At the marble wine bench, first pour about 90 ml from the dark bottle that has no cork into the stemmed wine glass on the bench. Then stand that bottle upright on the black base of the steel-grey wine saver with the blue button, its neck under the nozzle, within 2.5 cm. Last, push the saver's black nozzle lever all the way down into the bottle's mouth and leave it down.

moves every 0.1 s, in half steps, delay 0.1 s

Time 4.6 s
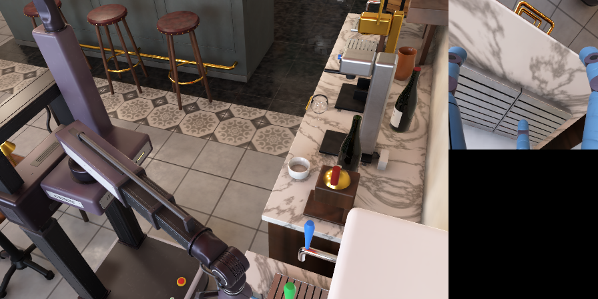C543 R483757360500600500541500591142t500418647i571541647m429541647e465696378

hold
R503500508500498497500
R509500518499496496500
R520500542499490488500
R531498569497482482500
R543496598494474476500
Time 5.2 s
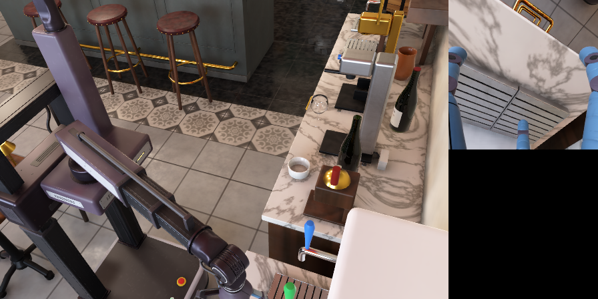C543 R485757364503600500538499593142t500418647i571541647m429541647e464696383

R552492619492468471500
R560488633490464467500
R562484642487464464500
R562482645485464464500
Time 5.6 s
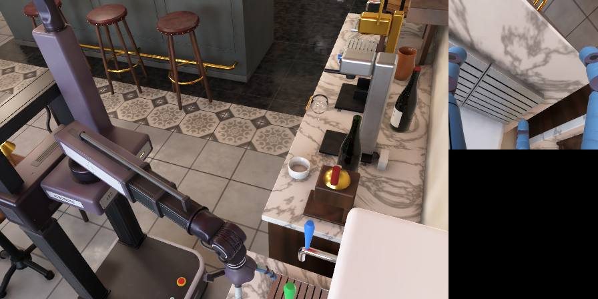C543 R494756382519598497521499598142t500418647i571541647m429541647e462696402

R563478646483464465500
R560474646480464465500
R558470647480464465500
R556466647479466466500
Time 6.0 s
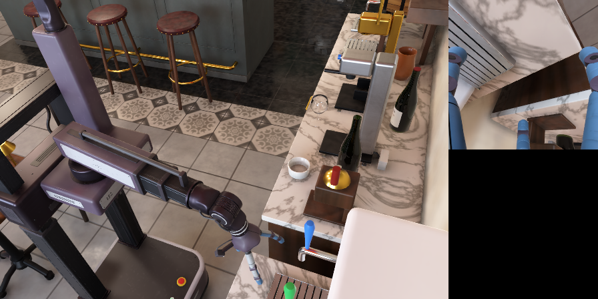C543 R504753405537592493502506600142t500418647i571541647m429541647e459696424

R554464645479466466500
R553460644476468466500
R551458640474468467500
R544460628477472470500
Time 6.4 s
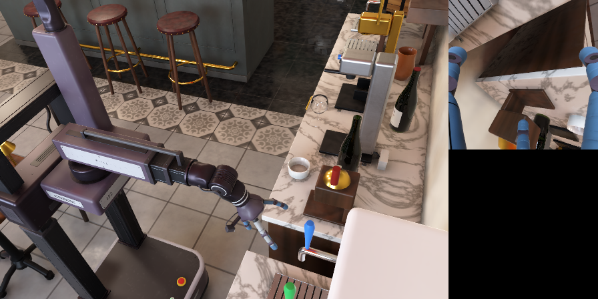C543 R513747427555583491487520597142t500418647i571541647m429541647e455696444

R536462611479476473500
R527470588484482479500
R521476562488488484500
R512486539493492491500
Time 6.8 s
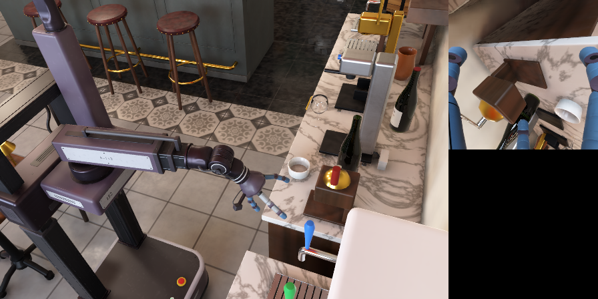C543 R519741444566574489479533592142t500418647i571541647m429541647e453696457

R506492518
hold
hold
hold
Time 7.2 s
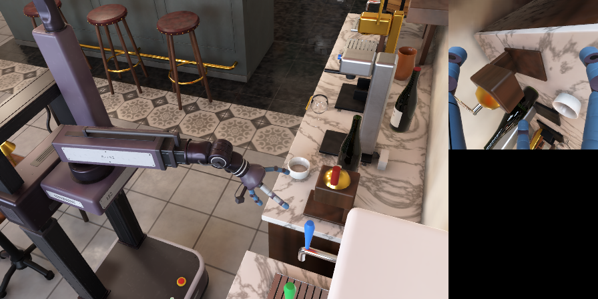C543 R520740448569572489477536591142t500418647i571541647m429541647e453696459

R501498502
R509494505502502496500
R521488514501502492500
R542474531504506482500
R561460549506508472500
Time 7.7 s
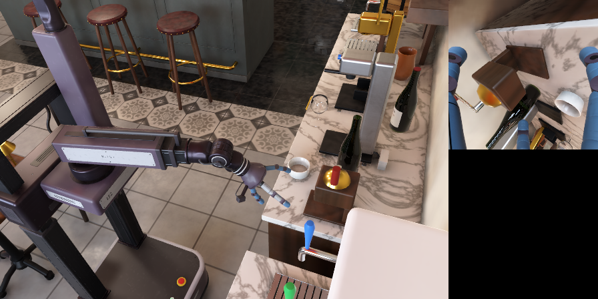C543 R523738449572569489480536591142t500418647i571541647m429541647e454696461

R580442567511512461500
R590428580513512455500
R593418587514512449500
R591412591515510448500
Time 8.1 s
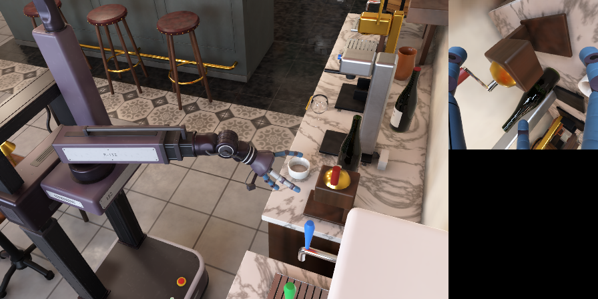C543 R536728460584553487494533594142t500418647i571541647m429541647e459696470

R585412591516508449500
R577416587516506452500
R566422578515504458500
R555428571515504461500
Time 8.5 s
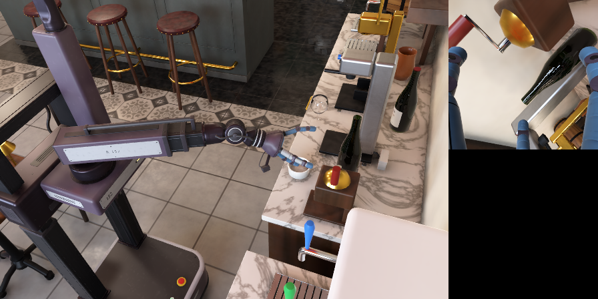C543 R549715474594531486506526596142t500418647i571541647m429541647e466696481

R547436564513502465500
R541440559513500467500
R536444556512500470500
R533446553511500471500
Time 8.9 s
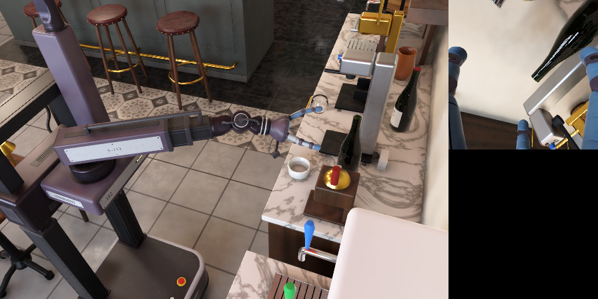C543 R556705483598515487510518598142t500418647i571541647m429541647e471696489

R530446552511500471500
R529444554511500471500
R527442555512498470500
R525440559511498469500
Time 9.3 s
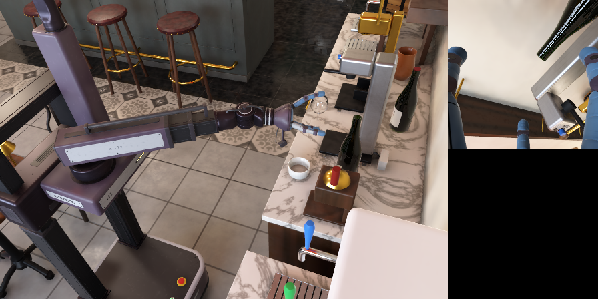C543 R561696492599501487513510599142t500418647i571541647m429541647e475696496

R523442558512498470500
R519446554511498471500
R514456545510498477500
R509468531507498482500
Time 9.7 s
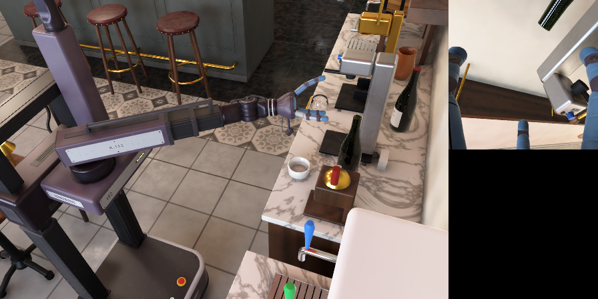C543 R564688500598487488513502599142t500418647i571541647m429541647e479696502

R506480518
hold
hold
hold
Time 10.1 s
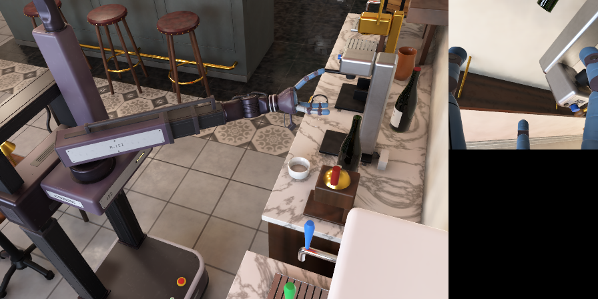C543 R565685502598483488512500599142t500418647i571541647m429541647e480696504

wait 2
R500504500
R500514500e500516500
R500528500e500530500
R500544500e499542498
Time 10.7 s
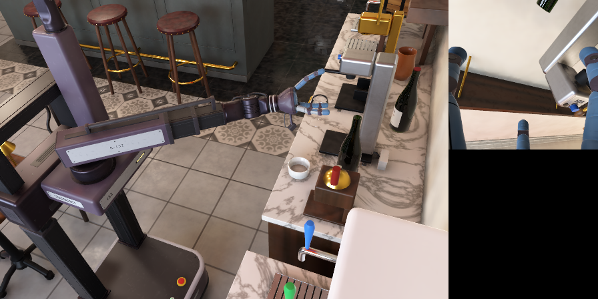C543 R565687502598483488512500599142t500418647i571541647m429541647e480697504

R500556500e499552498
R500568500e499560498
R500574500e497562500
R500574500e499562498
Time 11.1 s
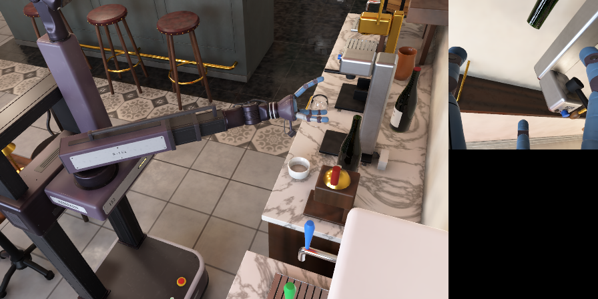C543 R565696502598484488512500599142t500418647i571541647m429541647e480706504

R500572500e499562498
R500570500e499562498
R500568500e499562498
R500566500e499562498
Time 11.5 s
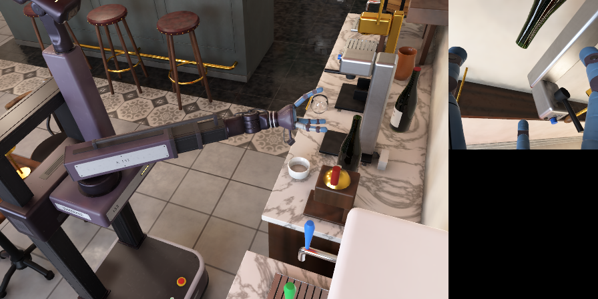C543 R565707502598485488512500599142t500418647i571541647m429541647e480716504

R500568500e499562498
R500568500e499562498
R500570500e499562498
R500566500e499562498
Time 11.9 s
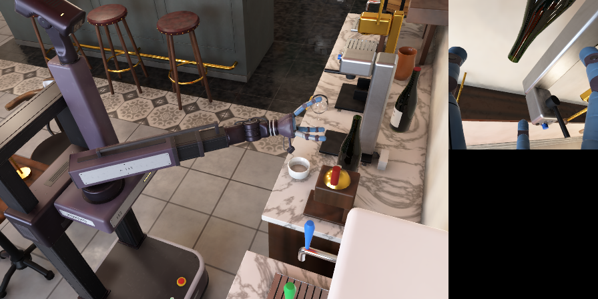C543 R565717503598485488512500599142t500418647i571541647m429541647e480726504

R500566500e499562498
R500566500e499562498
R500566500e499562498
R500568500e499562498
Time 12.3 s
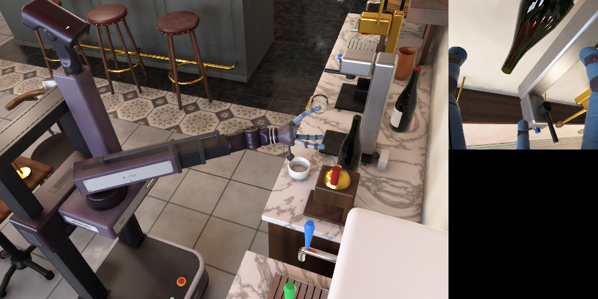C543 R565727503598484488512500599142t500418647i571541647m429541647e480736504

R500564500e499562498
R500556500e502562499
R500544500e502550499
R500528500e500534497
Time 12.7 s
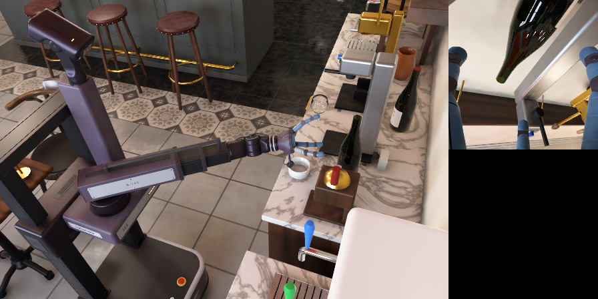C543 R565736503598483488512500599142t500418647i571541647m429541647e480746504

hold
hold
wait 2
R512500499
R528500496
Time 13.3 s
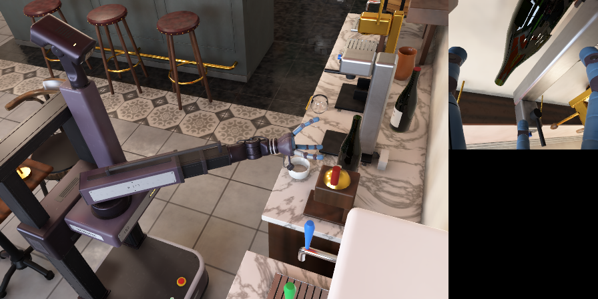C543 R565737503598483488512500599142t500418647i571541647m429541647e480748504

R555500493
R583500489
R603500486
R611502487
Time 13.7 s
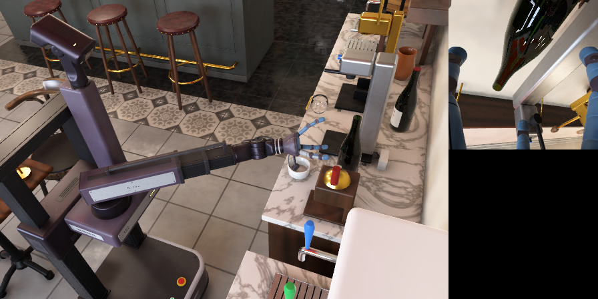C543 R573737502598483488512500599142t500418647i571541647m429541647e491748504

R604520487502500509500
R590538489502500519500
R567554491502500526500
R544558494504500528500
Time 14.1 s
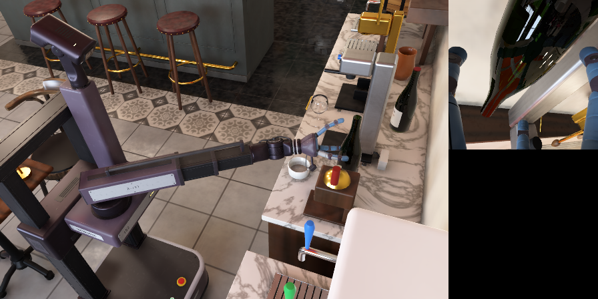C543 R589741500599488488512500599142t500418647i571541647m429541647e505748503

R526556498504498528500
R516550498504498525500
R512540499502498519500
R507528499503500513500
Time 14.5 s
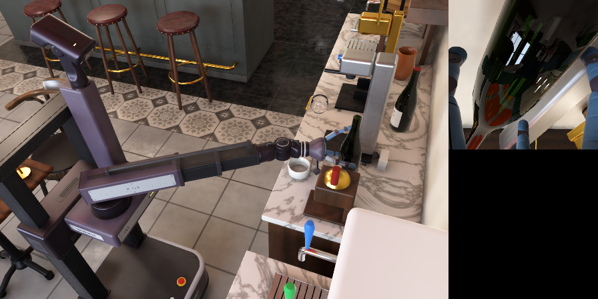C543 R594749499599502488512500599142t500418647i571541647m429541647e508748502

hold
R503510500501500504500
hold
R500502500t500503500i498499500m502499500
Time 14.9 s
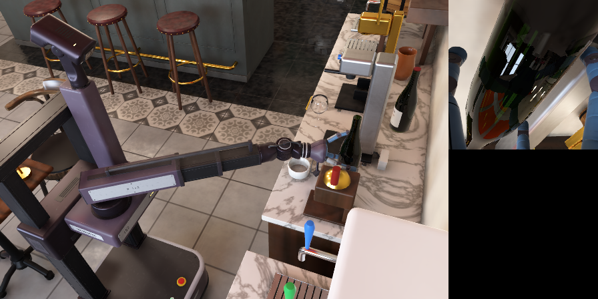C543 R595752499599507488512500599142t500418647i571541647m429541647e509748502

Rt500508500i493496500m507496500
Rt500512500i490494500m510494500
Rt500511500i490495500m510495500
Rt500508500i491495500m509495500
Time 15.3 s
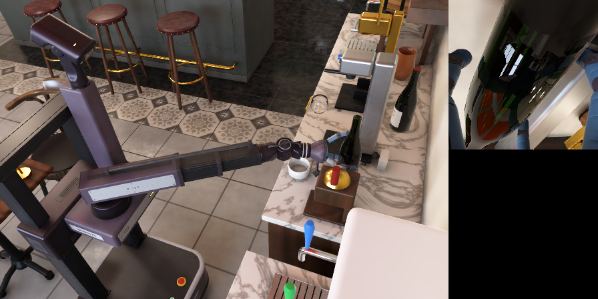C543 R595752499599507488512500599128t500428647i562536647m438536647e509748502

Rt500506500i491495500m509495500
Rt500505500i491494500m509494500
Rt500505500i491495500m509495500
Rt500506500i491495500m509495500
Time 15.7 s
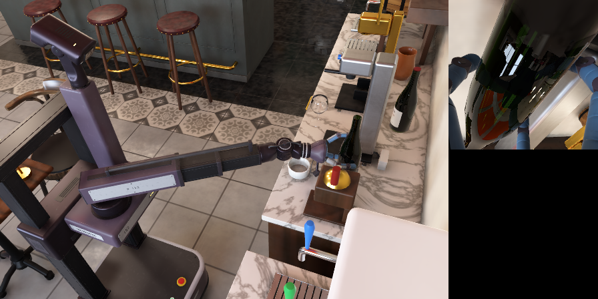C543 R594752499599507488512500599106t500436647i552530647m448530647e509748502

Rt500494500i490495500m510495500
Rt500496500i495497500m505497500
Rt500510500i489492499m511494499
Rt500529498i474484493m525485493
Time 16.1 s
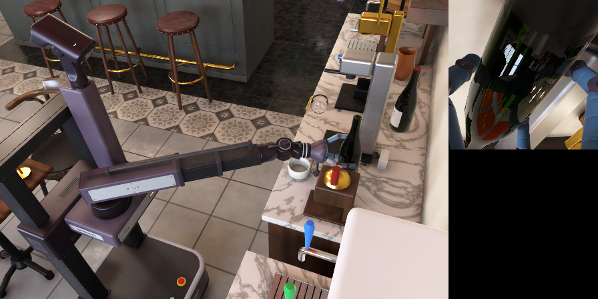C543 R595752499599507488512500599096t500433647i544526647m457525647e509748502

Rt500538495i464478487m535479487
Ri469478488m529481489
Rt500540492i477475489m524477488
Rt500538493i486475492m517475490
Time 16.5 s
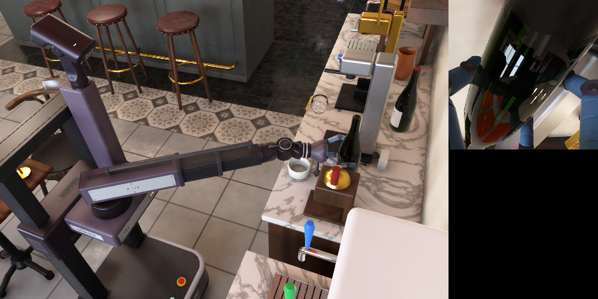C543 R595752499599507488512500599071t500440647i524525644m474524644e509748502

Ri487474492m516474490
hold
Rt500538494i488473492m515474491
hold
Ri490473492m514473491
hold
Ri492472493m512473491
R499492498e498492501
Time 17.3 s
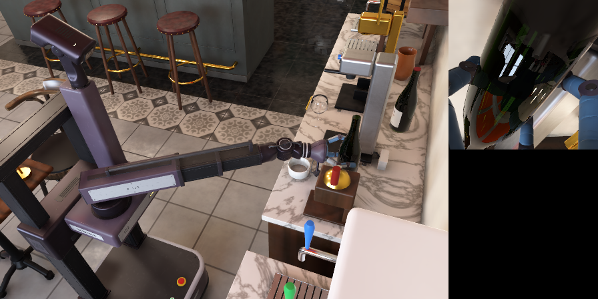C543 R595752499599507489511500599071t500439646i525524644m474523644e509748502

R499480498i493472493m511472491e498480501
R499462498e498464501
R497442500i492473493m507472492e498450501
R497426500e498442501
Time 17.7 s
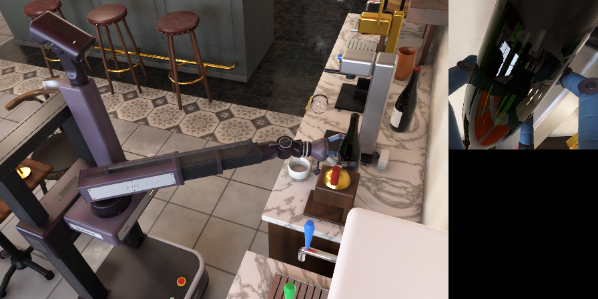C543 R595748499599507488512499599071t500437645i528521645m476521644e509744502

R497422500i492475493m504472493e498438501
R498422501e500438500
R498426501i492474492e500438500
R500430500e501438502
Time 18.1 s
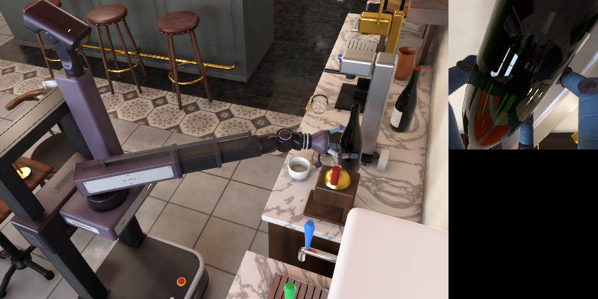C543 R595737499599505488512499599071t500436645i528521645m476521644e509734502

R499430498e500438500
R499430498e500438500
R497432500e500438500
R497442500e500438500
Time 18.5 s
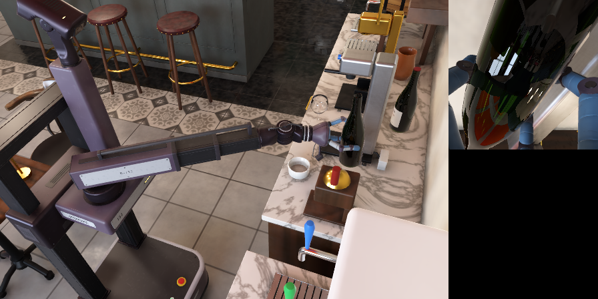C543 R595727499599505488512499599071t500436645i529520645m477521644e509724502

R498456501e501452502
R500474500498500504500e501472502
Rm503473493e501488502
hold
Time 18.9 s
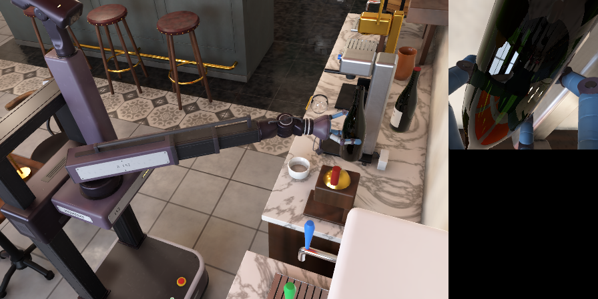C543 R595722499599507488512500599071t500436645i529520645m477521644e509717502

R497498500
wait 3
R490500503496502501500
R476504506491502505500
R451510512482504509500
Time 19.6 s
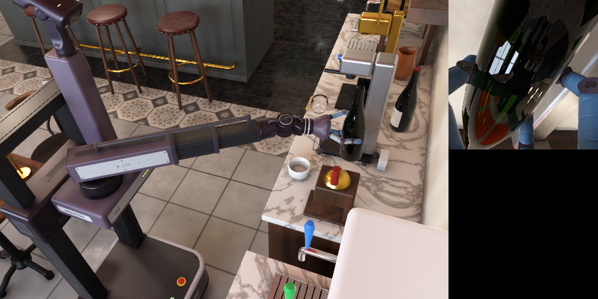C543 R594722499599507488512501599071t500436645i528520645m477521644e508717503

R429514520474506512500
R406520532465508517500i491474492m502473494
R392524541460510521500
R384528550457512523500
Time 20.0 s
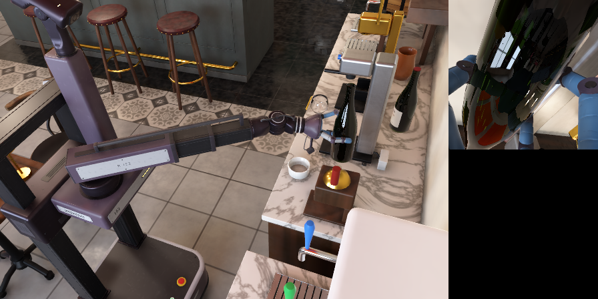C543 R584724502598511483515515598071t500436645i528520645m476521644e497717508

R382530556457514526500
R382530564458516527500
R383532571459516529500
R384532575460516531500
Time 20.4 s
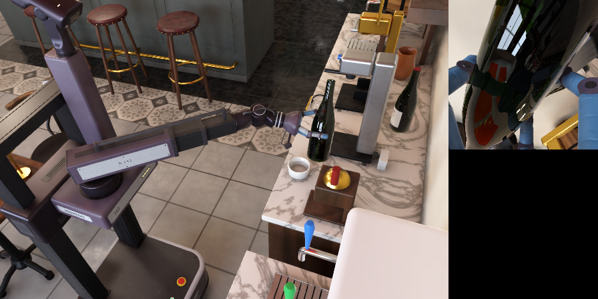C543 R565729511594519473518538591071t500436645i528520645m476521644e482717521

R388534577462514532500
R399536581464512535500
R415540586467512539500
R443546590469510542500
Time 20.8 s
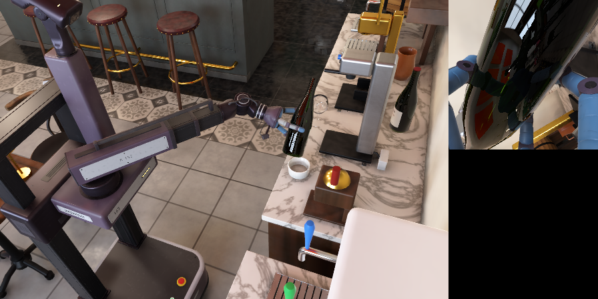C543 R548735523588528461516558580071t500436645i528520645m476521644e471717537

R471550590472506545500i490474491
R506552586476502547500
R532550577476498547500
R542540551473492544500
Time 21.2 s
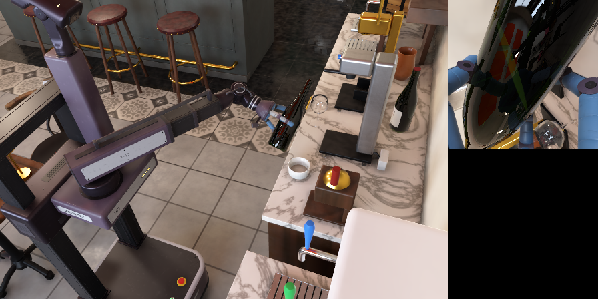C543 R543743536578541453504571570071t500437645i528521645m476521645e476717552

R540526525469486539500
R530512497466480531500
R524502479464478525500
R519496472464478523500
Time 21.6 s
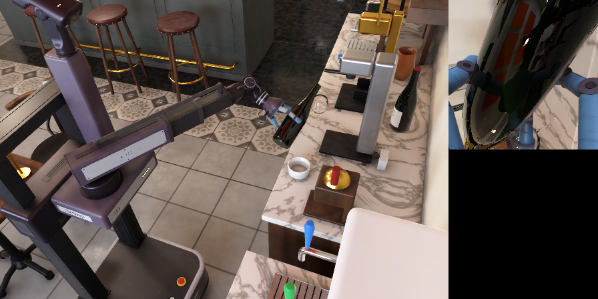C543 R549747540573549451484581557071t500437645i528521645m476521645e484717556

R518494474466480519500
R516492478471484515500
R514492482479488512500
R509494488483492508500
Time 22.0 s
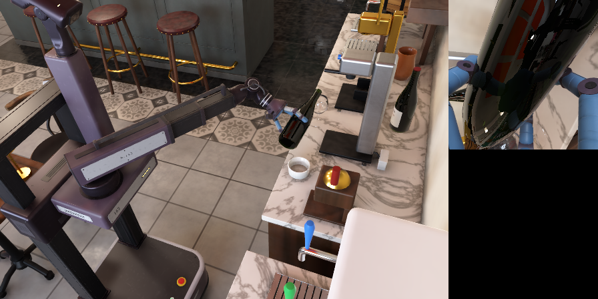C543 R553747536573548451471587541071t500437645i527521645m475521645e486717553

R507496492489494506500
R502496496492496503500
hold
Rt500544493i474480486m523480486
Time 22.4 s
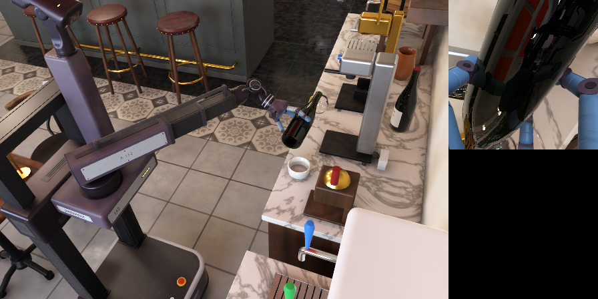C543 R554746535573547451467588534071t500437645i527521645m475521645e487717552

hold
hold
hold
hold
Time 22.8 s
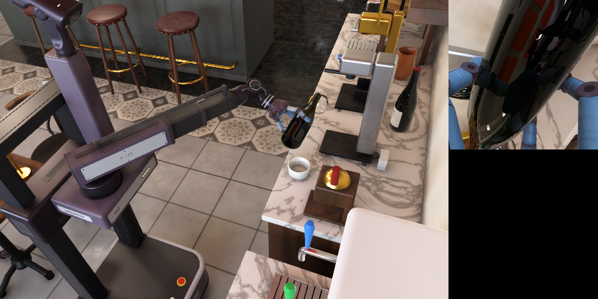C543 R554746535573547450467588534068t500442646i522526644m479527644e487717552

Rt500540492i479474487m521473487
hold
hold
hold
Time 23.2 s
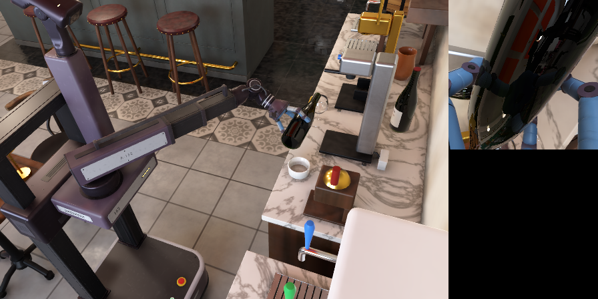C543 R554746535573547450467588534068t500443646i521527644m479527644e487717552

hold
hold
hold
hold
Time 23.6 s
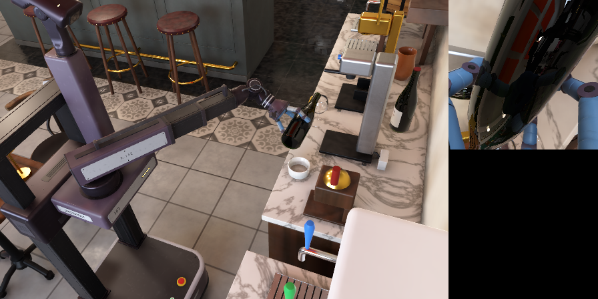C543 R554746535573547450467588534068t500443646i521527644m479527644e487717552

hold
hold
hold
R503488498493498498500
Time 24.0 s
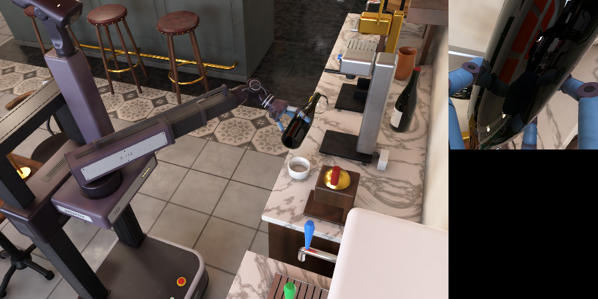C543 R554746535573547450467588534068t500443646i521527644m479527644e487717552

R508478494486496495500
R509474493484496495500
R508476494484496495500
R506480495485496497500
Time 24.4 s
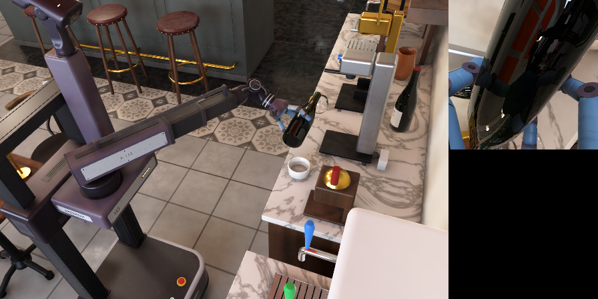C543 R555743534575542449468590528068t500443646i521527644m479527644e487717552

R503484498489496499500
R502488499
hold
hold
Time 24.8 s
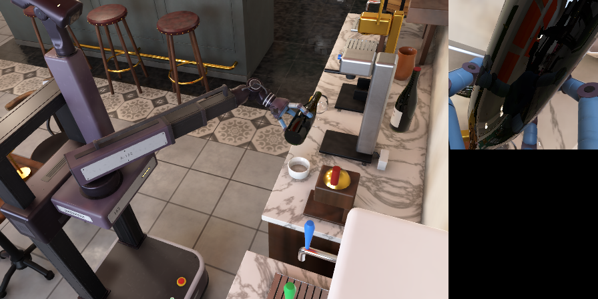C543 R556741533576539448468592522068t500443646i521527644m479528644e487717552

hold
hold
hold
hold
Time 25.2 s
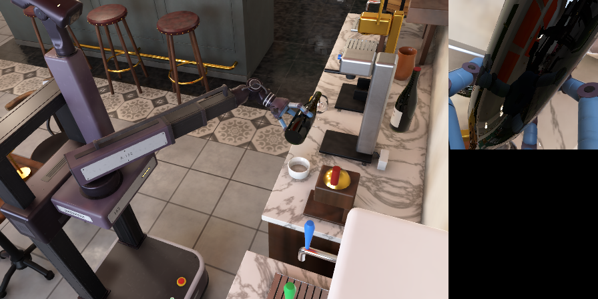C543 R556741533576538448469592522068t500443646i521527644m479528644e487717552

R499496498497500500500
R499494498
hold
hold
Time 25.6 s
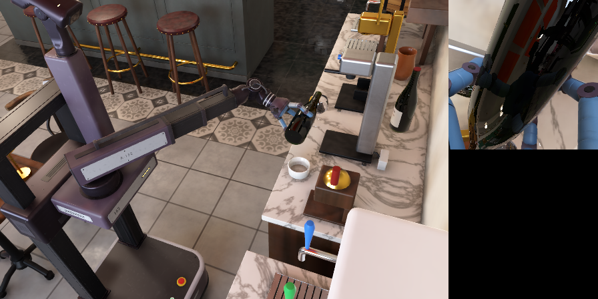C543 R556740533576538448469593521068t500443646i521527644m479528644e487717552

hold
hold
hold
hold
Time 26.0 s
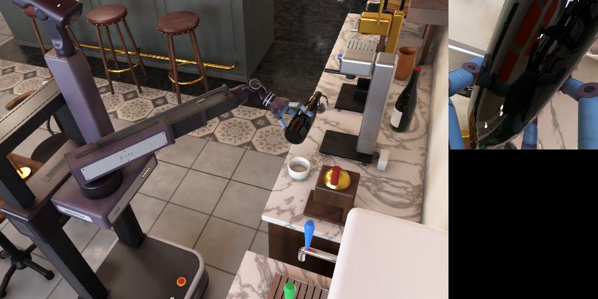C543 R556740533577537448469593521068t500443646i521527644m479528644e487717552

R499496498498498501500
R499496498497498500500
hold
R500496500
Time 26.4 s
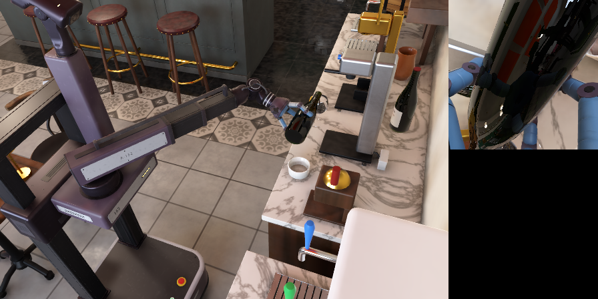C543 R556740533577537448469593520068t500443646i521527644m479528644e487717552

hold
hold
hold
hold
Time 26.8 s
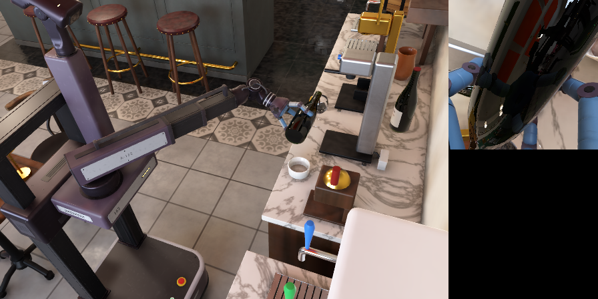C543 R556740533577537448469593520068t500443646i521527644m479528644e487717552

hold
R499498498498500501500
R499496498497500500500
hold
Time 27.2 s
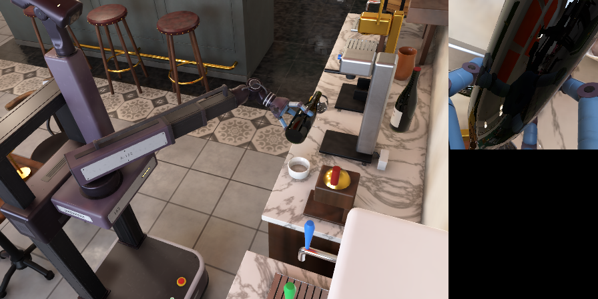C543 R556740533577537448469593519068t500443646i521527644m479528644e487717552

hold
hold
hold
hold
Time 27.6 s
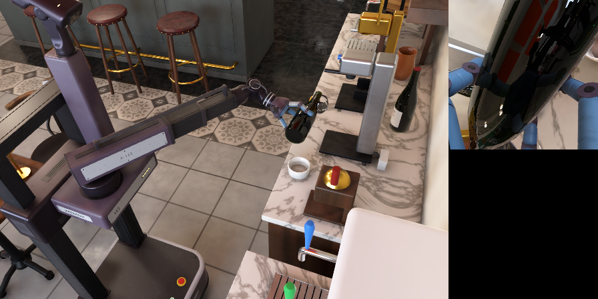C543 R557739533577536448469593519068t500443646i521527644m479528644e487717552

hold
hold
hold
hold
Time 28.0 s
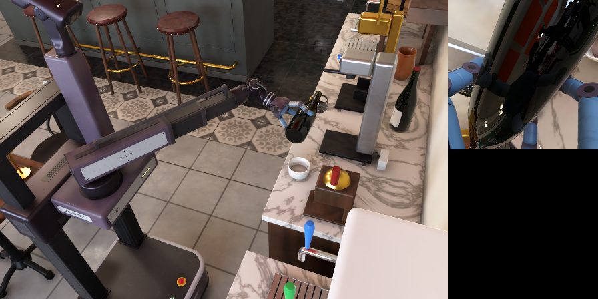C543 R557739533577536448469593519068t500443646i521527644m479528644e487717552

hold
hold
hold
hold
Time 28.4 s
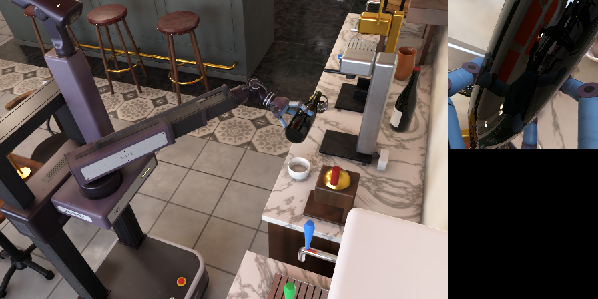C543 R557739533577536448469593519068t500443646i521527644m479528644e487717552

hold
hold
R496506501506502501500
R492514503511504501500
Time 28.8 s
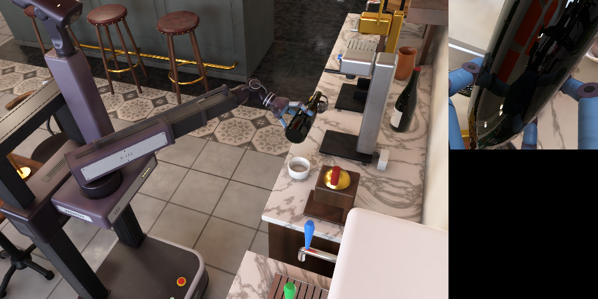C543 R557739533577536448469593519068t500443646i521527644m479527644e487717552

R489522506520506502500
R486526508522508503500
R486522511524508499500
R484516512522510496500
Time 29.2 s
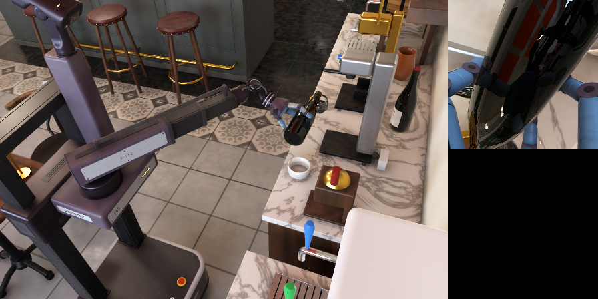C543 R555743534575542449469591529068t500443646i521527644m479527644e487717552

R486510511519508495500
R489506509514508495500
R492502506
hold
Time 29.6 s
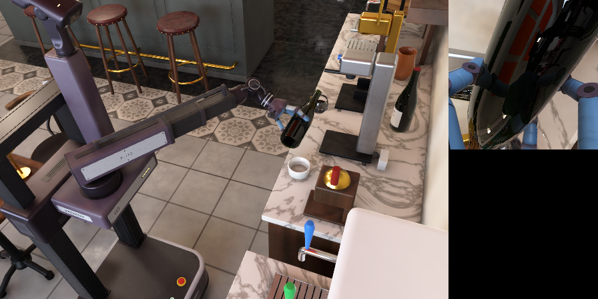C543 R553745535574545450473588539068t500443646i520527644m479527644e486717553

R497500502
R498500501500500500500
hold
hold
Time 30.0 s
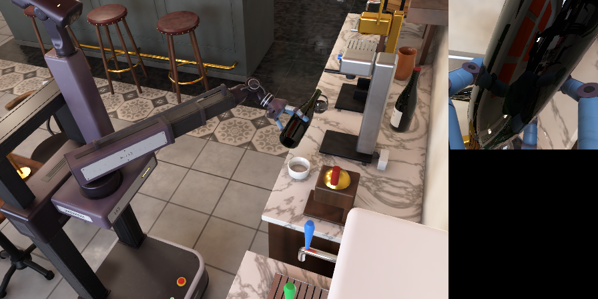C543 R553745536574545450474588540068t500443646i520527644m479527644e486717553

hold
hold
hold
hold
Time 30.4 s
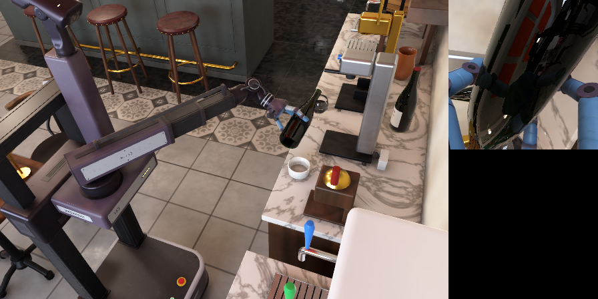C543 R553745536574545450474588540068t500443646i520527644m479527644e486717553

hold
hold
hold
hold
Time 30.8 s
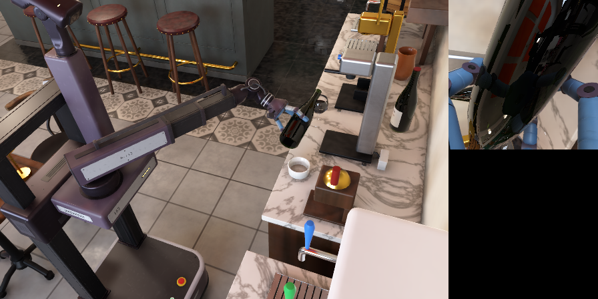C543 R553745536574545450474588540068t500443646i520527644m479527644e486717553

R497498502502502499500
R494500505506504495500
R490500513514508492500
R486502518521512488500
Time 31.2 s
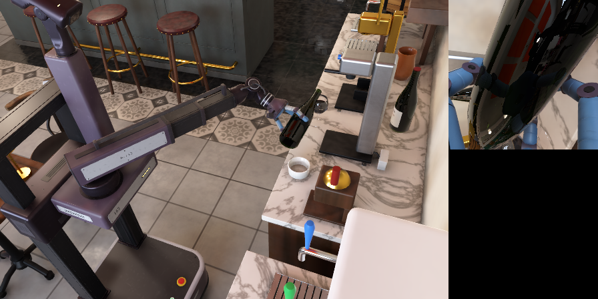C543 R553745536574545450475587543068t500443646i520527644m479527644e486717554

R484502522528516484500
R486498524531518478500
R489492521533516474500
R495484516534512469500
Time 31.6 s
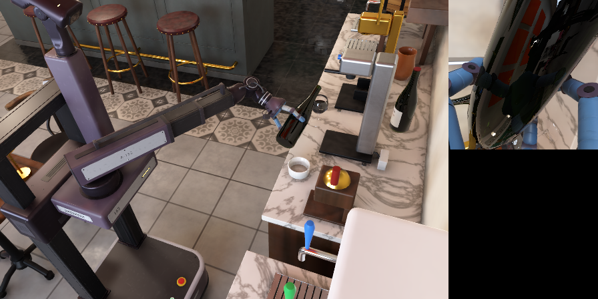C543 R551745540574546451487581557067t500443646i520527644m480527644e484717556

R503474513531506465500
R509466508529502462500
R515460506528498461500
R516458505529496462500
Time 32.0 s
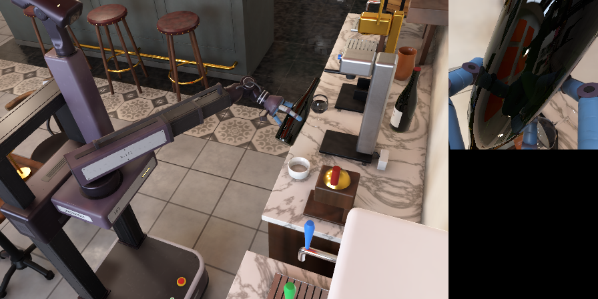C543 R552742542580540455504571571067t500443646i520527644m480527644e481717555

R518458504531494461500
R520458502532494463500
R520458502533492464500
R521460501534492466500
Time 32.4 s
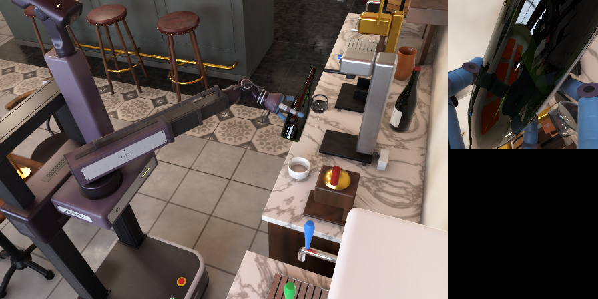C543 R555735543589529464516555582067t500443646i520527644m481527643e479717551

R520462502535492467500m517472488
R521464504538492471500
R521466504539492472500
R521468504540492474500
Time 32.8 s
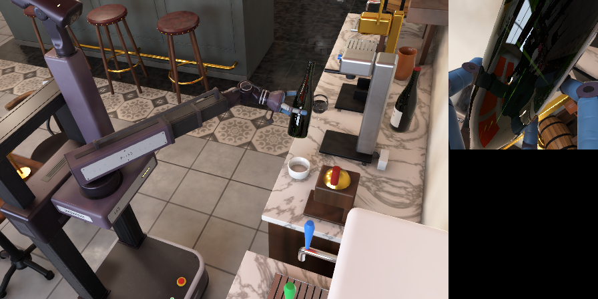C543 R559729544594519472520535592066t500442646i520526644m482527643e479717547

R520468502539492475500
R518468504537490476500
R515472503534490479500
R512476503529492482500
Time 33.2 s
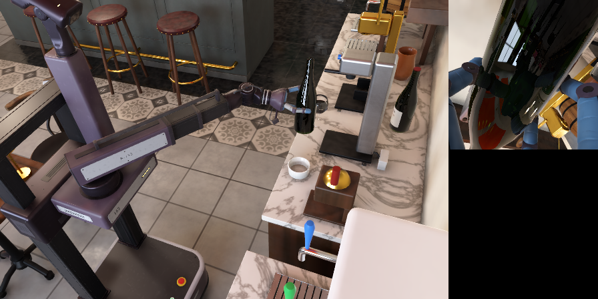C543 R562724544597511480519511598066t500442646i519526644m482527643e480717544

R508482501521494488500m515471489
R506486501514496492500
R503492500509498495500
hold
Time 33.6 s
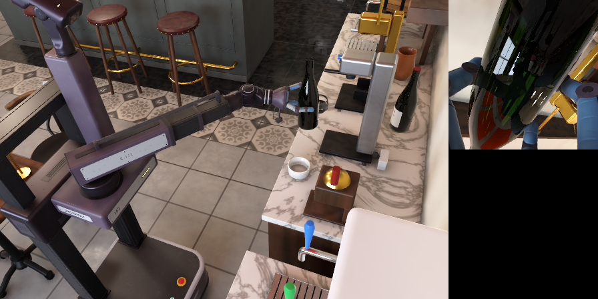C543 R564721545599506484516498599066t500442646i519526644m482527643e481717543

hold
hold
hold
Ri482474488m514470489
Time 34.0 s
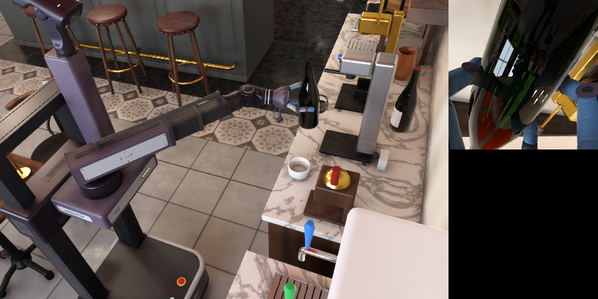C543 R564721545599506485516496599065t500442646i519526644m482527643e481717543

hold
hold
R496498498
hold
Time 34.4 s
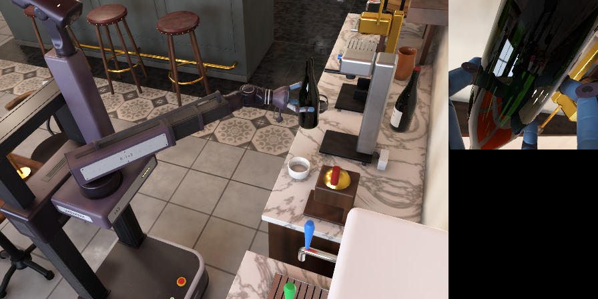C543 R564721545599506485516496599065t500442646i519526644m482527643e481717543

Ri483474488m513469489
hold
R500500500
hold
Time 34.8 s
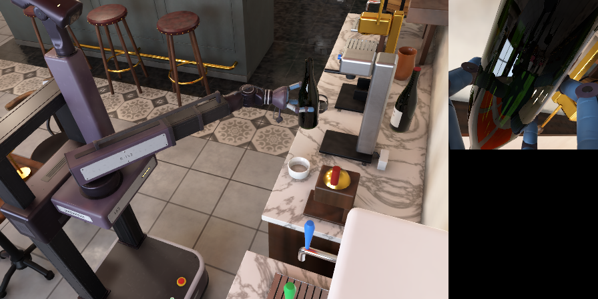C543 R564721545599506485516496599065t500442646i519525644m482526643e481717542

hold
R499502498e500506500
R499514498e499518498
R499532498m512468489e499532498
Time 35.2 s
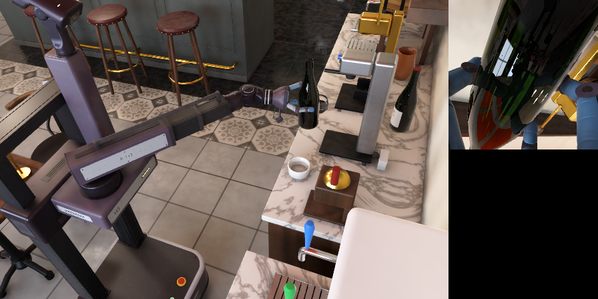C543 R564721545599506485516496599065t500442646i519525644m482526643e481718542

R499552498e500548500
R500568500e500558500
R497570500e500562500
R497568500e500562500
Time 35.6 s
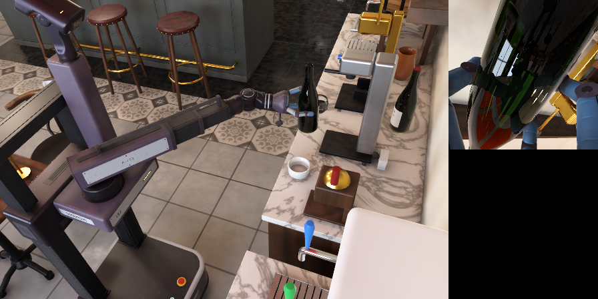C543 R564729545599507485516496599065t500441646i519525644m482526643e481726542

R497566500e500562500
R500564500e500562500
R500558500e500562500
R500544500e500552500
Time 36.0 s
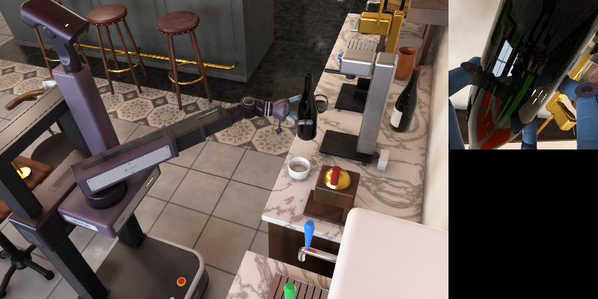C543 R564739545599507485516496599065t500441646i519525644m482526643e481736542

Re500532500
hold
hold
Ri484474488m512468489
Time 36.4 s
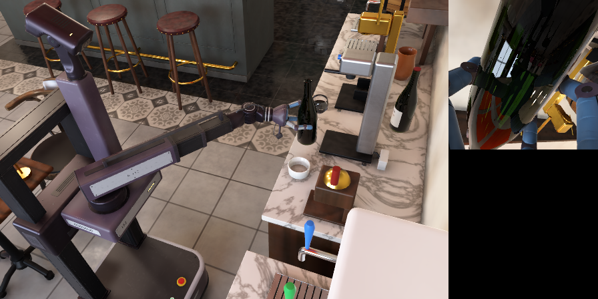C543 R564743545599506485516496599065t500441646i519525644m482526643e481740542

hold
hold
R512500499
R530502497501500502500
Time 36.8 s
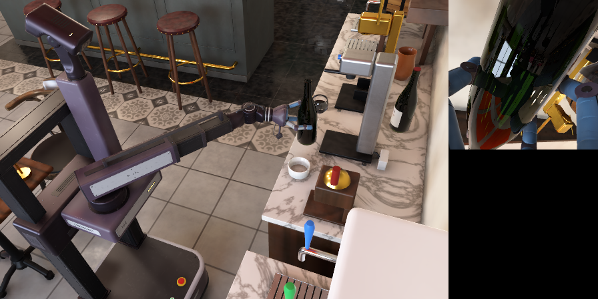C543 R564743545599506485516496599065t500441646i519525644m482525643e481740542

R561504493
R588504490504500502500i485474488m511468489
R606502486
R609502484501500502500
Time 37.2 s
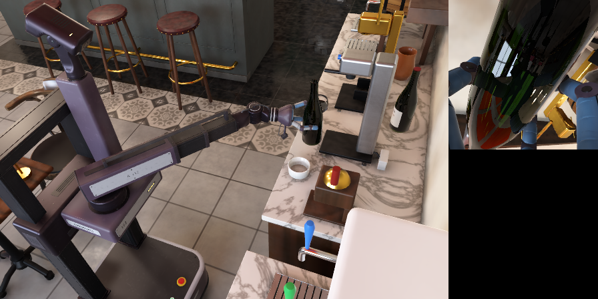C543 R573744544599507485516495599065t500440646i519524644m481525643e492740542

R601502483
R589500484
R573500486
R557500489
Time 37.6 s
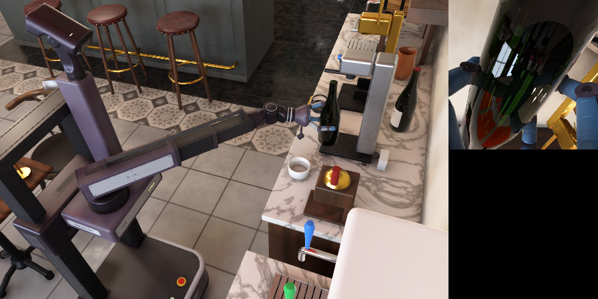C543 R589744542599507485516494599065t500440646i518524644m481525643e507740541

R544502491500500503500
R535504493i486475489m510468489
R526508495501500504500
R518512497501500507500
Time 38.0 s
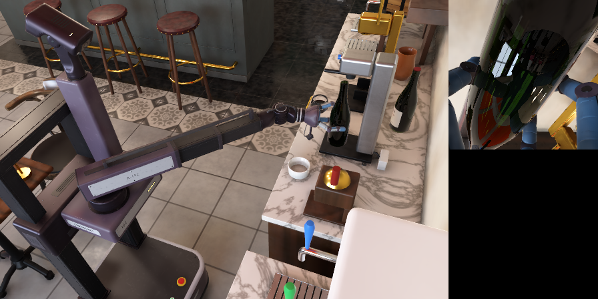C543 R597745540598508485516495599065t500440646i518524644m481525643e513740540

R509512498
R504508499499500506500
hold
R500502500
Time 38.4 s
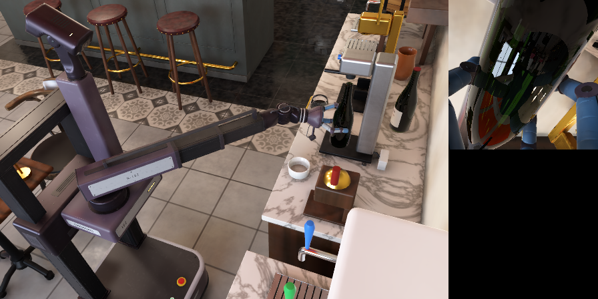C543 R599747540598511485516495599065t500440646i518524644m481525643e515740540

hold
hold
hold
R500502500500500500500t500522499i491488496m508484496
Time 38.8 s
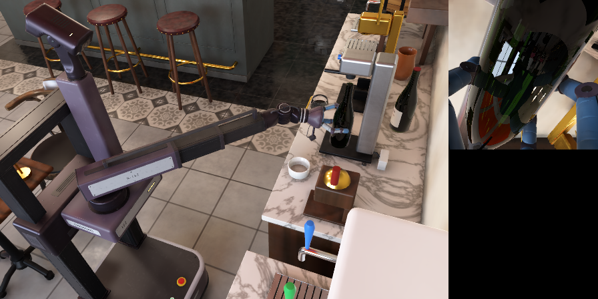C543 R599747540598512485516495599065t500440646i518524644m481525643e515740540

Rt500499500i499500500m501500500
R497500500i501500500m499500500
Rt500499500i502501500m498500500
Rt500499500m497500500
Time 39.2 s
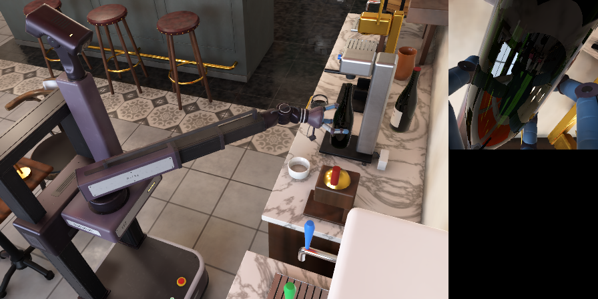C543 R599747540598512485516494599069t500437645i519525644m481526643e515740540

Rt500499500i502501500m496501500
Rt500494500i515504501m484505501
Rt500489500i530509501m468507502
Rt500485501i535508502m466508502
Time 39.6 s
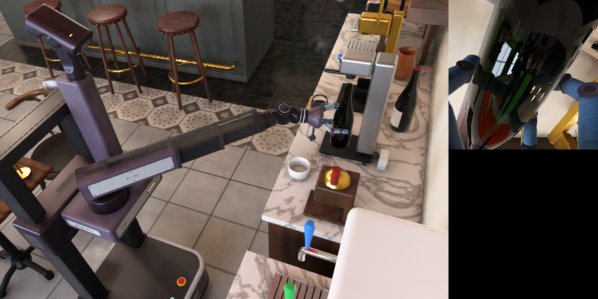C543 R598747540598511485516495599081t500433646i527528645m472529644e515740540

Rt500487501i529508501m472507501
Rt500493501i521507500m480507500
Rt500497500i517507500m484507500
Rt500498500
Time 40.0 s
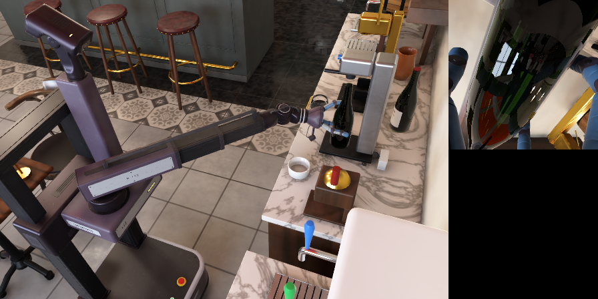C543 R598747540598512485516495599136t500419647i562538647m437538646e515740540

hold
Rt500500501m498500500
Rt500501500
R500500500
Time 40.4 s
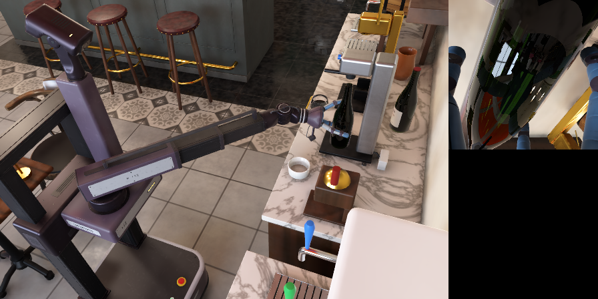C543 R598747540598512485516495599142t500417647i571541647m429542646e515740540

hold
hold
hold
R494500502
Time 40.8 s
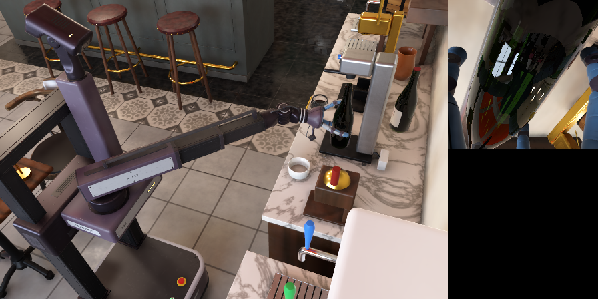C543 R598747540598512485516495599142t500418646i571541647m429541646e515740540

R485500507
R461498512
R432496517
R402490520502500496500t500506500i495497500m505497500
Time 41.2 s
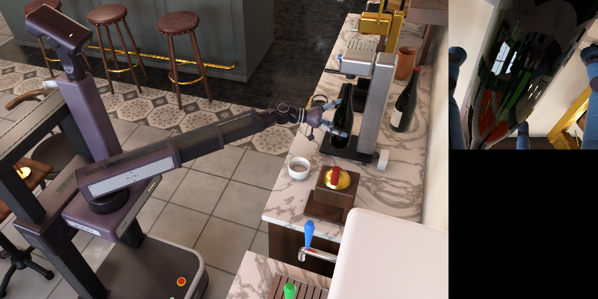C543 R595747541598512485516495599142t500418646i571541647m429541646e510740541

R375482521505500491500
R363474523513502485500m505497500
R362464521521502478500t500503500i497498500m504497500
R379462518524502476500t500503500i496498500m505497500
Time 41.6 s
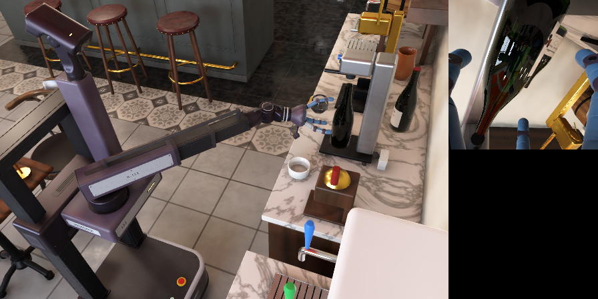C543 R577744545599508485516490598136t500424647i566538647m434538646e491739543

R409466513523500477500i496498500m505497500
R439476509516500485500t500503500i497498500m504498500
Rt500503500i497498500m504498500
Rt500503500i497498500m505498500
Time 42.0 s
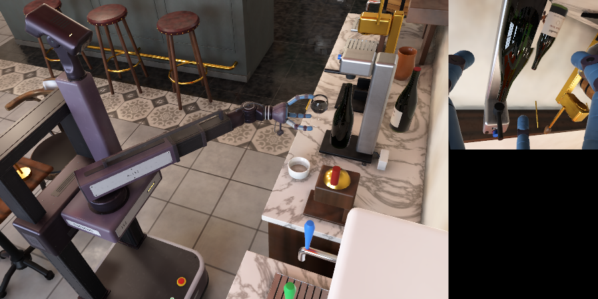C543 R562739547599499485515477596126t500428647i561536647m440534647e479740544

R496496501502500499500t500503500i497498500m505497500
Rt500503500i497498500m505497500
R500498500t500504500i497498500m504497500
Rt500504500i497498500m505497500
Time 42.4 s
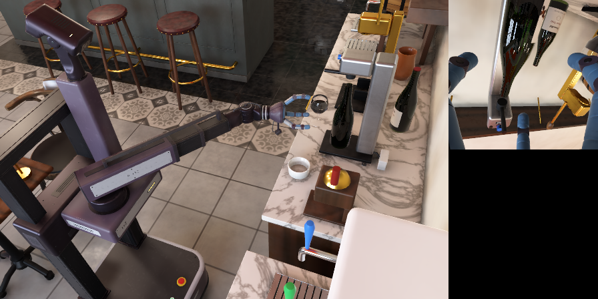C543 R561739547599498485514476596116t500432647i558534647m446531646e479740544

Rt500504500i496498500m505497500
R500494500t500503500i496498500m505497500e500492500
R500484500t500503500i496498500m505497500e500482500
R500470500t500504500i496498500m505497500e500470500
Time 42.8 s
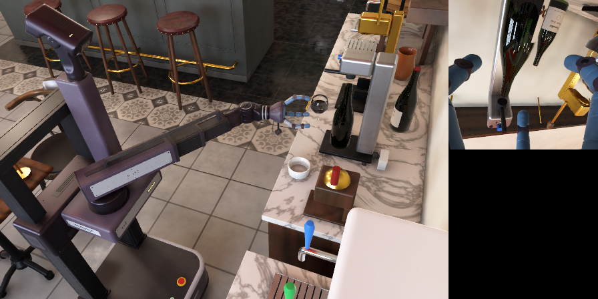C543 R561738547599498485514476596106t500436647i554531647m451528646e479739544

R500458500t500504500i496498500m505497500e500458500
R500444500t500504500i496498500m505497500e500450500
R500434500t500504500i496497500m505497500e500442500
R500426500t500504500i496497500m505498500e500438500
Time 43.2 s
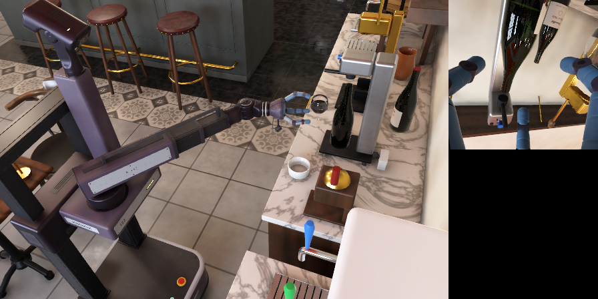C543 R561732547599498485514476596095t500441647i549529647m457525646e479732544

R500426500t500504500i496497500m504498500e500438500
R500428500t500504500i496498500m504498500e500438500
R500430500t500504500i496498500m504497500e500438500
R500430500t500504500i496498500m504497500e500438500
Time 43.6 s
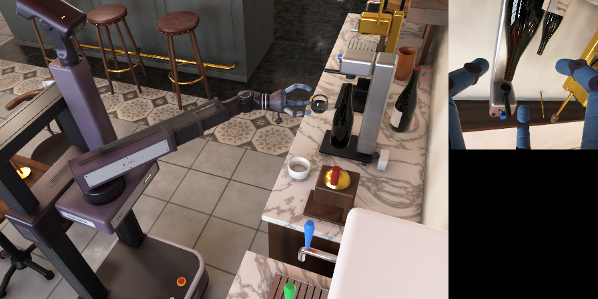C543 R561721547599496485514476596085t500446647i545526647m461522646e479722544

R500432500t500504500i496497500m504497500e499438498
R499432498t500505500i496497500m504498500e499438498
R499434498t500505500i496497500m504498500e499438498
R500430500t500505500i496498500m504498500e499438498
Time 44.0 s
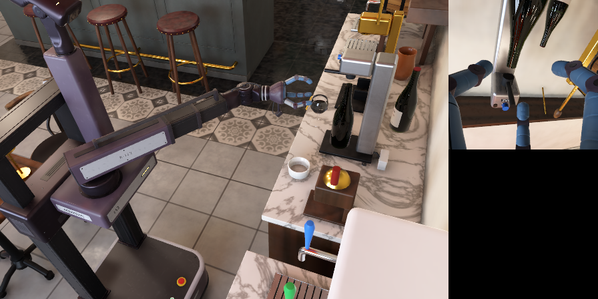C543 R561711547599496485514476596074t500451647i541523647m466520647e479712544

R500432500t500505500i495498500m504498500e500438500
R500432500t500505500i495498500m504498500e500438500
R500432500t500505500i495498500m504498500e500438500
R500432500t500505500i495497500m504498500e500438500
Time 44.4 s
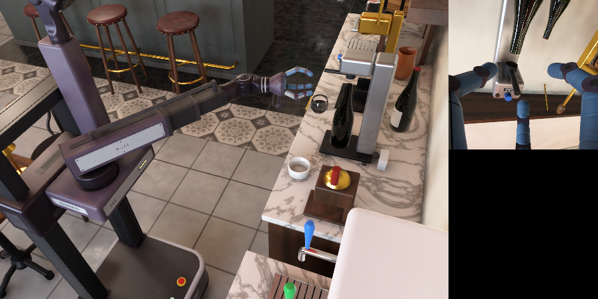C543 R561701547599496485514476596063t500457647i536521647m470517646e479702544

R500432500t500505500i496497500m504498500e500438500
R500434500t500505500i495497500m504498500e500438500
R500432500t500505500i495497500m504498500e500438500
R500436500t500505500i495497500m504497500e500438500
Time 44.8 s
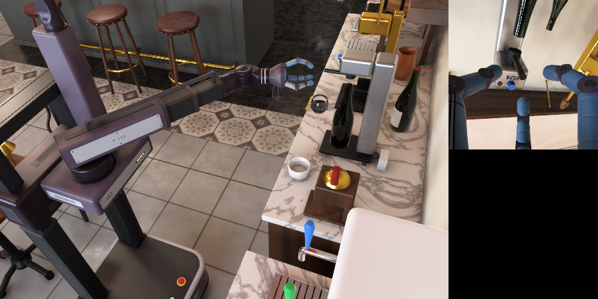C543 R561691547599497485514476596052t500463647i530518647m475515646e479692544

R502442499t500505500i495497500m504497500e500438500
R502454499t500505500i495497500m504497500e499448498
R500468500t500505500i495497500m504498500e499464498
Rt500505500i495497500m504498500
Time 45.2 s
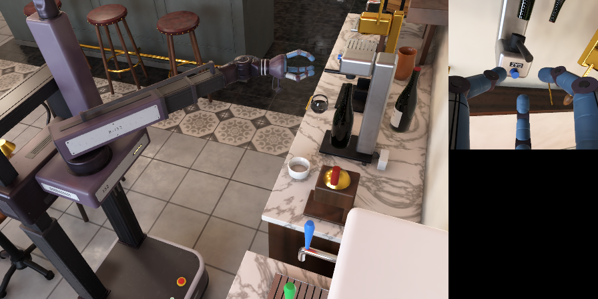C543 R561683547599498485514476596039t500469647i525514647m479512647e479683544

Rt500505500i495497500m504498500
Rt500505500i495497500m504498500
Rt500505500i495497500m504498500
Rt500505500i495497500m504498500
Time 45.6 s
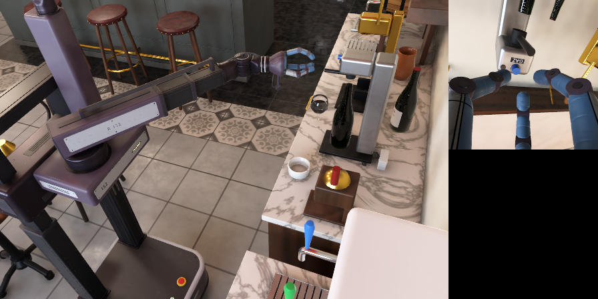C543 R561681547599498485514476596028t500475647i519511647m484510647e479682544

Rt500505500i495497500m504497500
Rt500505500i495497500m504497500
Rt500505500i495497500m504497500
Rt500505500i495497500m505498500
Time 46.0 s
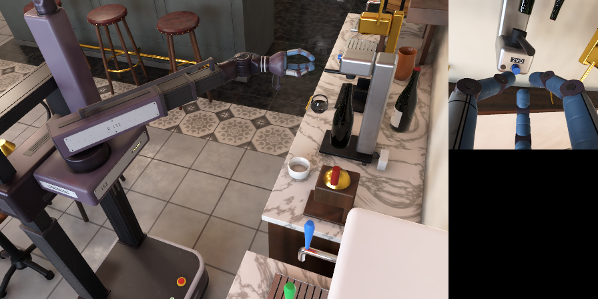C543 R561681547599498485514476596016t500482647i513508647m488507647e479682544

Rt500505500i495497500m505498500
Rt500505500i495497500m505498500
Rt500505500i494497500m505497500
Rt500505500i495497499
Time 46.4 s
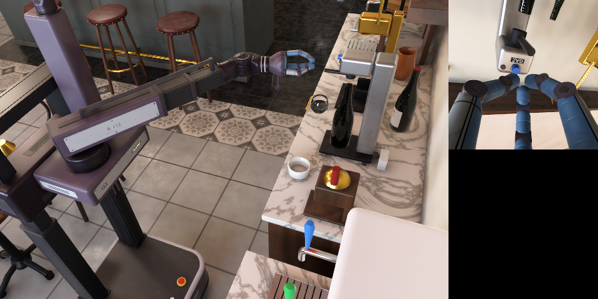C543 R561681547599498485514476596004t500488647i508505647m493504647e479682544

R502500499t500505500
R504500499504502499500t500505500
R510500500510504497500t500503498i494497497m506497497
R522498503522508496500t500512493i483491489m517491489
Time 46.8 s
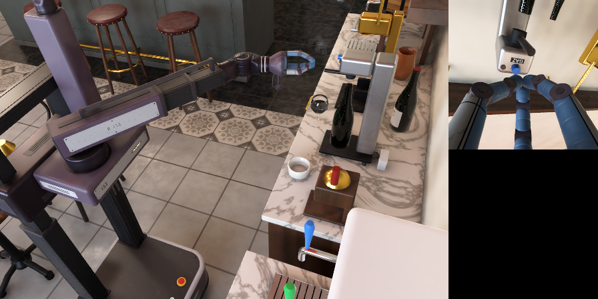C543 R562681547599498484515475596000t500492648i507504648m493504648e479682545

R534498504531512494500t500520487i473484479m527484479
R551500501537514492500t500526482i466481469m533481469
R562502495537514492500
R572504485529510495500
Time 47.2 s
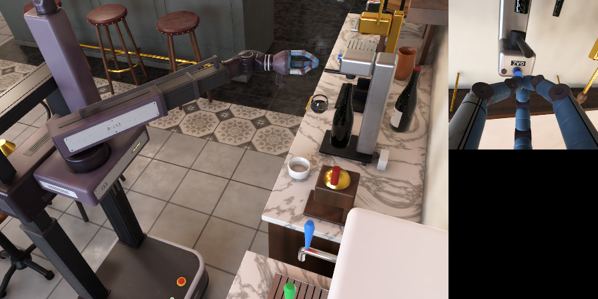C543 R567681547598498478519460590000t500493646i505502647m495502647e487682549

R571508478519506498500
R557516479512504506500
R539526482507502512500
R521532491505500516500
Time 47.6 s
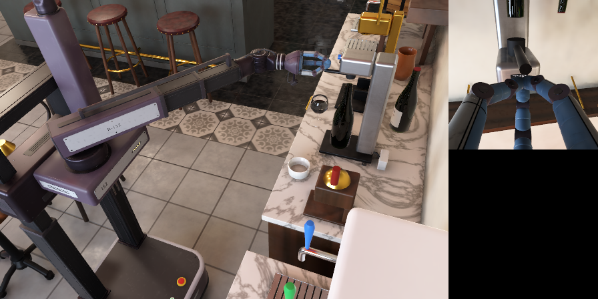C543 R577683544597500474523450584000t500494646i505502647m495502647e496682548

R510534497505500516500
R504534499505500516500
R503536498505500516500t500520488i473485478m527485478
R502534499503500518500t500514492i480489485m520489485
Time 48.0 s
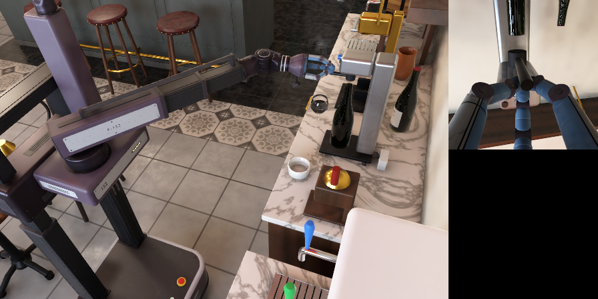C543 R579688544596509474527450582000t500494646i505503647m495502647e498682548

R500532500504500515500t500511494i483490488m517491488
R500526500503500513500
R500520500503500510500m518490488
hold
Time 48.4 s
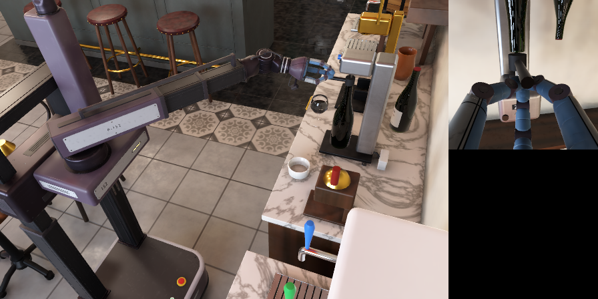C543 R579693544595517474531451581000t500493646i505503647m494503647e499682548

R500508500
Rt500514492i480488485m521488485
R501506502t500516490i477485482m524486481
Rt500519488i474484479m527485478
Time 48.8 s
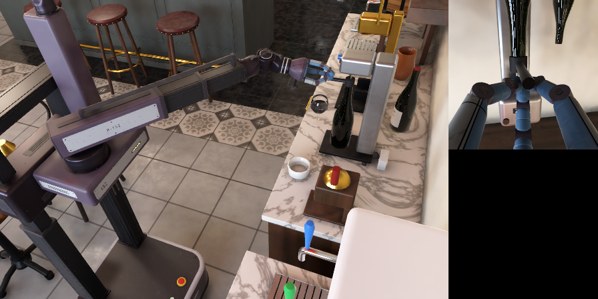C543 R579694543595519474532451581000t500494646i505504647m494503648e499682548

Rt500521486i472482475m530483474
R500504503t500524483i468480470m533481469
R498494504500500497500
R492484506498500491500
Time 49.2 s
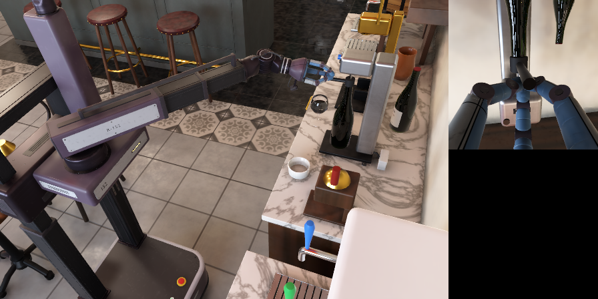C543 R579694543595519474532451581000t500495645i504504647m494503647e499682548

R468470517496500485500
R436460529495500481500t500522485i469481472m532482471
R405462541495500484500t500502499i487492491m514492490
R388472549497500487500t500461509i530516507m471517507
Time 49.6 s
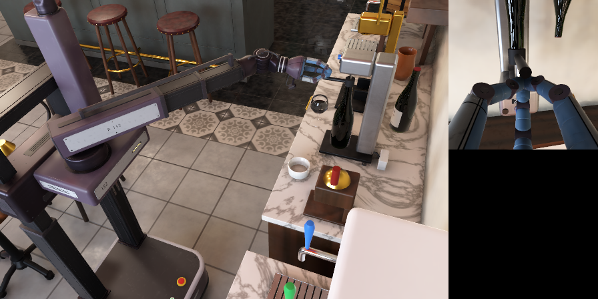C543 R574689546596511474528450582000t500494646i505503647m495503647e491682551

R387482550498500491500t500430503i556532503m444533503
R396486545498500494500t500432500i563537500m438537500
R419490535t500458493i546527493m454527493
R442494527t500483494
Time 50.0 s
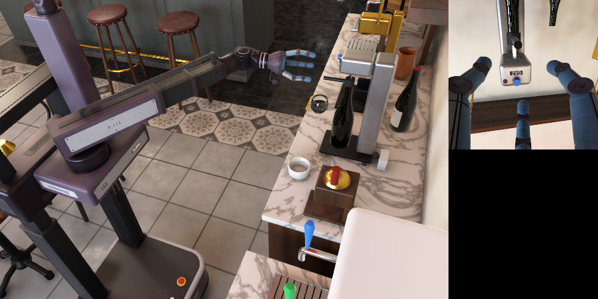C543 R556686554596506474526450583120t500427651i557533652m443533652e475682556

R468496515t500494497
R483498508
hold
R498500501500500500500
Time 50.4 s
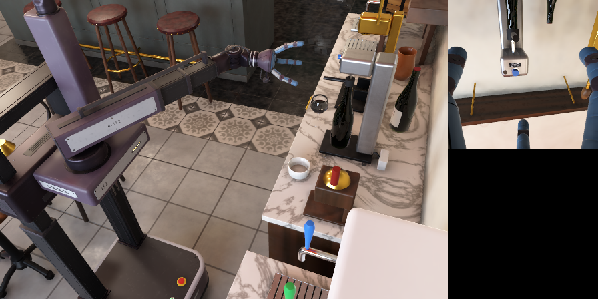C543 R551686556596505474525450583142t500418646i571541646m429541647e471682557

hold
hold
hold
hold
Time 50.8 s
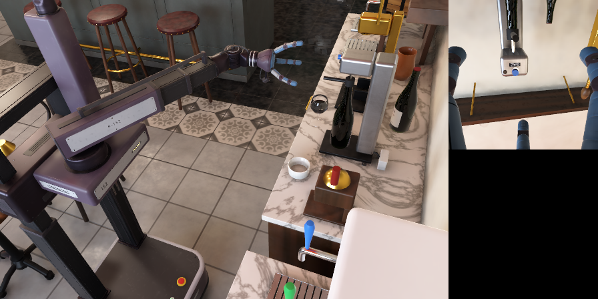C543 R551686556596505474525450583142t500417646i571541646m429541647e471682558

hold
R502498499
hold
hold
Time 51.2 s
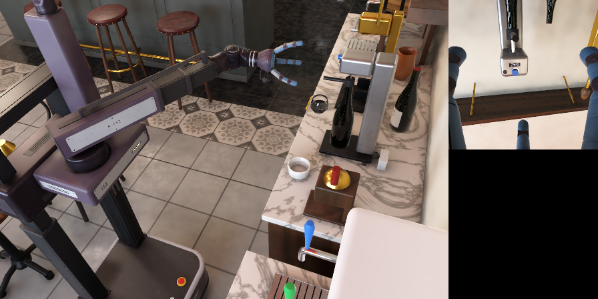C543 R551686556596505474525450583142t500417646i571541646m429541647e471682558

R500500500
hold
hold
hold
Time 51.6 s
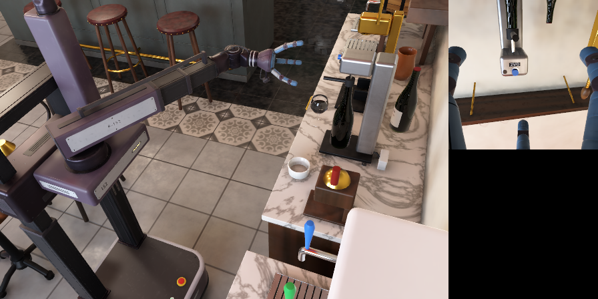C543 R551686556596505474525450583142t500417646i571541646m429541647e471682558

hold
hold
hold
hold
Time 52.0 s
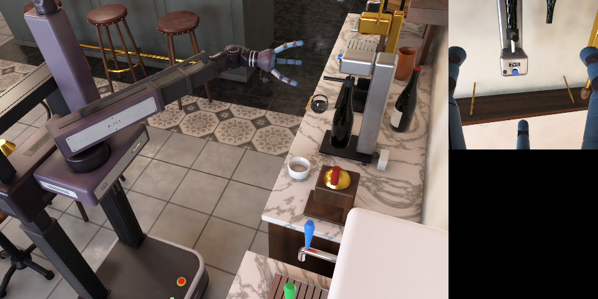C543 R551686556596505474525450583142t500417646i571541646m429541647e471682558

hold
hold
hold
hold
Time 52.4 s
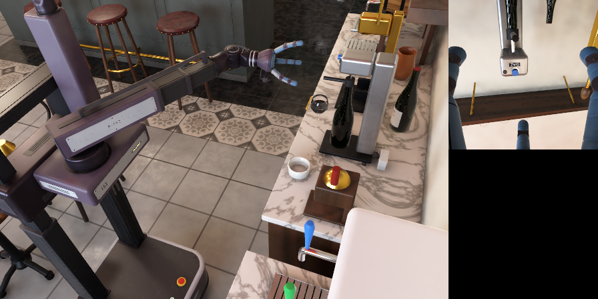C543 R551686556596505474525450583142t500417646i571541646m429541647e471682558

hold
hold
hold
hold
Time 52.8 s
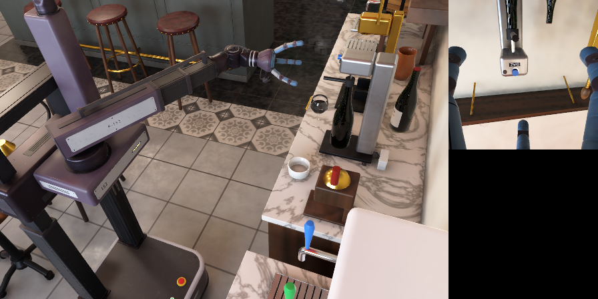C543 R551686556596505474525450583142t500417646i571541646m429541647e471682558

done
